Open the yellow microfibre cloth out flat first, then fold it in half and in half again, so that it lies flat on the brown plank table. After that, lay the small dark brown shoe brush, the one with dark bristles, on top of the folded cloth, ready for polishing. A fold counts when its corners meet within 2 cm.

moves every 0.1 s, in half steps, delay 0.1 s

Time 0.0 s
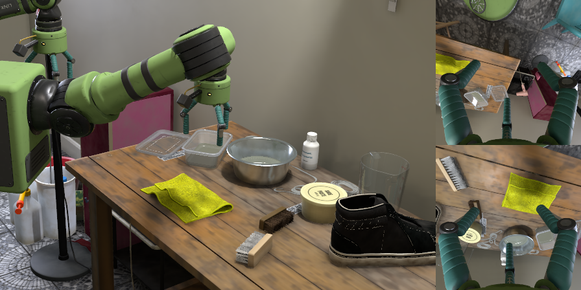C524 R503658622500600500401500514102e497587553 L402644664500600500401500514102e335608662

hold
R500496500 L500496500
R500488500e500488500 L500488500e500488500
R500474500e500474500 L500474500e500474500
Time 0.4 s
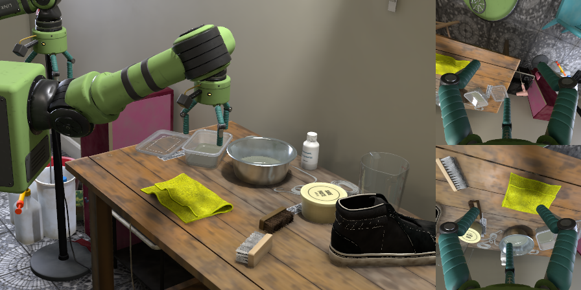C524 R503658622500600500401500514102e497587553 L402644665500600500401500514102e335608662

R500462500e500460500 L500462500e500460500
R500450500e500452500 L500450500e500452500
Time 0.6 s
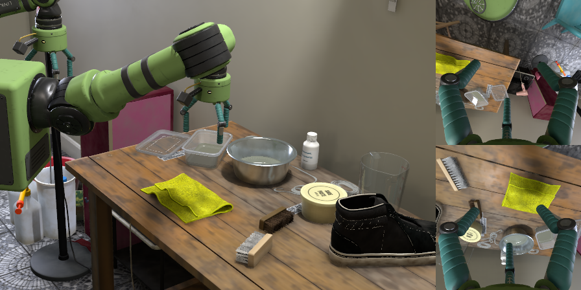C524 R503656622500600500401500514102e497586553 L402642665500600500401500514102e335606662

R500440500e498448499 L500440500e501444498
R500440500e498448499 L500440500e501446498
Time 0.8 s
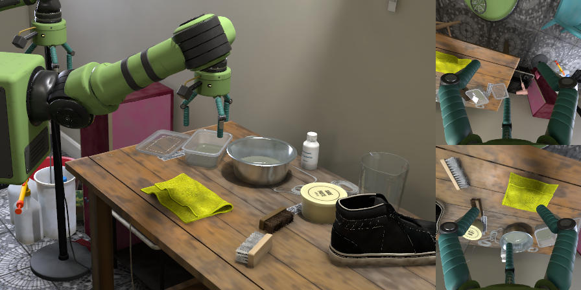C524 R503651622500600500401500514102e497581553 L402638665500600500401500514102e335602662

R500446500e498450499 L500446500e500450500
R500450500e500452500 L500452500e500452500
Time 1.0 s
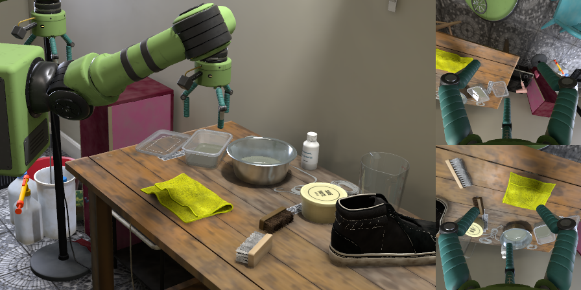C524 R503646622500600500401500514102e497577553 L402632665500600500401500514102e335597662

R500452500e500452500 L500452500e500452500
R500454500e500452500 L500454500e500452500
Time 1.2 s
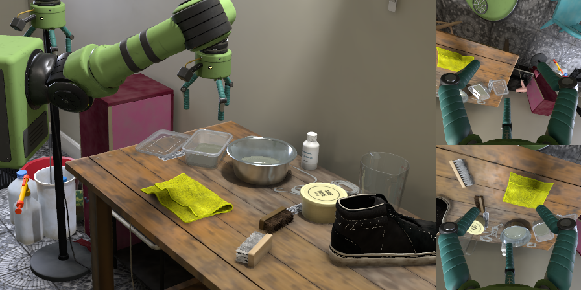C524 R503641622500600500401500514102e496572553 L402628665500600500401500514102e335592662

R500452500e500452500 L500452500e500452500
R500454500e500452500 L500454500e500452500
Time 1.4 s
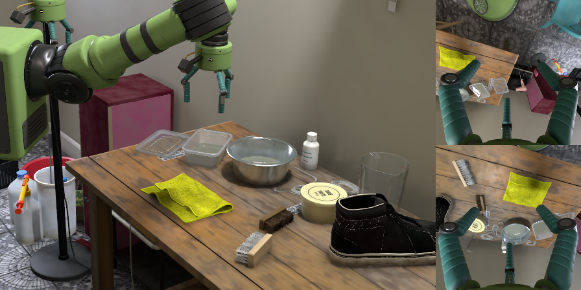C524 R503637622500600500401500514102e496568553 L402623665500600500401500514102e335588662

R500452500e500452500 L500452500e500452500
R500452500e500452500 L500452500e500452500
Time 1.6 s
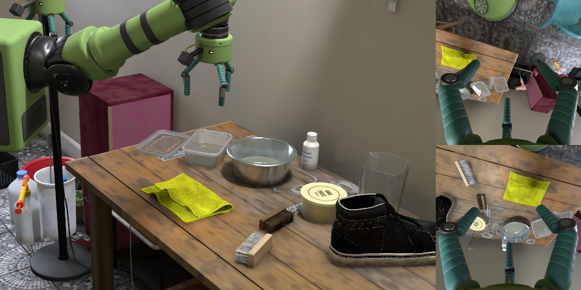C524 R503632622500600500401500514102e496563553 L402619665500600500401500514102e335584662

R500452500e500452500 L500452500e500452500
R500454500e500452500 L500454500e500454500
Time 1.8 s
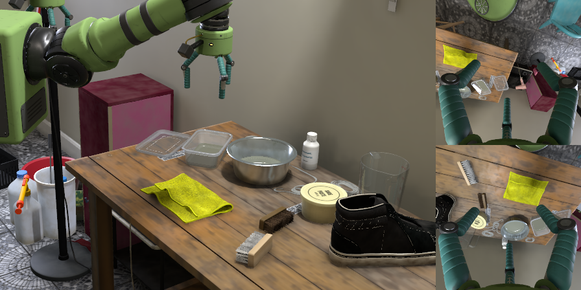C524 R503628622500600500401500514102e496559553 L402615665500600500401500514102e335579662

R500454500e500454500 L500454500e500454500
R500456500e500454500 L500456500e500454500
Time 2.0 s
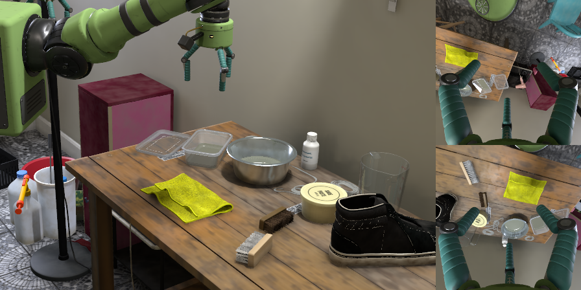C524 R503624622500600500401500514102e496555553 L402610665500600500401500514102e335575662

R500456500e500454500 L500456500e500454500
R500458500e502454501 L500458500e499456502
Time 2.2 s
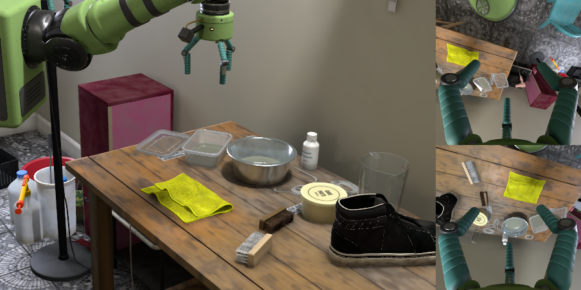C524 R503620622500600500401500514102e496551553 L402606665500600500401500514102e335571662

R500464500e503454502 L500464500e499458502
R500476500e503468502 L500476500
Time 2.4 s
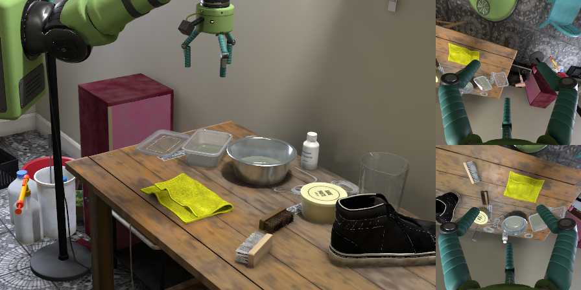C524 R503616622500600500401500514102e496546553 L402602665500600500401500514102e335567662

hold
hold
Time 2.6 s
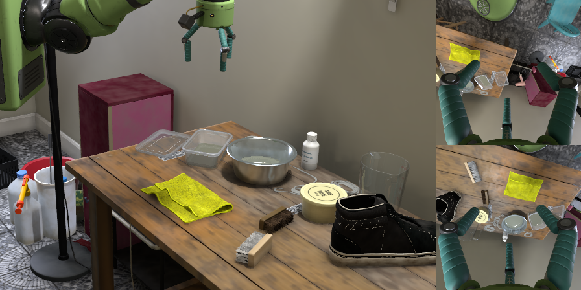C524 R503613622500600500401500514102e497543553 L402600664500600500401500514102e335563662

hold
hold
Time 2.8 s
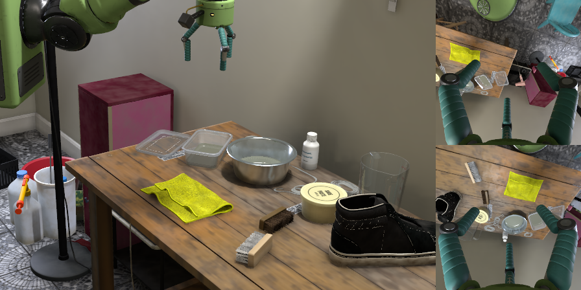C524 R503613622500600500401500514102e497542553 L402600664500600500401500514102e335563662

R500498500
hold
R495510501500502500490
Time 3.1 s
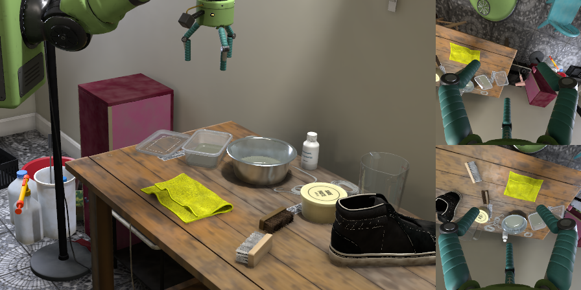C524 R503613622500600500401500514102e497542553 L402599665500600500401500514102e335563662

R486536508500506500500
R473570515500512500476
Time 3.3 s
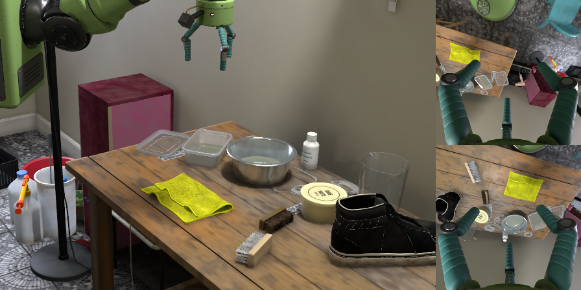C524 R503613622500600500401500515101e497542553 L402599664500600500401500514102e335563662

R462600522500518500500
R457616523500522500481
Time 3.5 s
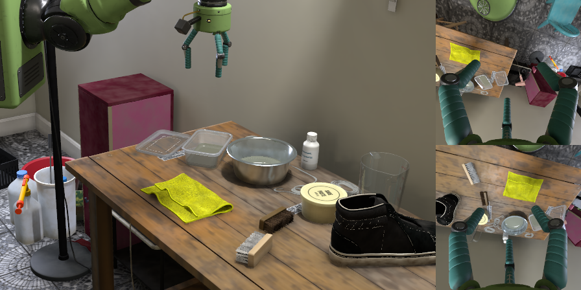C524 R501618623500600500402500518081e498544555 L402599664500600500401500514102e335563662

R453624526500522500500
R454628524502522501483
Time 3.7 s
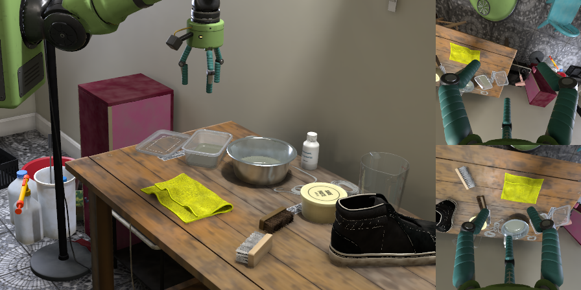C524 R497629625500600499403500524067e501547560 L402599664500600500401500514102e335563662

R458632522502520501500
R462634518502516501496
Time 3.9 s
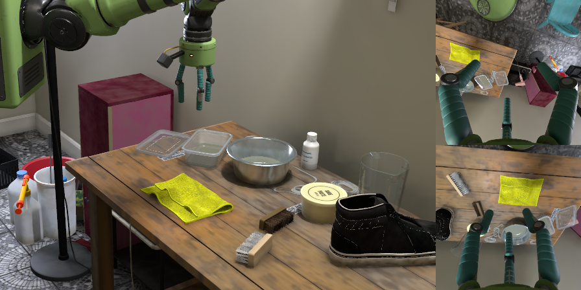C524 R493640627500600499405500531052e505554565 L402599665500600500401500514102e335563662

R468634516503510499500
R473634515
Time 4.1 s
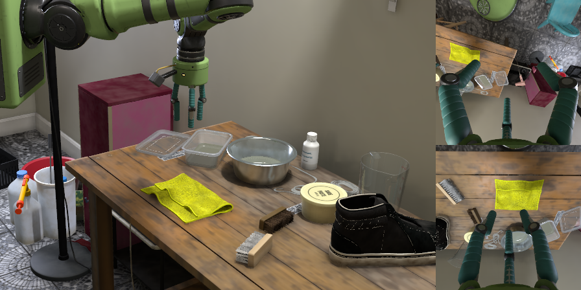C524 R489652629500600499407500536048e508566569 L402599665500600500401500514102e335563662

R480634511
R485630510501500498496
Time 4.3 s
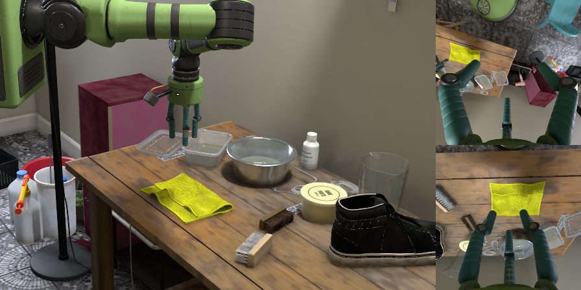C524 R486665630500600500407500538048e510581569 L402599665500600500401500514102e335563662

R487622506
R489608507
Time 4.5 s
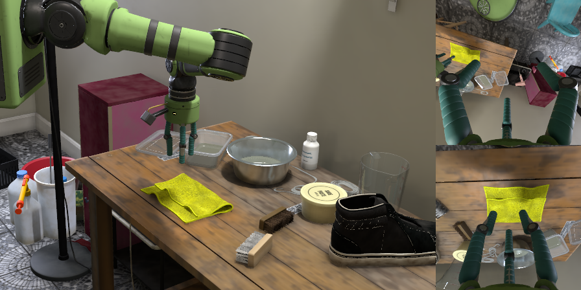C524 R485677631500600500408500538045e508596569 L402599664500600500401500514102e335563662

R490592506
R493576505
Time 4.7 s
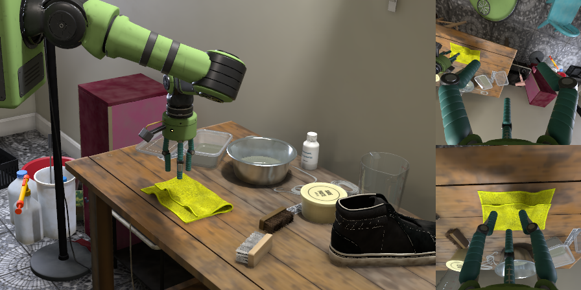C524 R484687632500600500408500538044e505606569 L402599665500600500401500514102e335563662

R494560503
R496544502500500500503
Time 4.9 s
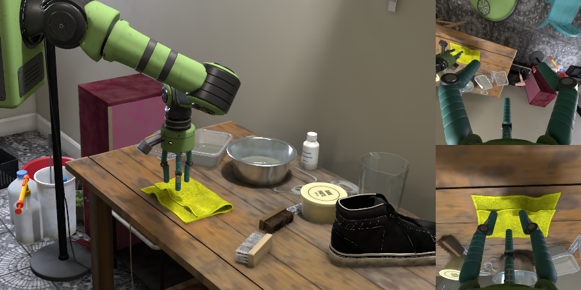C524 R483694632500600500408500538045e502612570 L402599665500600500401500514102e335563662

R497524501500500500503
R499510502500500500496
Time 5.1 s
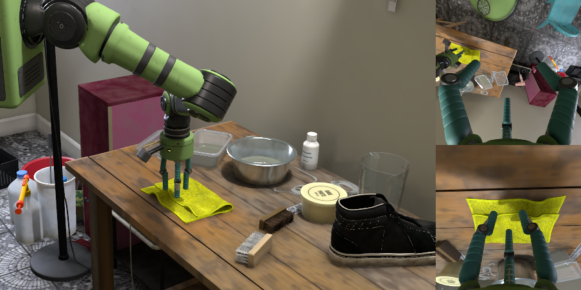C524 R483699632500600500408500538047e501615570 L402599665500600500401500514102e335563662

hold
hold
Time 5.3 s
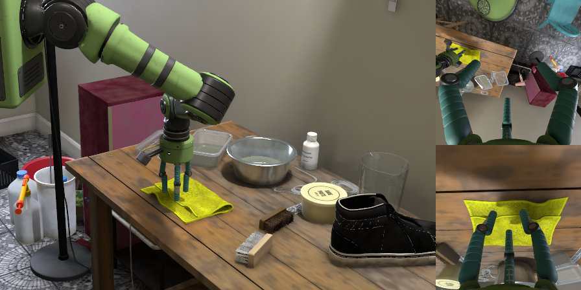C524 R482700632500600500408500538044e500616570 L402599665500600500401500514102e335563662

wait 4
R500504504
R500508507
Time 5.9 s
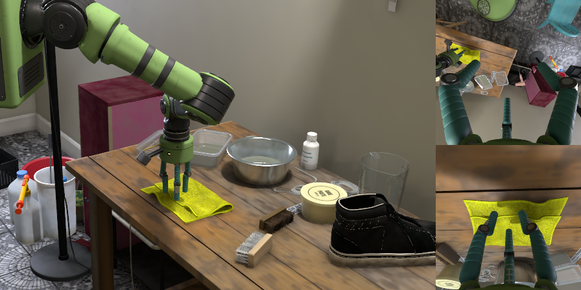C524 R482700632500600500408500538043e500616571 L402599665500600500401500514102e335563662

R499512509
R499510509
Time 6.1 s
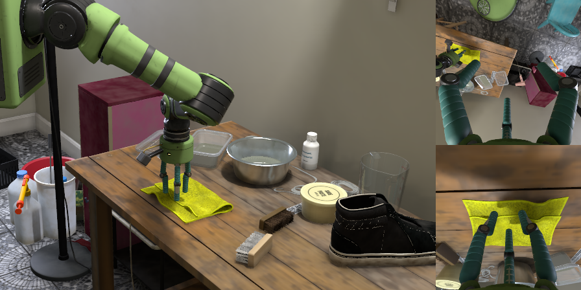C524 R483701633500600500408500538043e500617571 L402599664500600500401500514102e335563662

R499510509
R501510510
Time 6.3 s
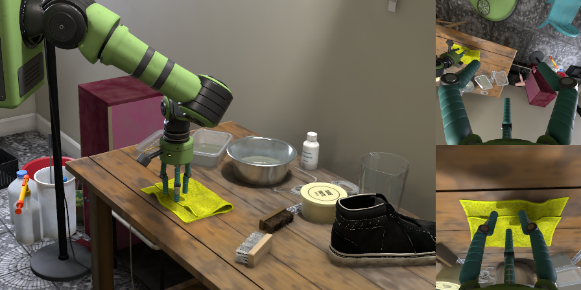C524 R482702634500600500408500538043e499618572 L402599665500600500401500514102e335563662

R499512509
R499512509
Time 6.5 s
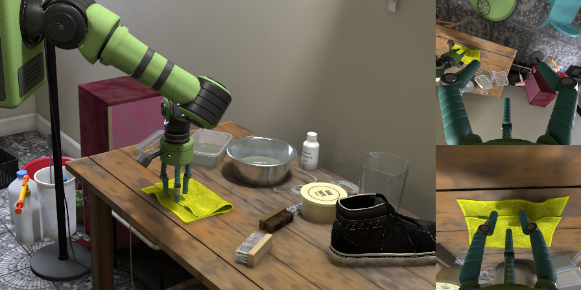C524 R482703635500600500408500538043e499619572 L402599665500600500401500514102e335563662

R500510507
R501510505
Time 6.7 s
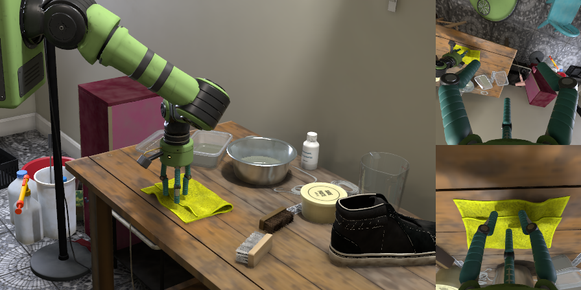C524 R482704635500600500408500538043e498620573 L402599665500600500401500514102e335563662

R501510503
R499510502
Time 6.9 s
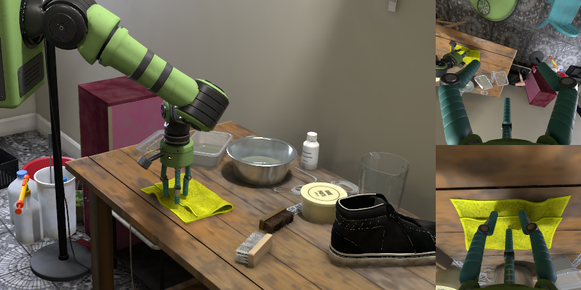C524 R483705636500600500408500538043e497621573 L402599665500600500401500514102e335563662

R500510500
R500512500
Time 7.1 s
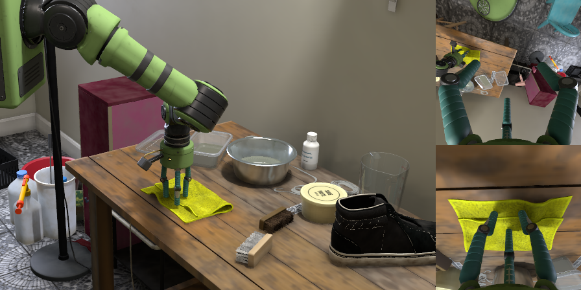C524 R483706636500600500408500538043e497621574 L402599665500600500401500514102e335563662

R500512500
R500512500
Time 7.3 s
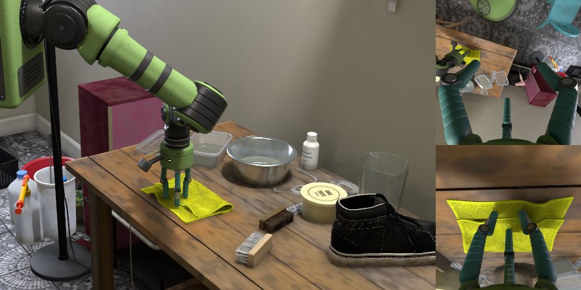C524 R483707636500600500408500538043e497622574 L402599665500600500401500514102e335563662

R500510500
R500500500
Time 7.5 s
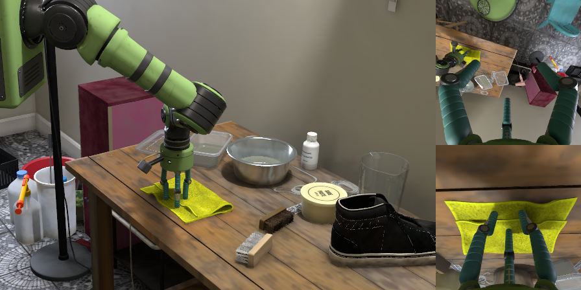C524 R483707636500600500408500538043e496622574 L402599664500600500401500514102e335563662

hold
hold
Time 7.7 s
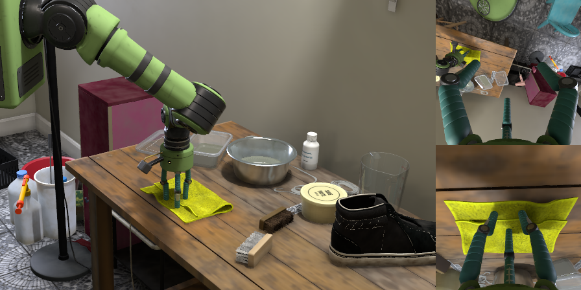C524 R483707636501600500408500538043e496622574 L402599664500600500401500514102e335563662

hold
hold
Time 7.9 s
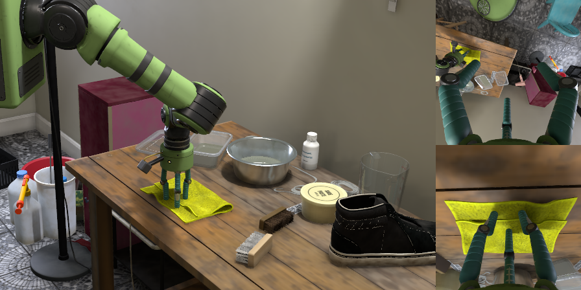C524 R483707636500600500408500538043e496622574 L402599665500600500401500514102e335563662

hold
R498502499
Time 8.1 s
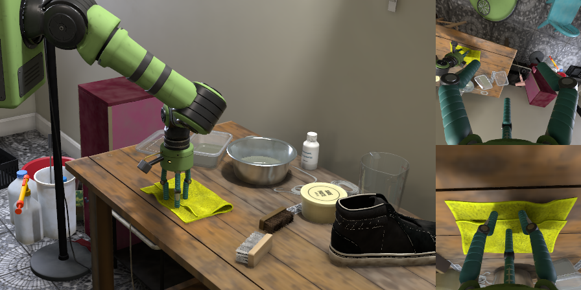C524 R483707636500600500408500538043e496622574 L402599664500600500401500514102e335563662

R496504495502502501500
R481504485
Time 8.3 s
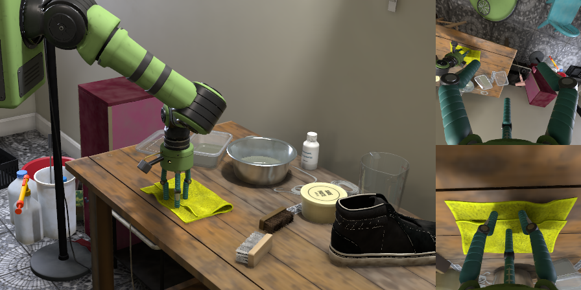C524 R483707636500600500408500538043e496622574 L402599665500600500401500514102e335563662

R466504471
R452504463
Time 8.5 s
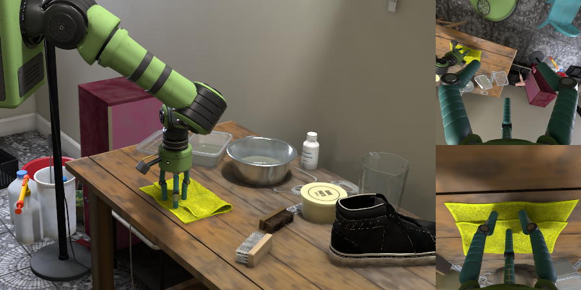C524 R481707635500600501408500539043e496622573 L402599665500600500401500514102e335563662

R449504459
R454504464
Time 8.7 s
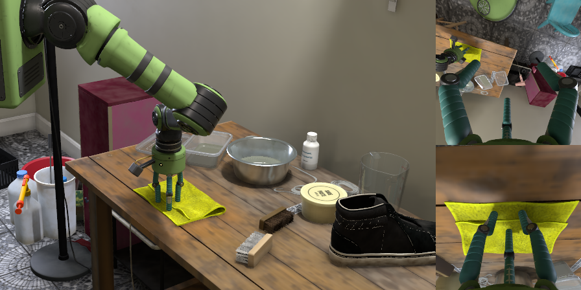C524 R477707632500600501408500539043e497622571 L402599664500600500401500514102e335563662

R464504470497500501491
R476504482
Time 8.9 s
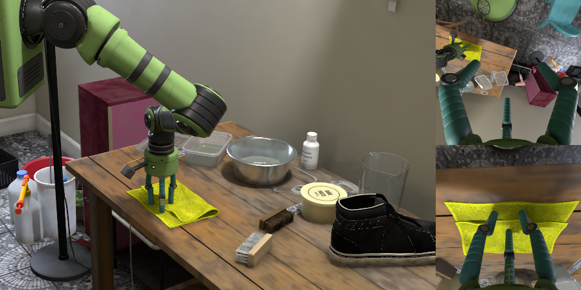C524 R473707629500600501408500539043e496622569 L402599664500600500401500514102e335563662

R490504490496500502488
R498504496
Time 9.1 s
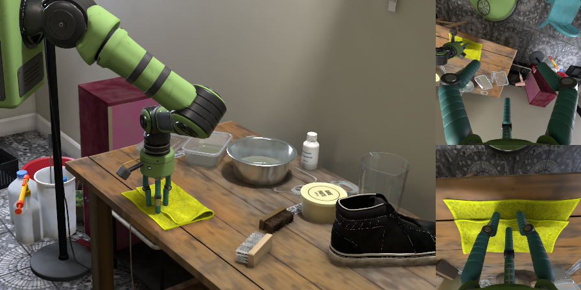C524 R471707628501600501408500539032e496622568 L402599664500600500401500514102e335563662

R503504499499500502490
R504504500
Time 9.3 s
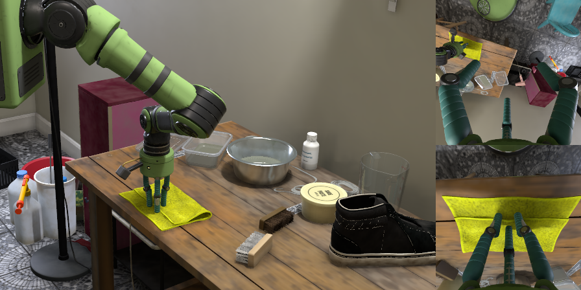C524 R471707628500600501408500539023e496622568 L402599664500600500401500514102e335563662

R504504500499500502491
hold
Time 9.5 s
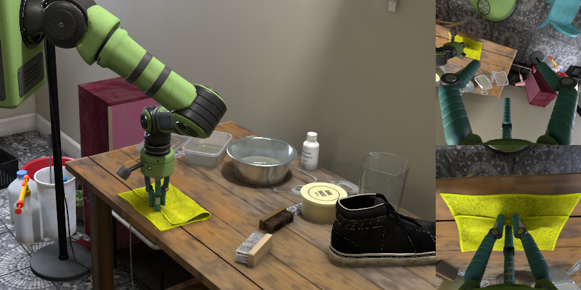C524 R471707628500600501408500539014e496622568 L402599664500600500401500514102e335563662

R503502502499500502495
R503502502
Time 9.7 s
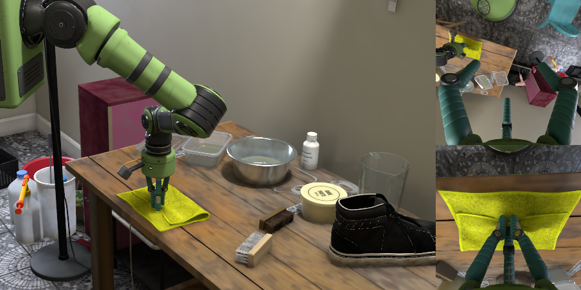C524 R472708628499600500408499539007e496622568 L402599664500600500401500514102e335563662

R503502502
R503502502
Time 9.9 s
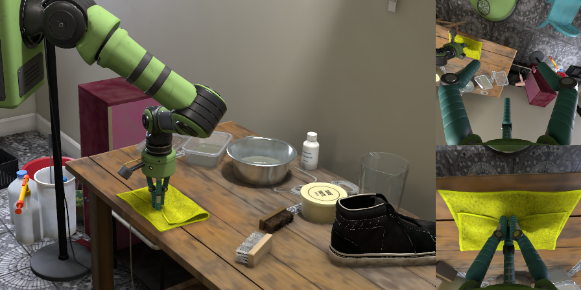C524 R472708628499600500408499539006e496622569 L402599664500600500401500514102e335563662

hold
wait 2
R516480512
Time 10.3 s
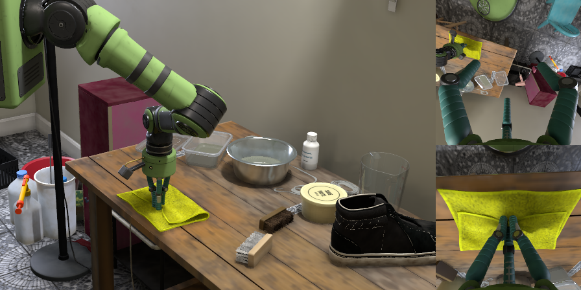C524 R472708628499600500408499539006e496622569 L402599664500600500401500514102e335563662

R532458525
R548438537
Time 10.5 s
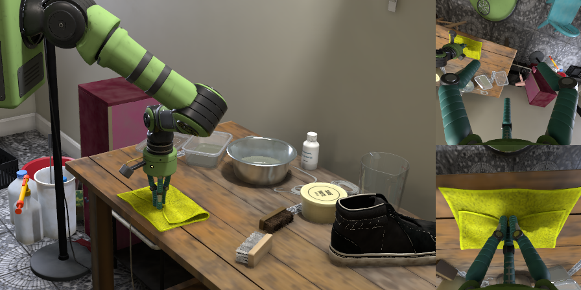C524 R473706629499600500408499539006e497621569 L402599664500600500401500514102e335563662

R556434544
R564442549
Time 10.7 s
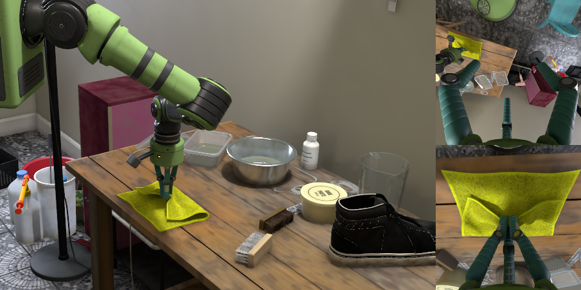C524 R478700632499600500408499539006e499618570 L402599665500600500401500514102e335563662

R570456554
R575484555
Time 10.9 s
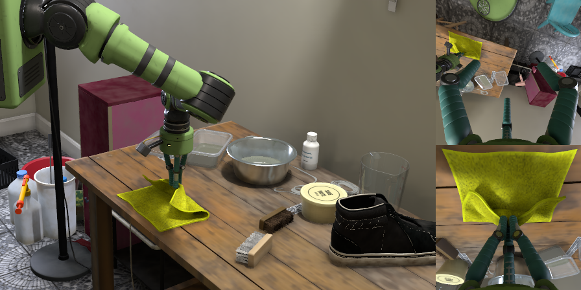C524 R484695637499600500408499539006e500615572 L402599664500600500401500514102e335563662

R577510558
R572534555
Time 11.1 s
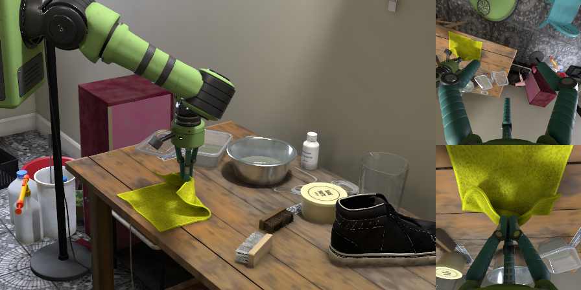C524 R491694642499600500408499539006e501615575 L402599664500600500401500514102e335563662

R565544551501500498500
R556548544
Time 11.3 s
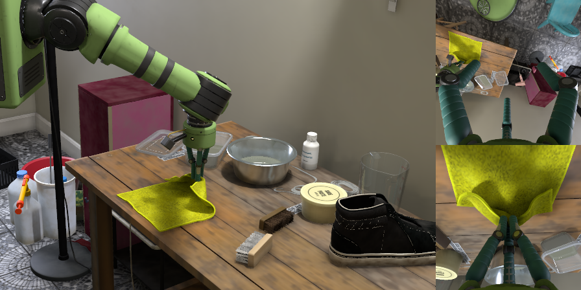C524 R497697647498600500408499539006e499618579 L402599665500600500401500514102e335563662

R548544537
R537538528
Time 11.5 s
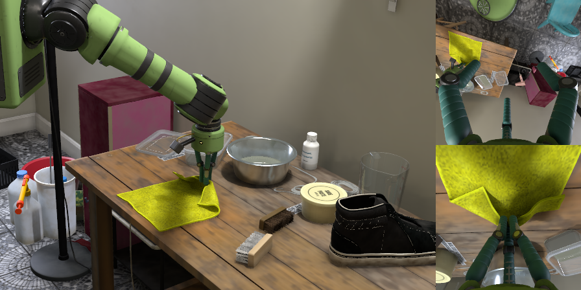C524 R502701651499600500408499539006e496621584 L402599665500600500401500514102e335563662

R529530521
R516518512
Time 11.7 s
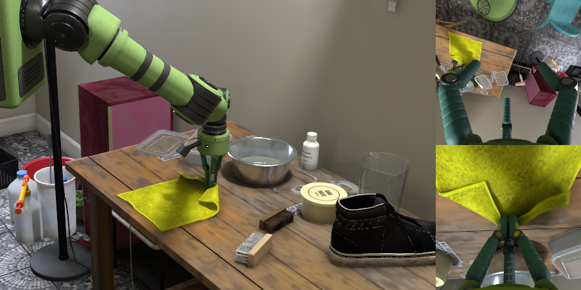C524 R505704653499600500408499539006e494623588 L402599665500600500401500514102e335563662

hold
R502502501
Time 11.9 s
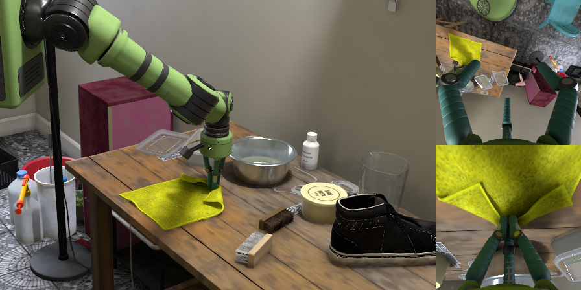C524 R507706654499600500408499539006e493624590 L402599665500600500401500514102e335563662

hold
hold
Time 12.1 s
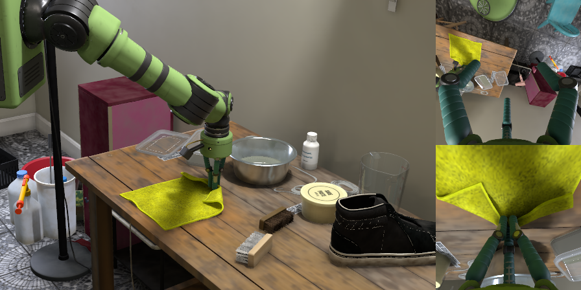C524 R507706654499600500408499539006e493624590 L402599665500600500401500514102e335563662

hold
hold
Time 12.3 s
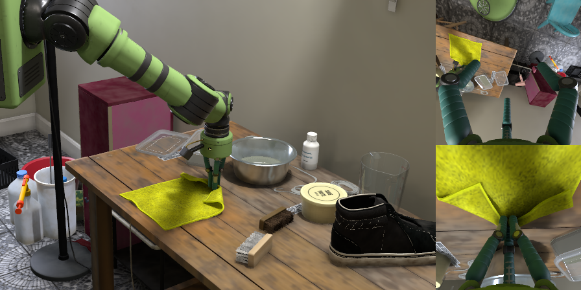C524 R507706654500600500408499539006e493624590 L402599665500600500401500514102e335563662

R500498500500500500511
R500496500500500500522
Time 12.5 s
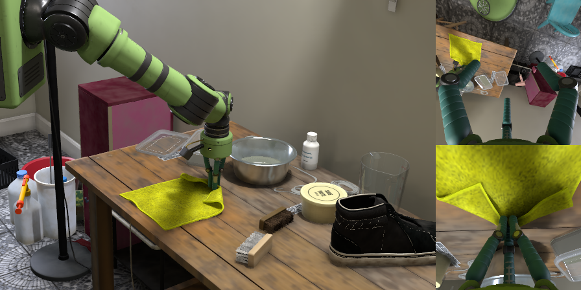C524 R507706654500600500408499539007e493624590 L402599665500600500401500514102e335563662

R500492500
R500488500500500500509
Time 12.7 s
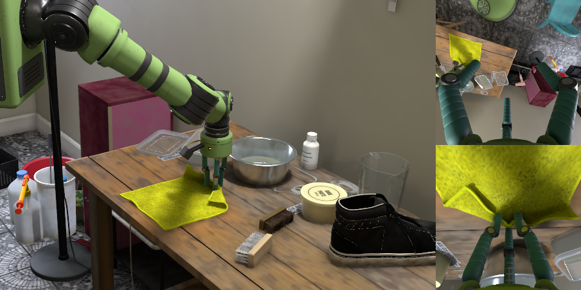C524 R507706654500600500408499539028e493624590 L402599665500600500401500514102e335563662

R500472500
R501458498500500500505
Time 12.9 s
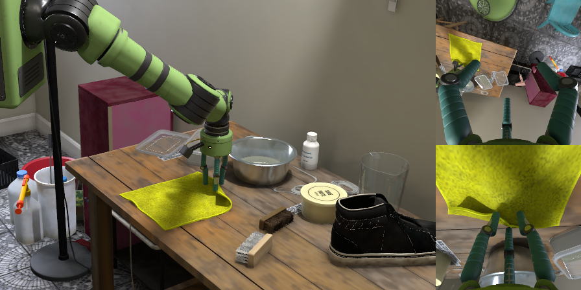C524 R507704654500600501408499539036e493624590 L402599665500600500401500514102e335563662

R501450498
R500456500
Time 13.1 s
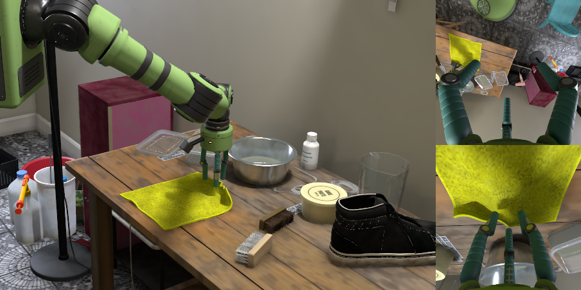C524 R507700654500600501408499539040e494622589 L402599665500600500401500514102e335563662

R500472500
hold
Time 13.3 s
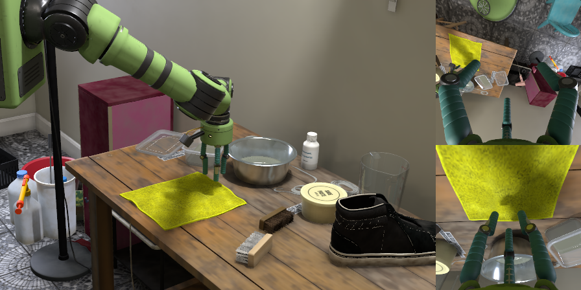C524 R507696654500600501408499539040e496620588 L402599664500600500401500514102e335563662

hold
hold
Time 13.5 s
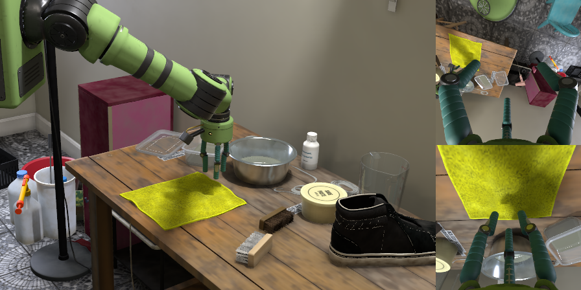C524 R507695654500600501408499539040e496620587 L402599665500600500401500514102e335563662

R473500482
R446502462500500500504
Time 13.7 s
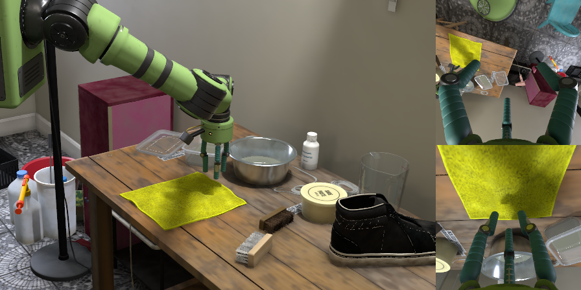C524 R507695654500600501408499539040e496620587 L402599665500600500401500514102e335563662

R415504440
R397504427500502500500
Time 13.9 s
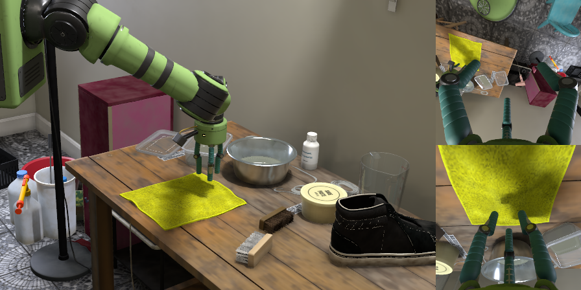C524 R501696650500600501408500539044e497619584 L402599665500600500401500514102e335563662

R385504420
R385504420
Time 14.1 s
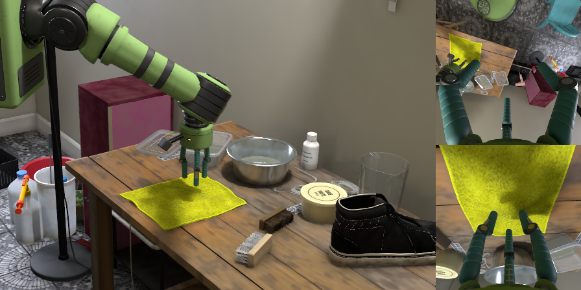C524 R491696644500600501408500539044e499618578 L402599664500600500401500514102e335563662

R393504425
R403506433
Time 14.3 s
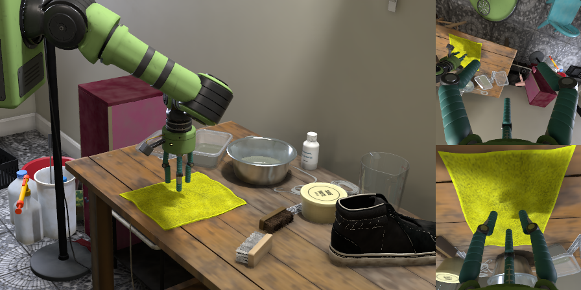C524 R481696636500600501408500540044e499617573 L402599665500600500401500514102e335563662

R418512441499500502503
R429520450
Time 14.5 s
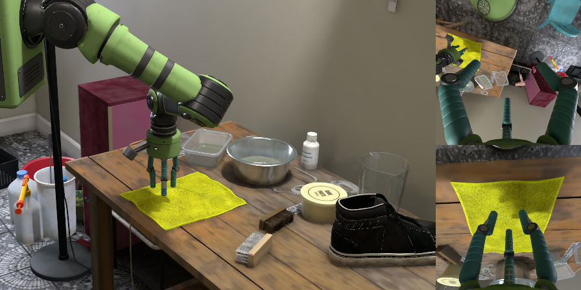C524 R473697630500600501408500540044e499617570 L402599665500600500401500514102e335563662

R446522462
R458520469499500502495
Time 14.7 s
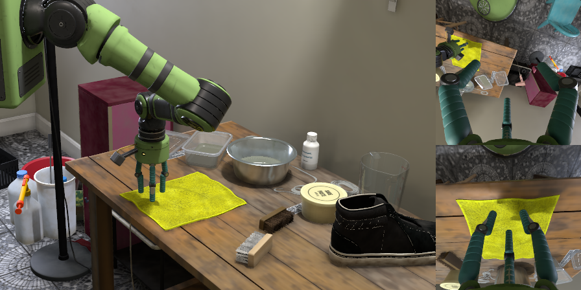C524 R467699626500600501408500540047e499618568 L402599664500600500401500514102e335563662

R476512482
R489506491
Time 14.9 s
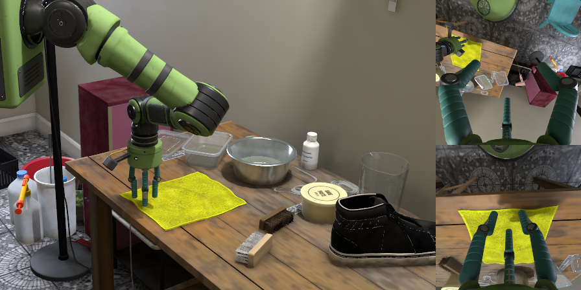C524 R463700623500600501408499540042e497620567 L402599665500600500401500514102e335563662

hold
hold
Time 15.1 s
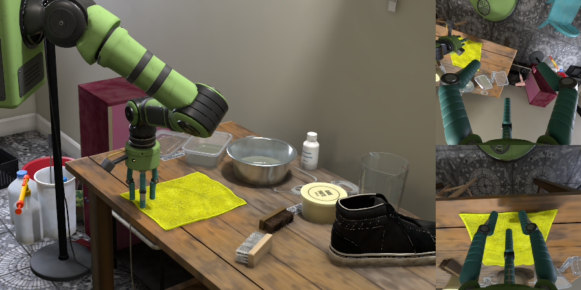C524 R462701623499600501408499540042e497620566 L402599664500600500401500514102e335563662

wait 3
R500520500
R499538497
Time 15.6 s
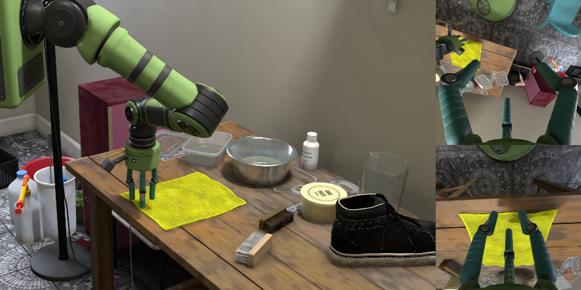C524 R462701623499600500408499540042e497621566 L402599665500600500401500514102e335563662

R499544497
R499534497
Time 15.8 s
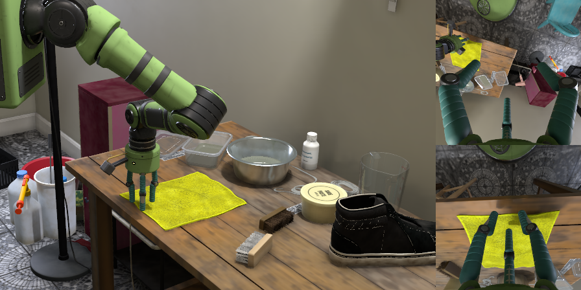C524 R462704623499600500408499540042e496622566 L402599665500600500401500514102e335563662

R500520500
R500508500500500500492
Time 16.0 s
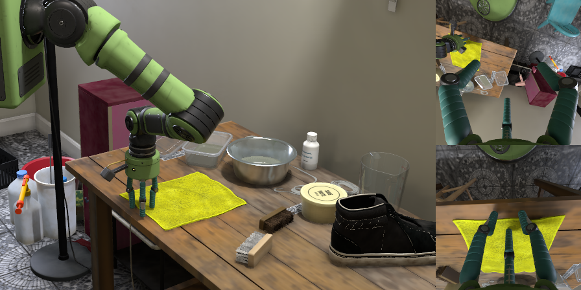C524 R462707623499600500408499540042e495624566 L402599665500600500401500514102e335563662

R502504501
R503504502498500499486
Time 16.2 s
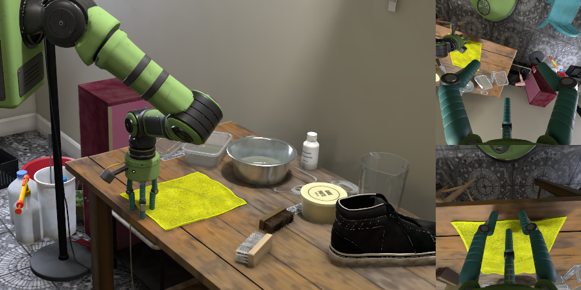C524 R462708623500600501408499540040e494624566 L402599664500600500401500514102e335563662

R505504503
R503504502499500502490
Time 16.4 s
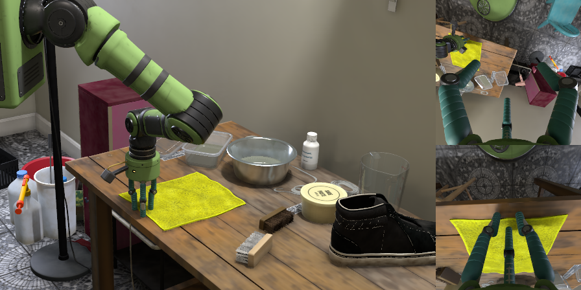C524 R463708623500600501408500540027e494624566 L402599664500600500401500514102e335563662

R505504503499500502500
R506504501499500502491
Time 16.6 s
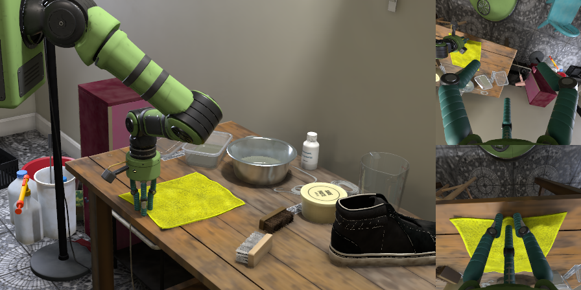C524 R463708623500600501408500540018e494624566 L402599664500600500401500514102e335563662

R507504504
R507502504500500500495
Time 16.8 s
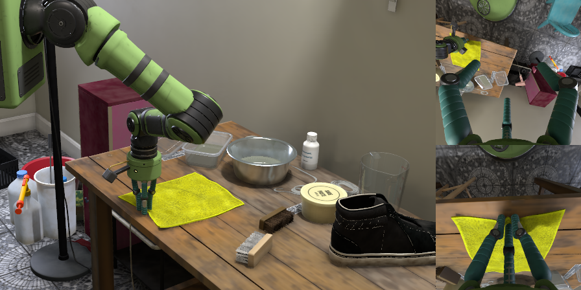C524 R464708624500600501408500540010e494624567 L402599664500600500401500514102e335563662

R509502505500500500495
R508502502
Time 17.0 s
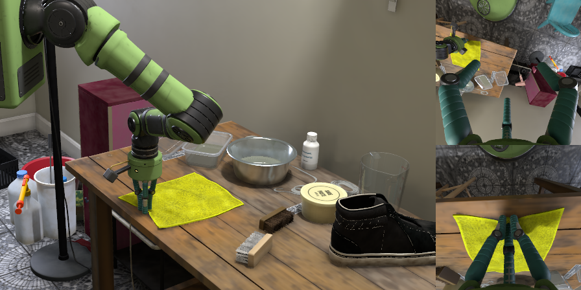C524 R464708624500600501408499540009e494624567 L402599664500600500401500514102e335563662

hold
R504502500
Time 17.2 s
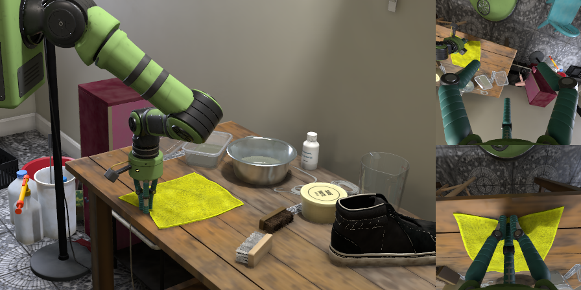C524 R464708624499600501408499540009e495624567 L402599664500600500401500514102e335563662

hold
hold
hold
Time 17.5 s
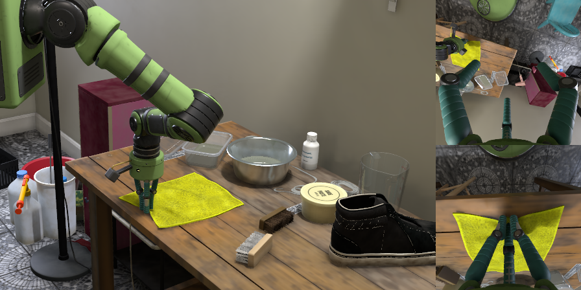C524 R465708625499600500408499540009e495624567 L402599664500600500401500514102e335563662

hold
R515476511
R527450520
R545428535
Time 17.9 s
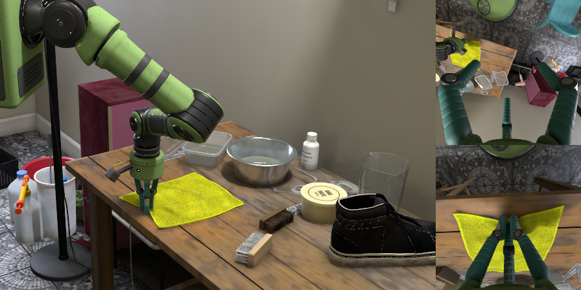C524 R465707625499600500408499540008e495623567 L402599664500600500401500514102e335563662

R554428543
R567438552
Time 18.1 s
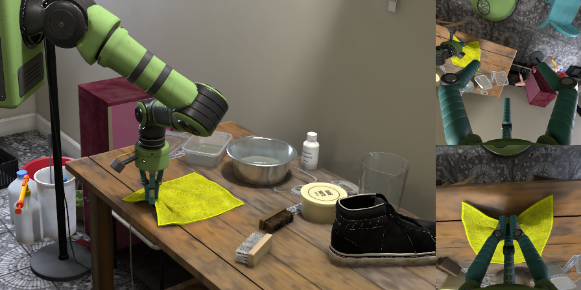C524 R469701628500600501408499540008e498620568 L402599665500600500401500514102e335563662

R577456558
R582482561
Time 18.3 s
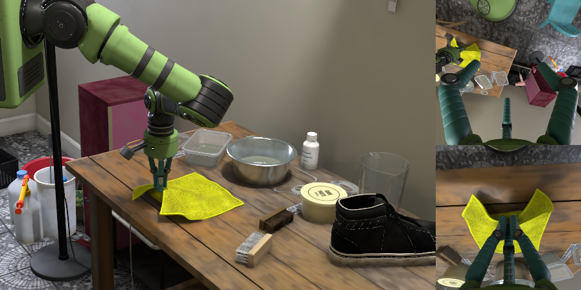C524 R475695632500600501408499540008e500616570 L402599664500600500401500514102e335563662

R583508564
R578532561
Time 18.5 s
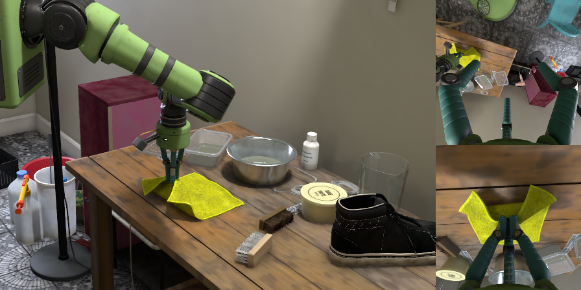C524 R482692638499600500408499540008e501615573 L402599664500600500401500514102e335563662

R573544558
R563550550
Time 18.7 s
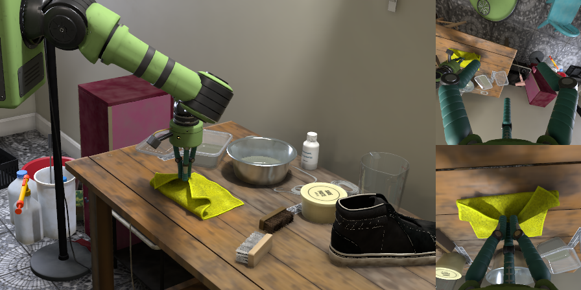C524 R489694643499600500408499540008e499618577 L402599664500600500401500514102e335563662

R552548542
R540542530
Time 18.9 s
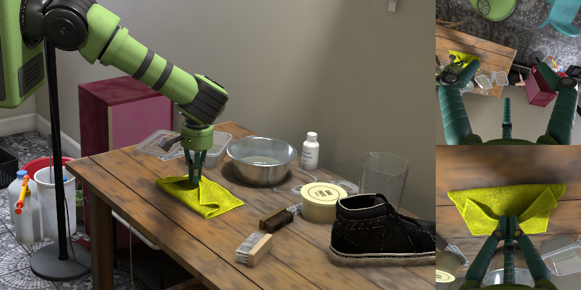C524 R495699648499600500408499540008e497621581 L402599665500600500401500514102e335563662

R531534522
R518520513
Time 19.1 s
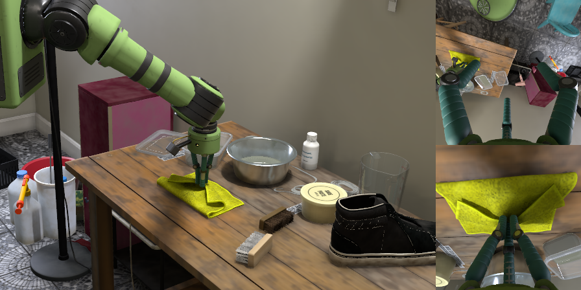C524 R499703651499600500408499540008e494623585 L402599665500600500401500514102e335563662

R508510507
hold
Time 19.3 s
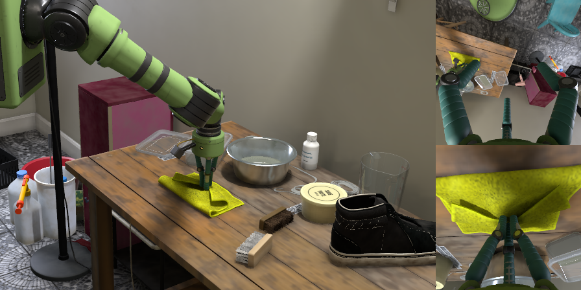C524 R502705653499600500408499540008e493624587 L402599665500600500401500514102e335563662

hold
hold
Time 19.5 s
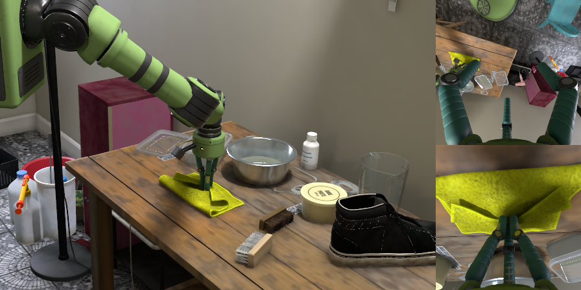C524 R502705653499600500408499540008e493624588 L402599665500600500401500514102e335563662

hold
R500498500500500500509
R500496500500500500520
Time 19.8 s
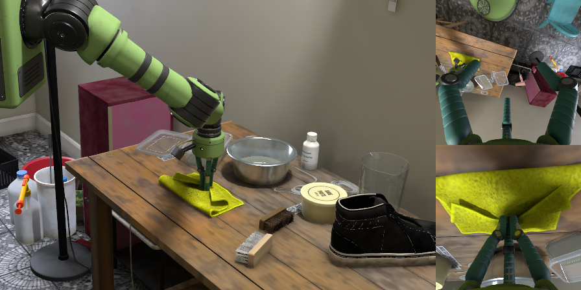C524 R502705653499600500408499540008e493625588 L402599665500600500401500514102e335563662

R500492500
R501486498500500500511
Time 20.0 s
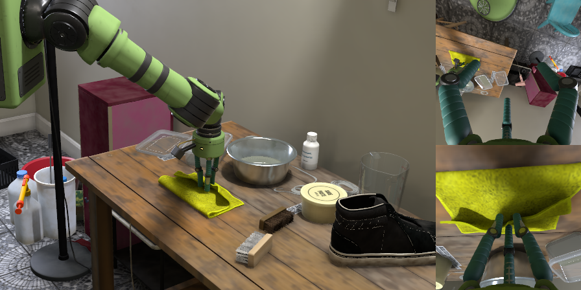C524 R502705653499600500408499540028e493624588 L402599665500600500401500514102e335563662

R501466498
R501448494500504500504
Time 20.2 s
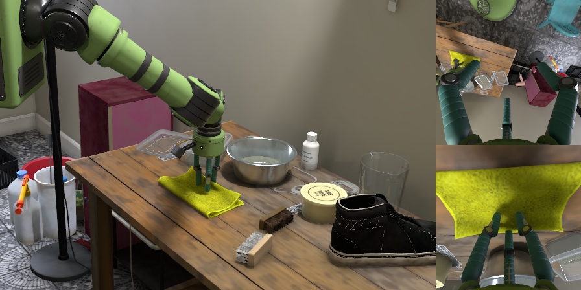C524 R502704653500600500408499540037e493624587 L402599665500600500401500514102e335563662

R507442476502522504500
R511450453507544508500
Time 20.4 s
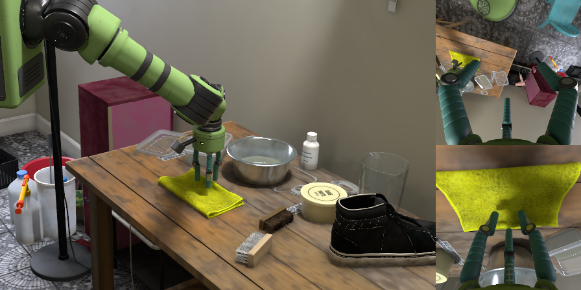C524 R502700653500600501408499540041e495622586 L402599665500600500401500514102e335563662

R517464434509562512500e540442422
R520474426510570515500
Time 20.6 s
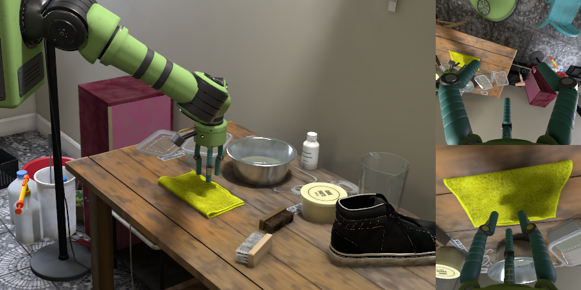C524 R503695649498600502414497550041e498619581 L402599665500600500401500514102e335563662

R528486424506558513500
R533494427506540510500
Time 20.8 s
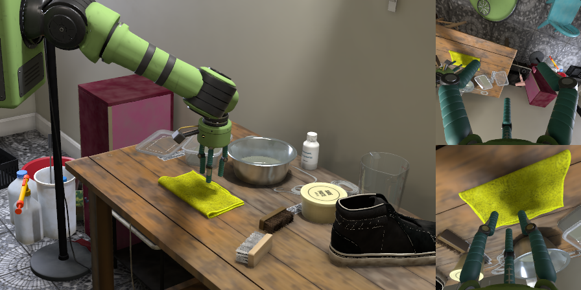C524 R505692642495600506427492567041e502612573 L402599664500600500401500514102e335563662

R538504434502520504500
R539508444
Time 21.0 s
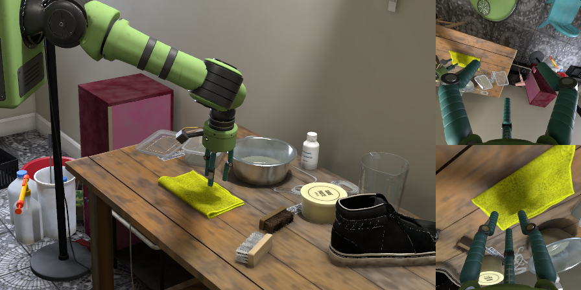C524 R507692636493599509438488577041e504606567 L402599664500600500401500514102e335563662

R533510454500502500500
R528508463
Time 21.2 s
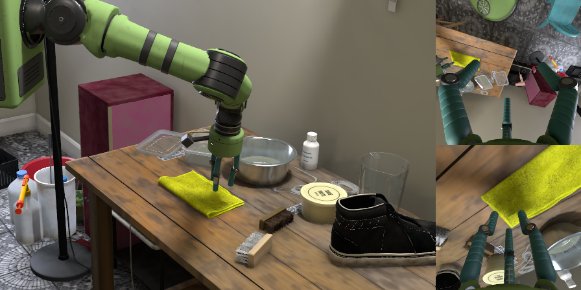C524 R511692630493599510440487579041e506601565 L402599664500600500401500514102e335563662

R517506478
R509504489
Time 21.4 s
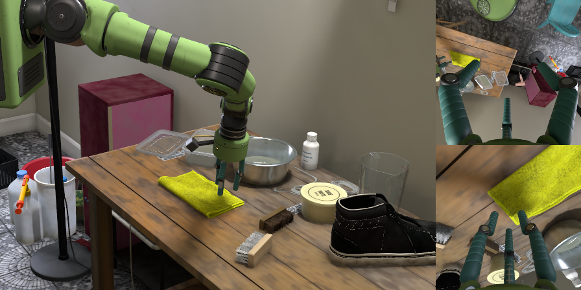C524 R513693627492599510441487580041e507598564 L402599665500600500401500514102e335563662

hold
hold
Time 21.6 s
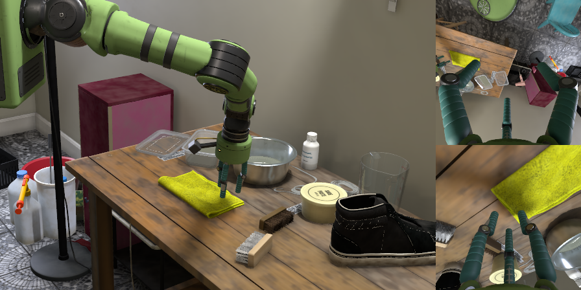C524 R514694625492599510441487580041e507597563 L402599664500600500401500514102e335563662

hold
R500526507
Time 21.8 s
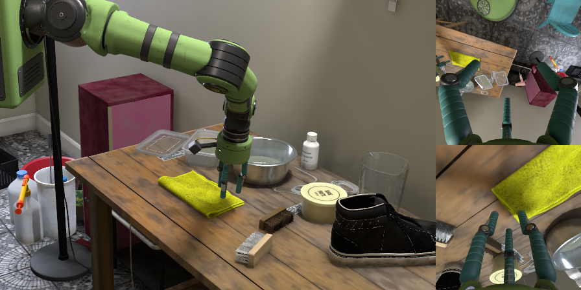C524 R515694625492599510441487580041e507597563 L402599665500600500401500514102e335563662

R500552516
R497568517
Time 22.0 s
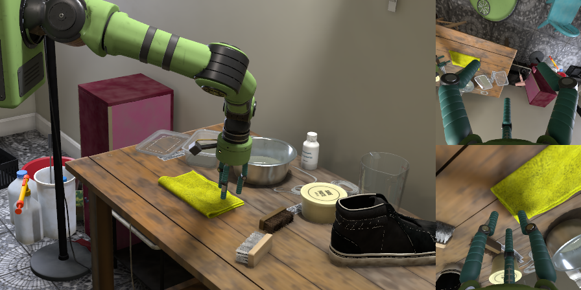C524 R515696626493599510441487580041e506598563 L402599664500600500401500514102e335563662

R499564513498498499500
R499550506
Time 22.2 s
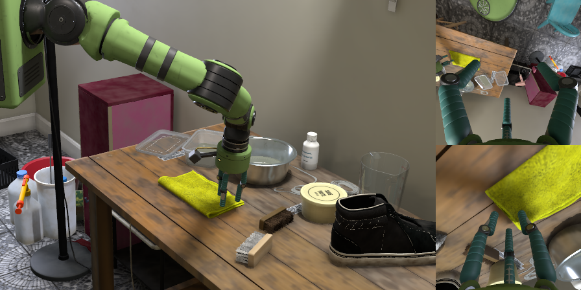C524 R515702628492599510441487579041e504607564 L402599664500600500401500514102e335563662

R498536503
R497520501
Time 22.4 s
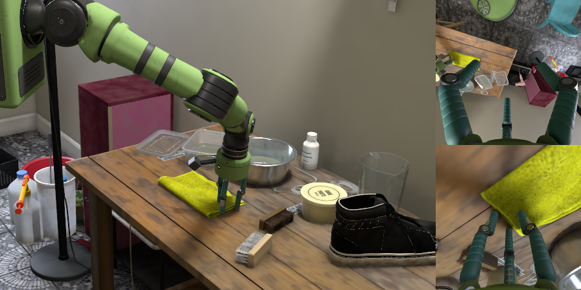C524 R514707628492599509440488579041e502612566 L402599665500600500401500514102e335563662

R500510500502500501491
R499506502
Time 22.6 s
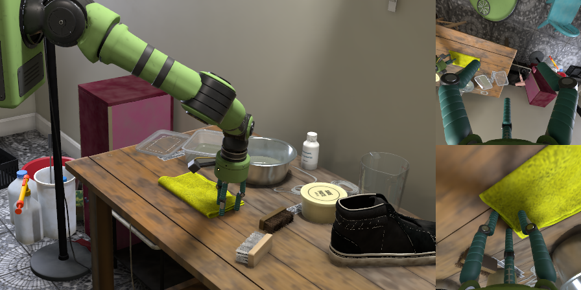C524 R514708628493599509440488579041e501614566 L402599664500600500401500514102e335563662

R497506505503500502490
R495506509505500503491
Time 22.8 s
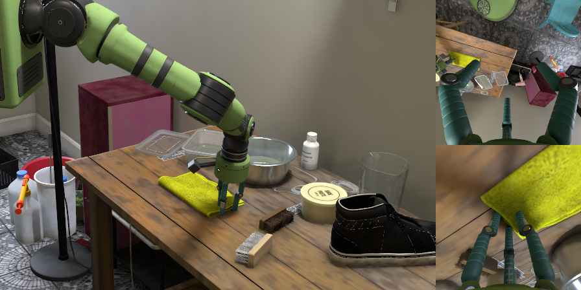C524 R514708628492599509440488579031e501614566 L402599664500600500401500514102e335563662

R495504509509500505490
R495504509510502506491
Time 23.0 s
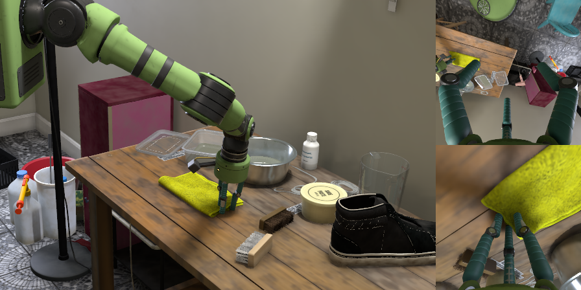C524 R514708629491599511440486579022e500615566 L402599664500600500401500514102e335563662

R494504506512502507490
R494504506513500510493
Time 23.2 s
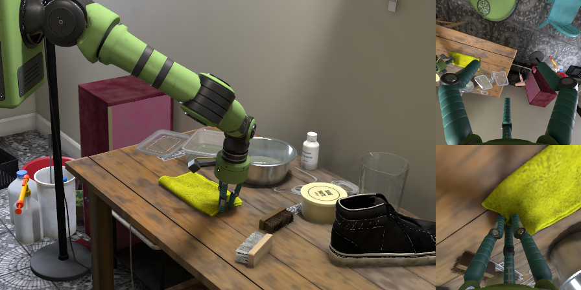C524 R513708630489598514441482578013e500615566 L402599664500600500401500514102e335563662

R494504506515500511494
R494504506515500511495
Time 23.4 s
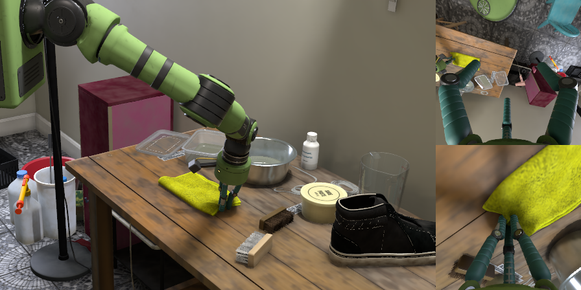C524 R513708630486597518441477578008e500615565 L402599664500600500401500514102e335563662

R497504505511500509500
hold
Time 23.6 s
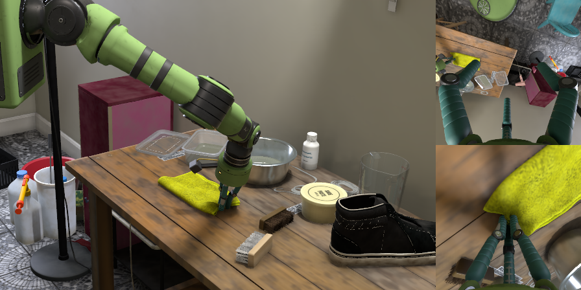C524 R513708630483596522442472577008e500615564 L402599664500600500401500514102e335563662

hold
hold
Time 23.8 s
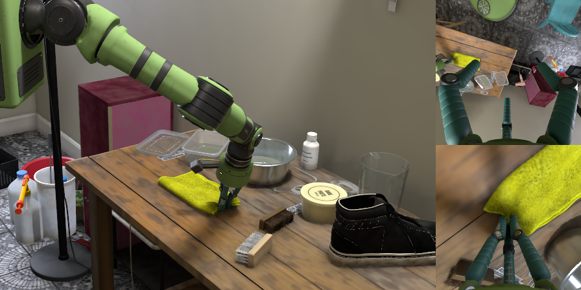C524 R513708630482596523442470576008e499616563 L402599664500600500401500514102e335563662

hold
hold
R488480514485500489500
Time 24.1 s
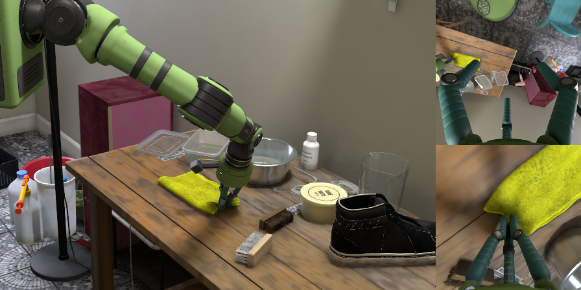C524 R513708630482596523442470576008e499616563 L402599664500600500401500514102e335563662

R477454524471500479500
R470432540463500472500
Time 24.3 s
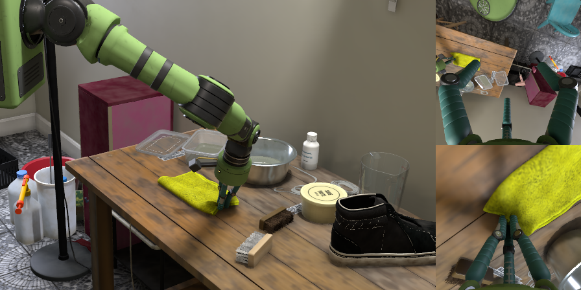C524 R511706632485597519441476577008e500615564 L402599664500600500401500514102e335563662

R464428546467500474500
R454434559478500483500
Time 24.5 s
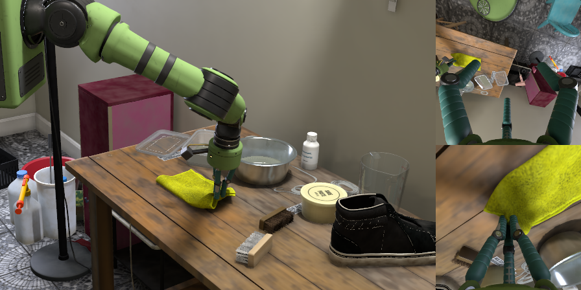C524 R509700635494600507440490579008e502612568 L402599665500600500401500514102e335563662

R446450570489500491500
R438476580
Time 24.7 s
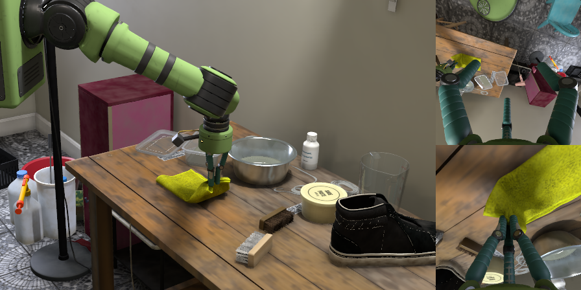C524 R504694641499600501440499580008e502613573 L402599665500600500401500514102e335563662

R436500583
R435524580
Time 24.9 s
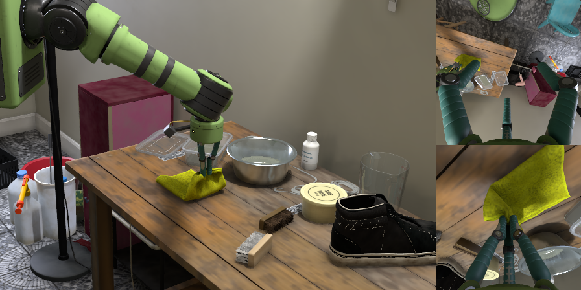C524 R499692648500600500440500580008e499617578 L402599664500600500401500514102e335563662

R439538578
R446544566
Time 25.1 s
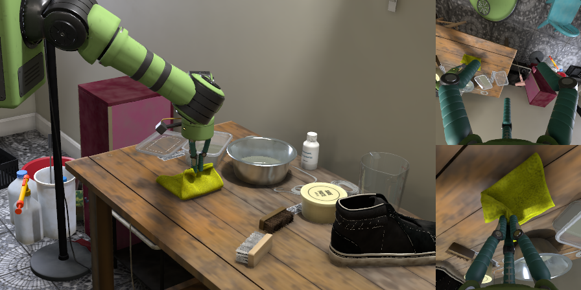C524 R493695655499600500440500580008e496622585 L402599665500600500401500514102e335563662

R456544556
R466538543
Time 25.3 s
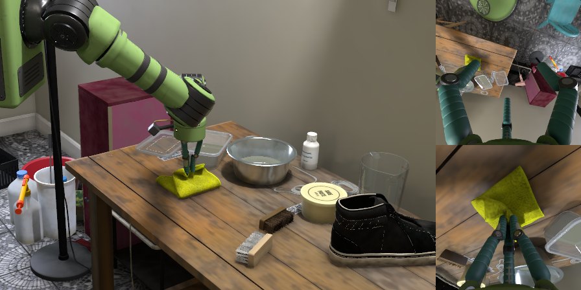C524 R488699661499600500440500580008e491626592 L402599665500600500401500514102e335563662

R475530532
R485518519
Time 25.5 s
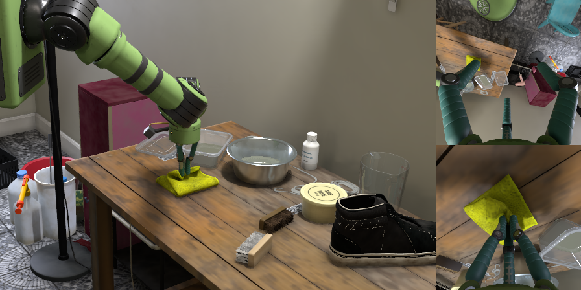C524 R485702665499600500440500580008e487628596 L402599665500600500401500514102e335563662

hold
hold
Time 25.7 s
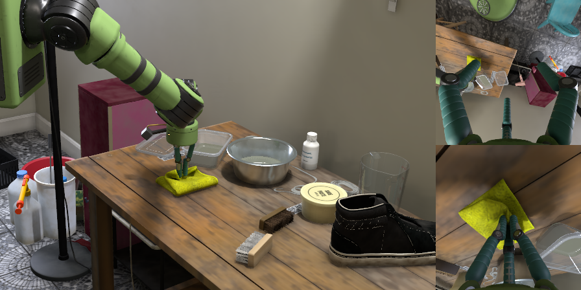C524 R484704667499600500440500580008e485629599 L402599665500600500401500514102e335563662

hold
hold
R500498500500500500509
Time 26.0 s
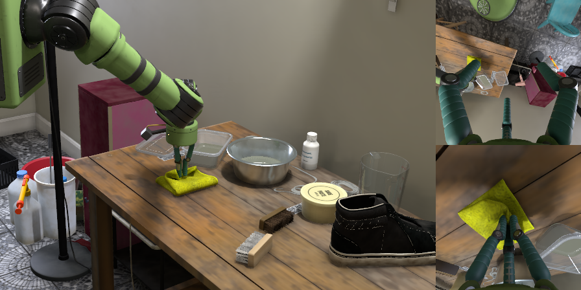C524 R484704667499600500440500580008e484630599 L402599664500600500401500514102e335563662

R500496500500500500521
R500492500
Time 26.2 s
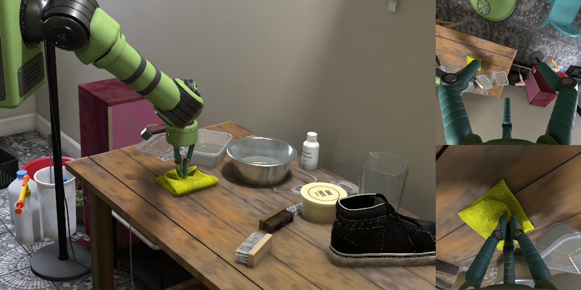C524 R484704667499600500440500580013e485630599 L402599665500600500401500514102e335563662

R500486500500500500511
R502466497
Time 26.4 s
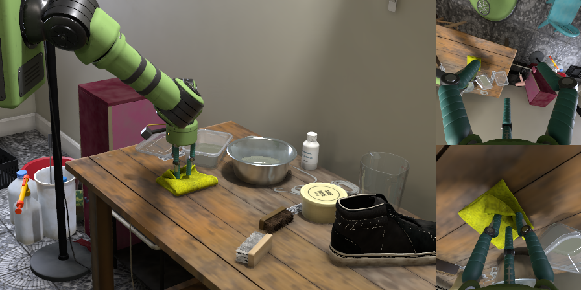C524 R484703667500600500440500580029e485629599 L402599665500600500401500514102e335563662

R509446492500496500513
R536444470500476500500
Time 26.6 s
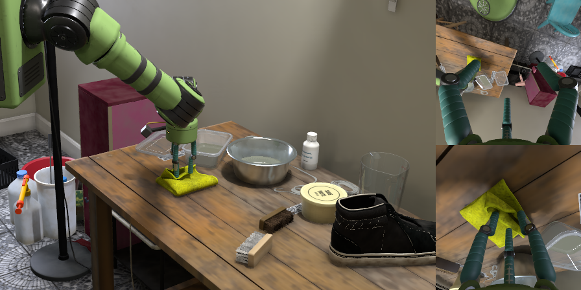C524 R484701667499600500440500580039e486629598 L402599665500600500401500514102e335563662

R564458445500452500513
R589478425500434500500
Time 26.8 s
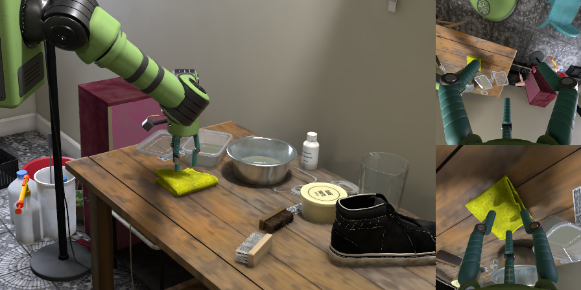C524 R486695665500600500436499577051e489626596 L402599665500600500401500514102e335563662

R599488416500426500513
R601492413500424500500
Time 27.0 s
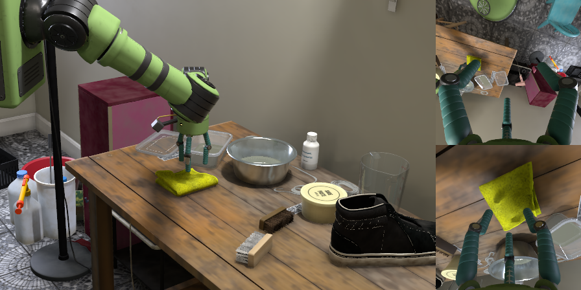C524 R494693659500600501422500563061e494622590 L402599665500600500401500514102e335563662

R603492414500424500512
R603492414500426500500
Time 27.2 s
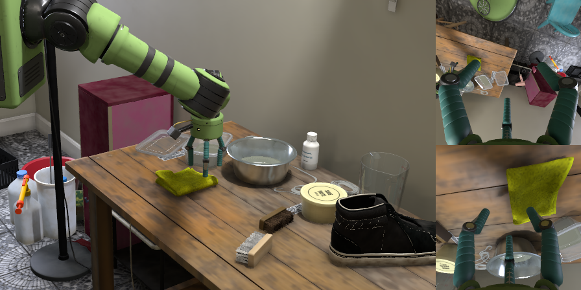C524 R503692651500600501410500543073e499617583 L402599664500600500401500514102e335563662

R604494412500428500509
R601498413500436500500
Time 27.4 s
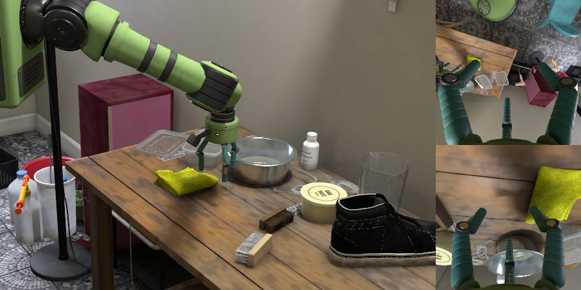C524 R512691643500600501402500521083e503611577 L402599665500600500401500514102e335563662

R599502416500446500500
R589506425498466499500
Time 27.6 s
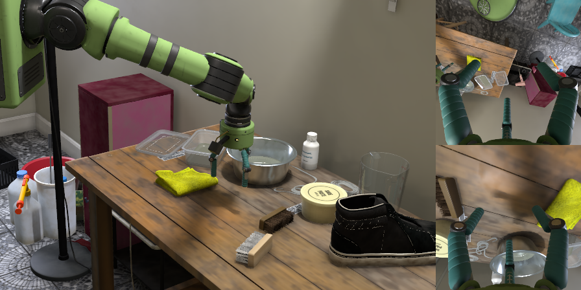C524 R521691635499600501400499500090e505605573 L402599665500600500401500514102e335563662

R581510431498484499503
R569512440
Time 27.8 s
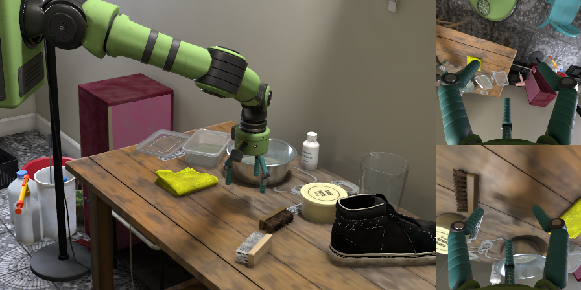C524 R530692628499600501401499487090e506601571 L402599664500600500401500514102e335563662

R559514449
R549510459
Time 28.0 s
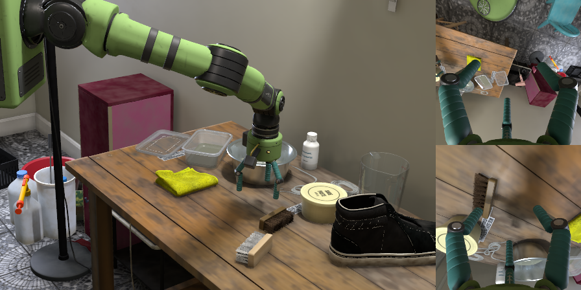C524 R536693622499600500401499485093e507600570 L402599665500600500401500514102e335563662

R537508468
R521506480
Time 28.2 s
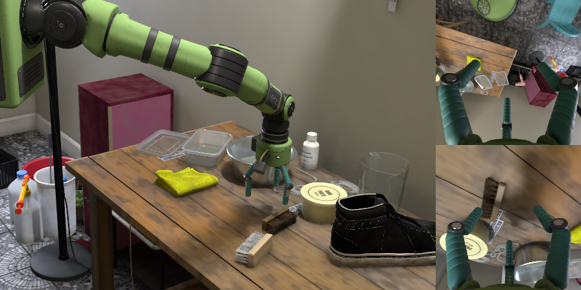C524 R541694618499600500401499485093e506601569 L402599664500600500401500514102e335563662

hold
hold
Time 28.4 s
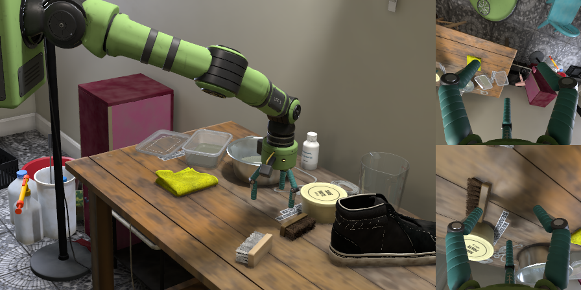C524 R544694616499600500401499485093e506601569 L402599664500600500401500514102e335563662

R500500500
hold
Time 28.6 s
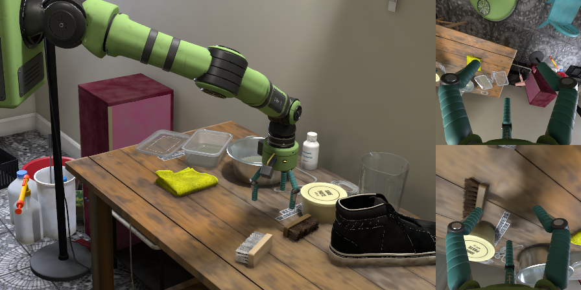C524 R544694615499600500401500485093e506601569 L402599665500600500401500514102e335563662

R504500498500500500503
R519504483500494500503
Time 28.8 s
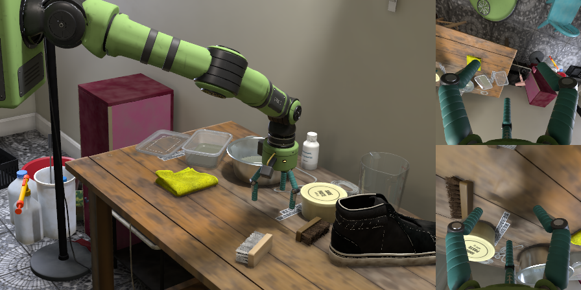C524 R544694615500600500401500485093e506601569 L402599665500600500401500514102e335563662

R539506465500486500496
R556510447500478500500
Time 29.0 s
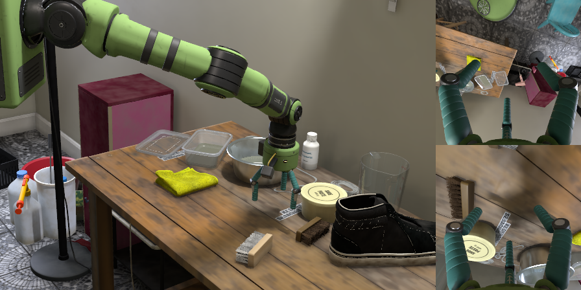C524 R545695615500600500401500484096e506601569 L402599665500600500401500514102e335563662

R567512439500476500494
R566520441501476498500
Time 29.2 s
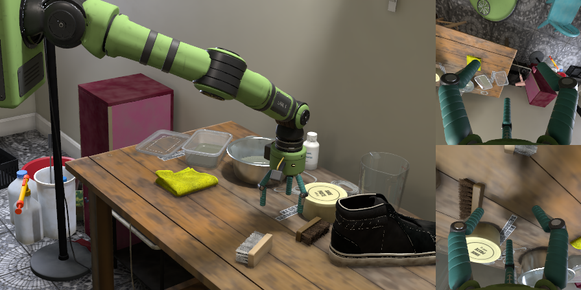C524 R549695610499600500402499478089e506603569 L402599665500600500401500514102e335563662

R555528449501480498500
R533542466501486494500
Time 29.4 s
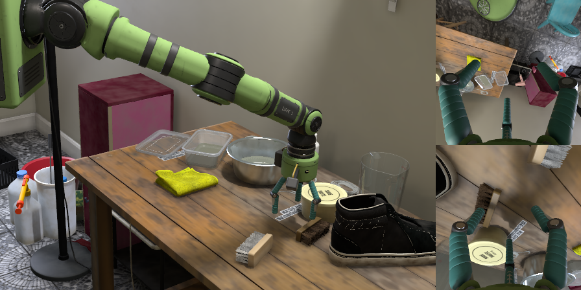C524 R556697605499600500404500471088e505606571 L402599664500600500401500514102e335563662

R513550485502494489500
R502550497501498487500
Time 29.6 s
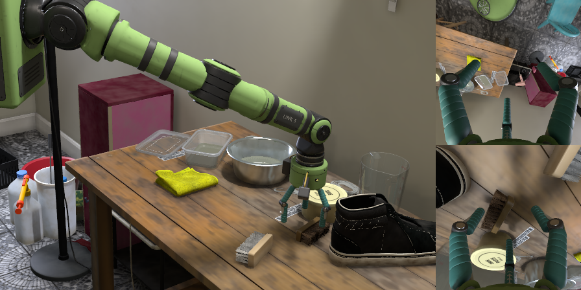C524 R559700601500600501406500466088e503610575 L402599664500600500401500514102e335563662

R500540500502500489485
R500524500501500491500
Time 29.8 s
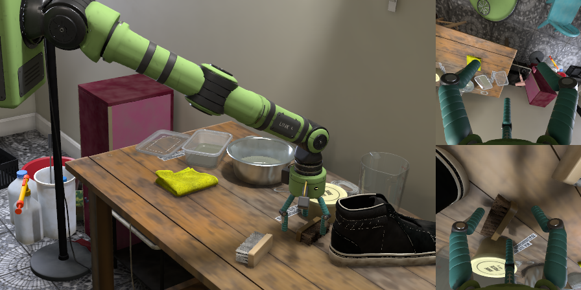C524 R560705600504600501406504465088e502613575 L402599665500600500401500514102e335563662

R503510499500500496474
R504502498
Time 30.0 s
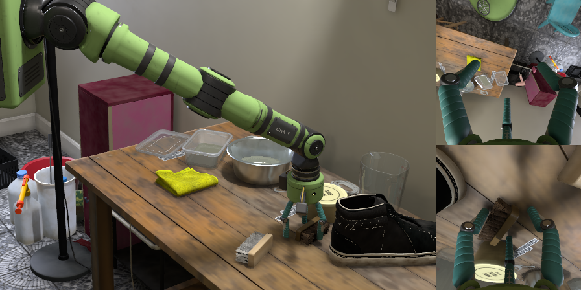C524 R560707600507600502407507465073e501615575 L402599664500600500401500514102e335563662

R503500499501500498476
R503500499
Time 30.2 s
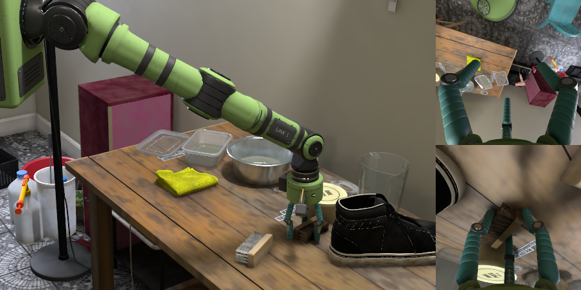C524 R560708600507600502407508465057e501615575 L402599664500600500401500514102e335563662

hold
R501502498
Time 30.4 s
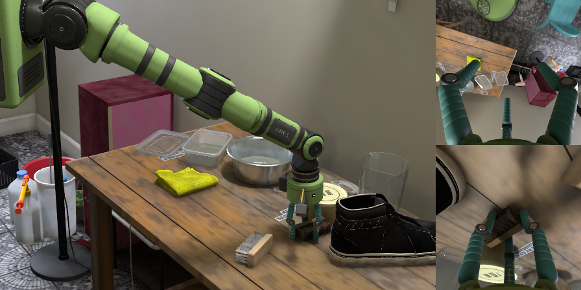C524 R560708600508600502407508465048e501615575 L402599665500600500401500514102e335563662

hold
hold
R500470500498500503500
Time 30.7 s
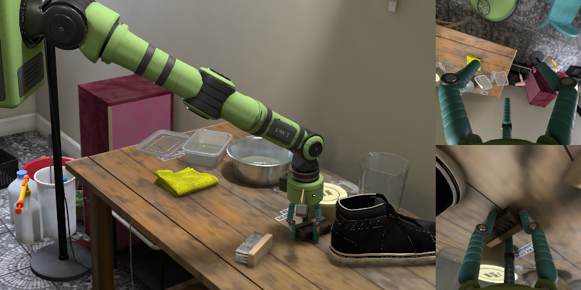C524 R560708600508600502407508465048e501615575 L402599665500600500401500514102e335563662

R496438502497500510500
R481412517497502512500e534420462
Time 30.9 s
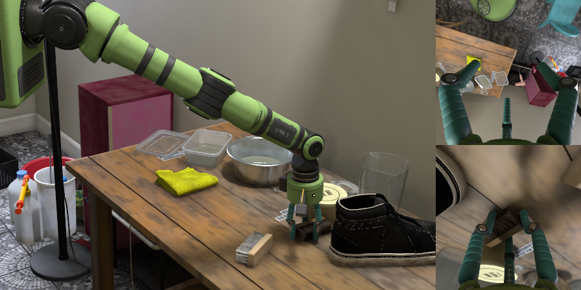C524 R560707600507600502407508465048e501614574 L402599665500600500401500514102e335563662

R454414536498504515500
R424440556498506511500
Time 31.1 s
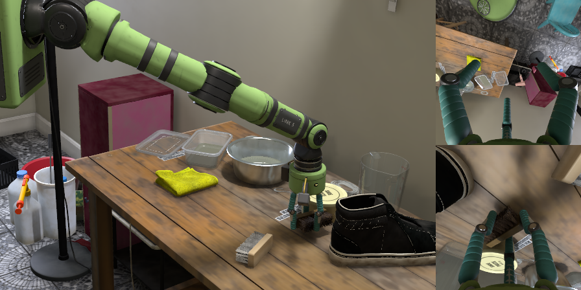C524 R560699601504600501406504465048e504608570 L402599665500600500401500514102e335563662

R404470574499508506500
R395492583501508503500
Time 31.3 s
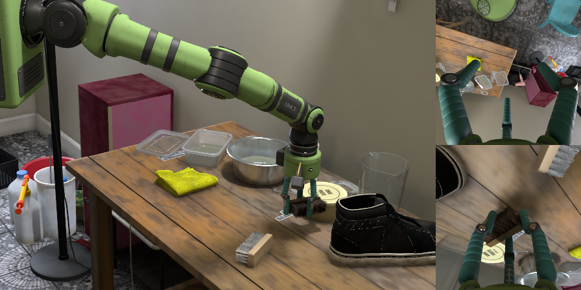C524 R554693605501600500406501467048e507600568 L402599664500600500401500514102e335563662

R394498584501510503500
R397496584502510501500
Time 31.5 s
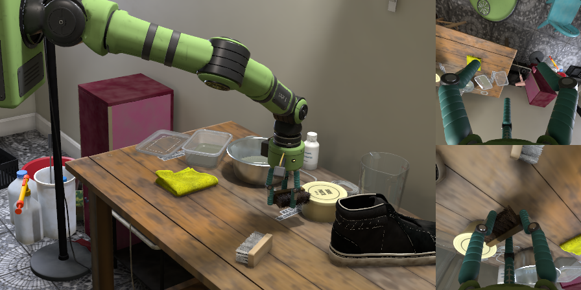C524 R544692612500600500405500469048e507596567 L402599665500600500401500514102e335563662

R397496584500510500500
R397496584500508500500
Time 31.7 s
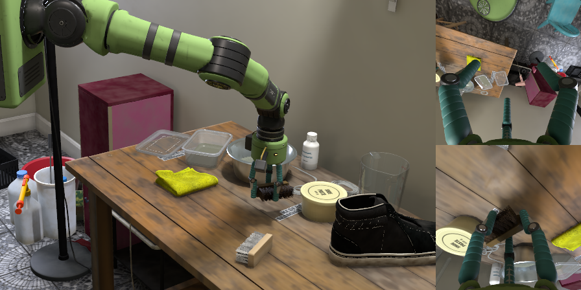C524 R535692620500600500404500472048e507597568 L402599665500600500401500514102e335563662

R396498585502508501500
R397498584502508501500
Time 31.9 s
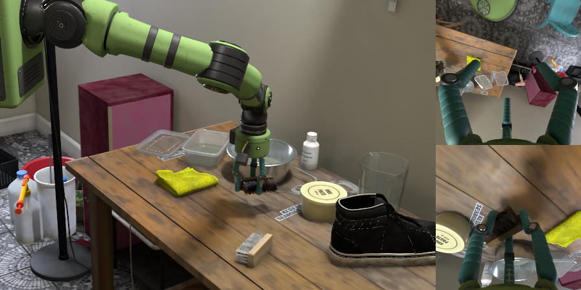C524 R526691627500600500403500475048e507600570 L402599664500600500401500514102e335563662

R397498584502510501500
R398496585500510500500
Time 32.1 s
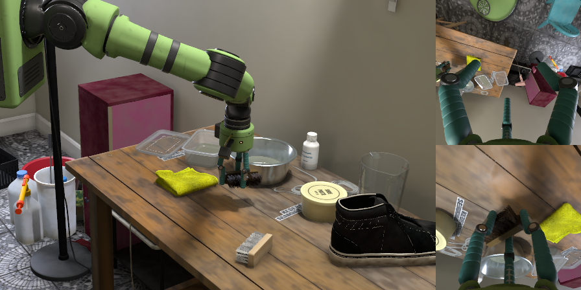C524 R516691635500600500403500478048e505605572 L402599665500600500401500514102e335563662

R397498584500508500500
R397498584500508500500
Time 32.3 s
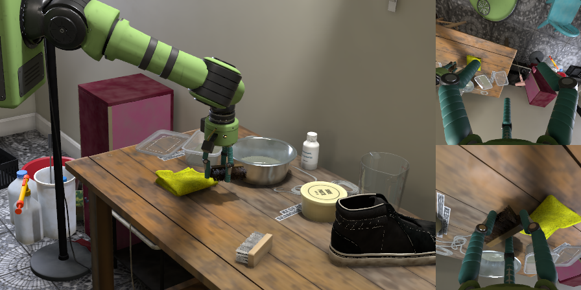C524 R507691642500600500402500481048e503610577 L402599664500600500401500514102e335563662

R399500580500508500500
R412514572500508500500
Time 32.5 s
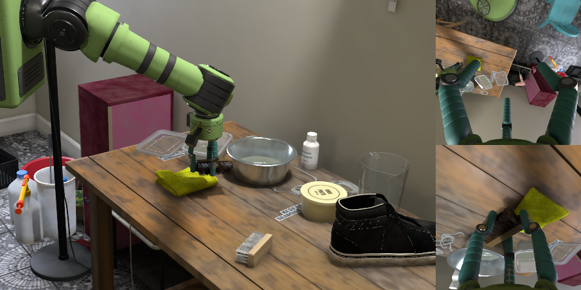C524 R498691650500600500401500483048e499616582 L402599665500600500401500514102e335563662

R430532557502506501500
R457552535502504501500
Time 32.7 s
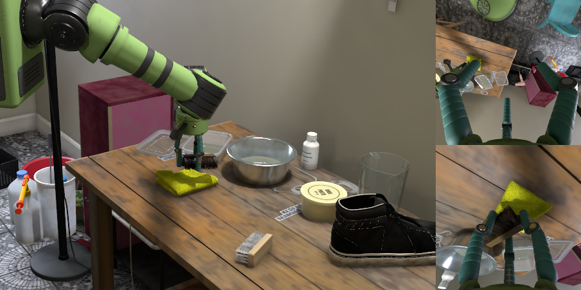C524 R489691657500600500401500486048e495621589 L402599665500600500401500514102e335563662

R479560516
R494556503
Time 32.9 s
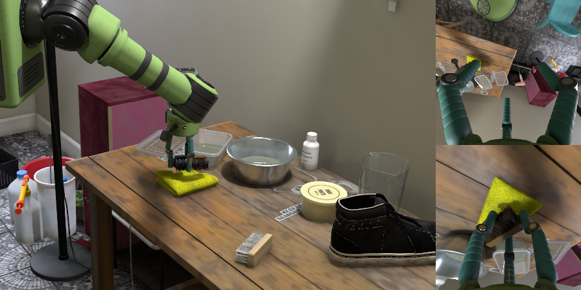C524 R484696661499600500401499487048e491624593 L402599665500600500401500514102e335563662

R498544499
R500526500
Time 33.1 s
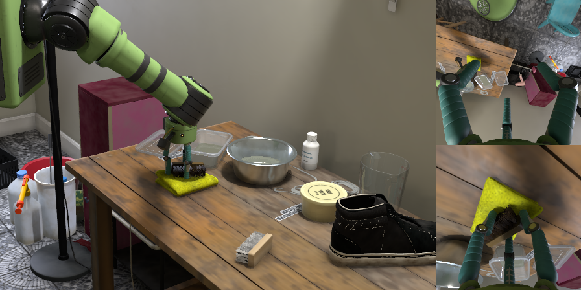C524 R484701662499600500401499488048e489627594 L402599665500600500401500514102e335563662

hold
hold
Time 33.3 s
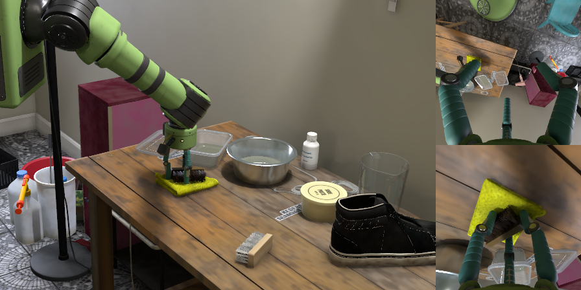C524 R484704662499600501401499488048e488628594 L402599665500600500401500514102e335563662

hold
hold
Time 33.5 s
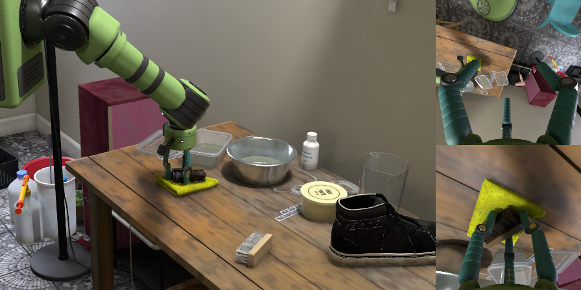C524 R484704662500600501401500487048e488628594 L402599664500600500401500514102e335563662

R500500500498500499515
hold
hold
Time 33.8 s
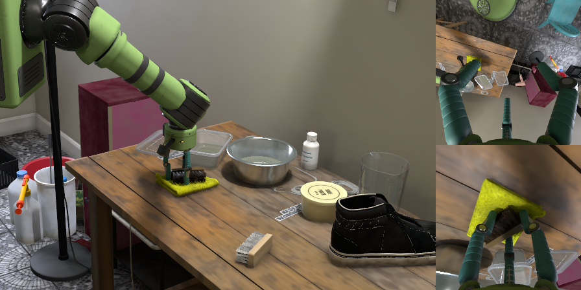C524 R484704661500600501401500488048e488628594 L402599664500600500401500514102e335563662

hold
R500498500499500502517
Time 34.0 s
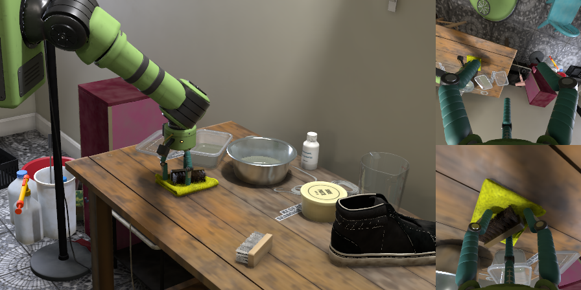C524 R484704661500600500401500488063e488628594 L402599665500600500401500514102e335563662

R500496500
R500480500500500500509
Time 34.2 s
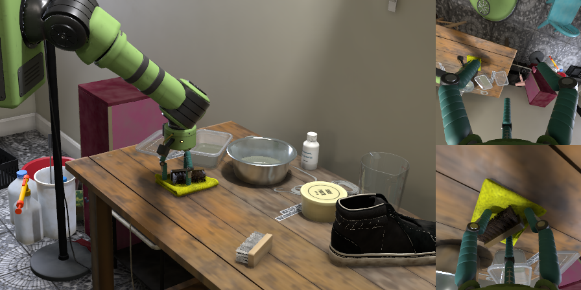C524 R484704661500600500401500487073e488628594 L402599665500600500401500514102e335563662

R500454500
R503426495500500500505
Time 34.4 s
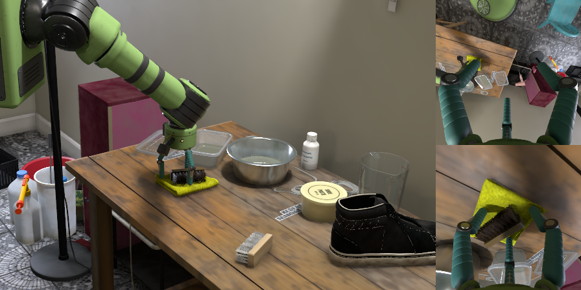C524 R484703662500600500401500487082e488628594 L402599665500600500401500514102e335563662

R507404483
R517404459
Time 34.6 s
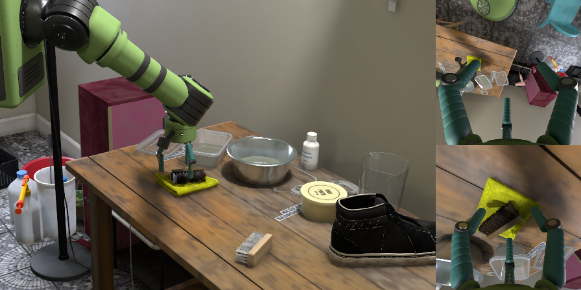C524 R484697661500600500401500487087e490625593 L402599665500600500401500514102e335563662

R527422428
R537444404500500500503
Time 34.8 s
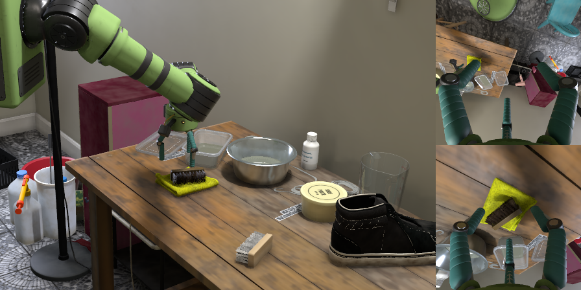C524 R485688659500600500401500488087e495621590 L402599665500600500401500514102e335563662

R541458392
R540464394e554380418
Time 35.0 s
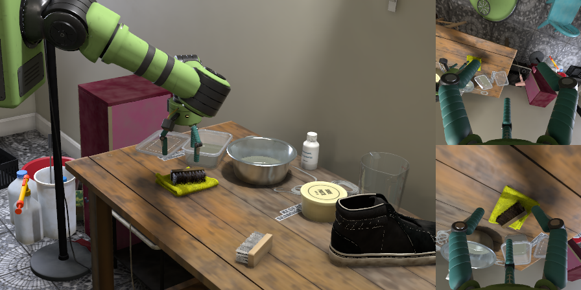C524 R488682651500600500401500488090e500615582 L402599665500600500401500514102e335563662

R538468402499500502500
R533472415
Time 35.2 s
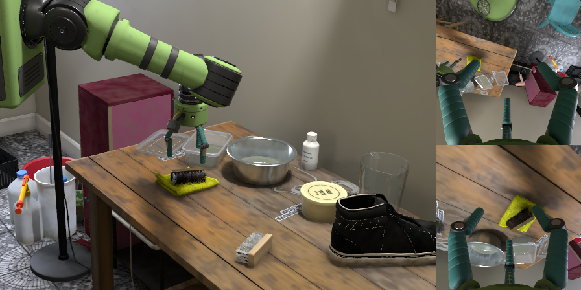C524 R492679641501600501401501488090e505606574 L402599664500600500401500514102e335563662

R527476428
R522480441499500502504
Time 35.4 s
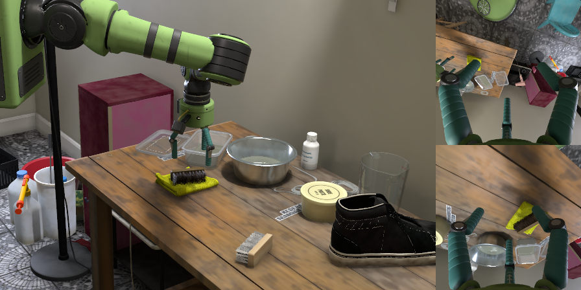C524 R495676633500600501401500488090e508592569 L402599664500600500401500514102e335563662

R519484451
R514488464
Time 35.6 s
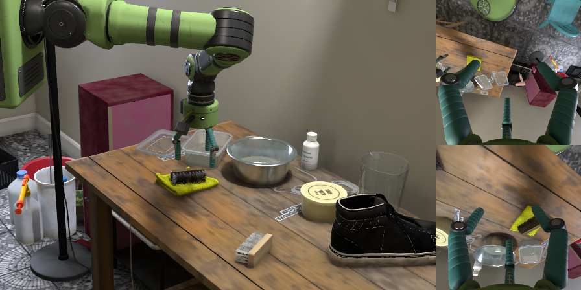C524 R497674627500600501401500488091e510580569 L402599664500600500401500514102e335563662

R508494482498500499497
hold
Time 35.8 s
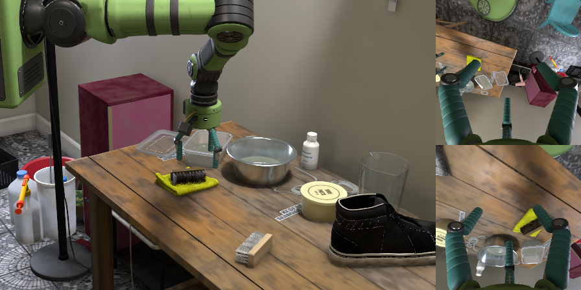C524 R498673624500600501401500488094e509572570 L402599665500600500401500514102e335563662

hold
hold
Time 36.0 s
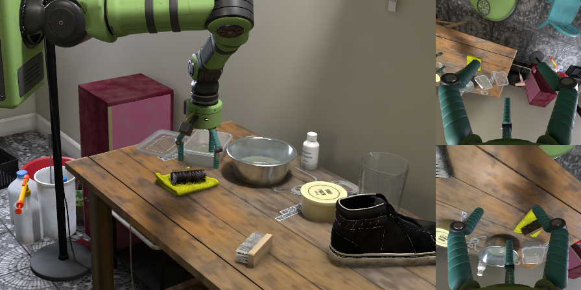C524 R499673623500600500401500488091e509571570 L402599664500600500401500514102e335563662

hold
hold
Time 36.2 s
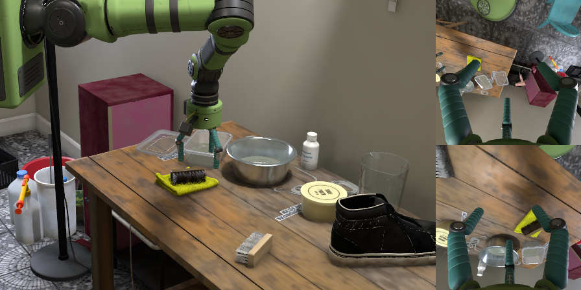C524 R499673623500600500401500488091e509571570 L402599665500600500401500514102e335563662

hold
hold
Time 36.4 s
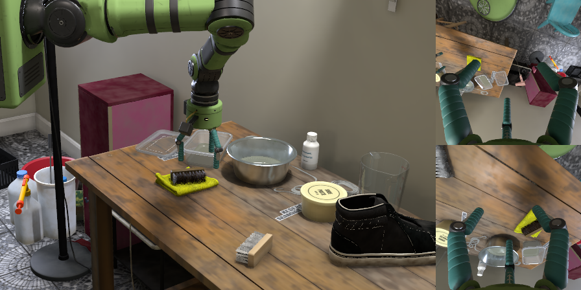C524 R499673623500600500401500488091e509571570 L402599665500600500401500514102e335563662

hold
hold
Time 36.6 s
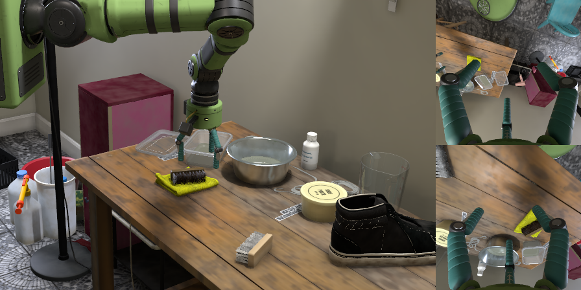C524 R499673623500600500401500488091e509571570 L402599664500600500401500514102e335563662

hold
hold
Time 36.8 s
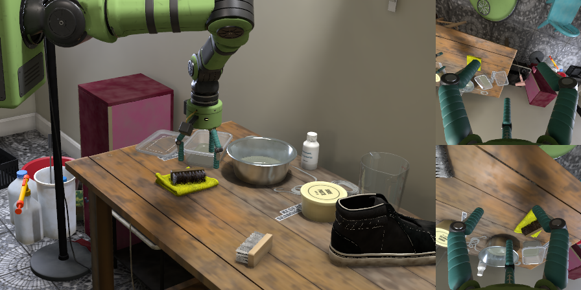C524 R499673623500600500401500488091e509571570 L402599665500600500401500514102e335563662

done
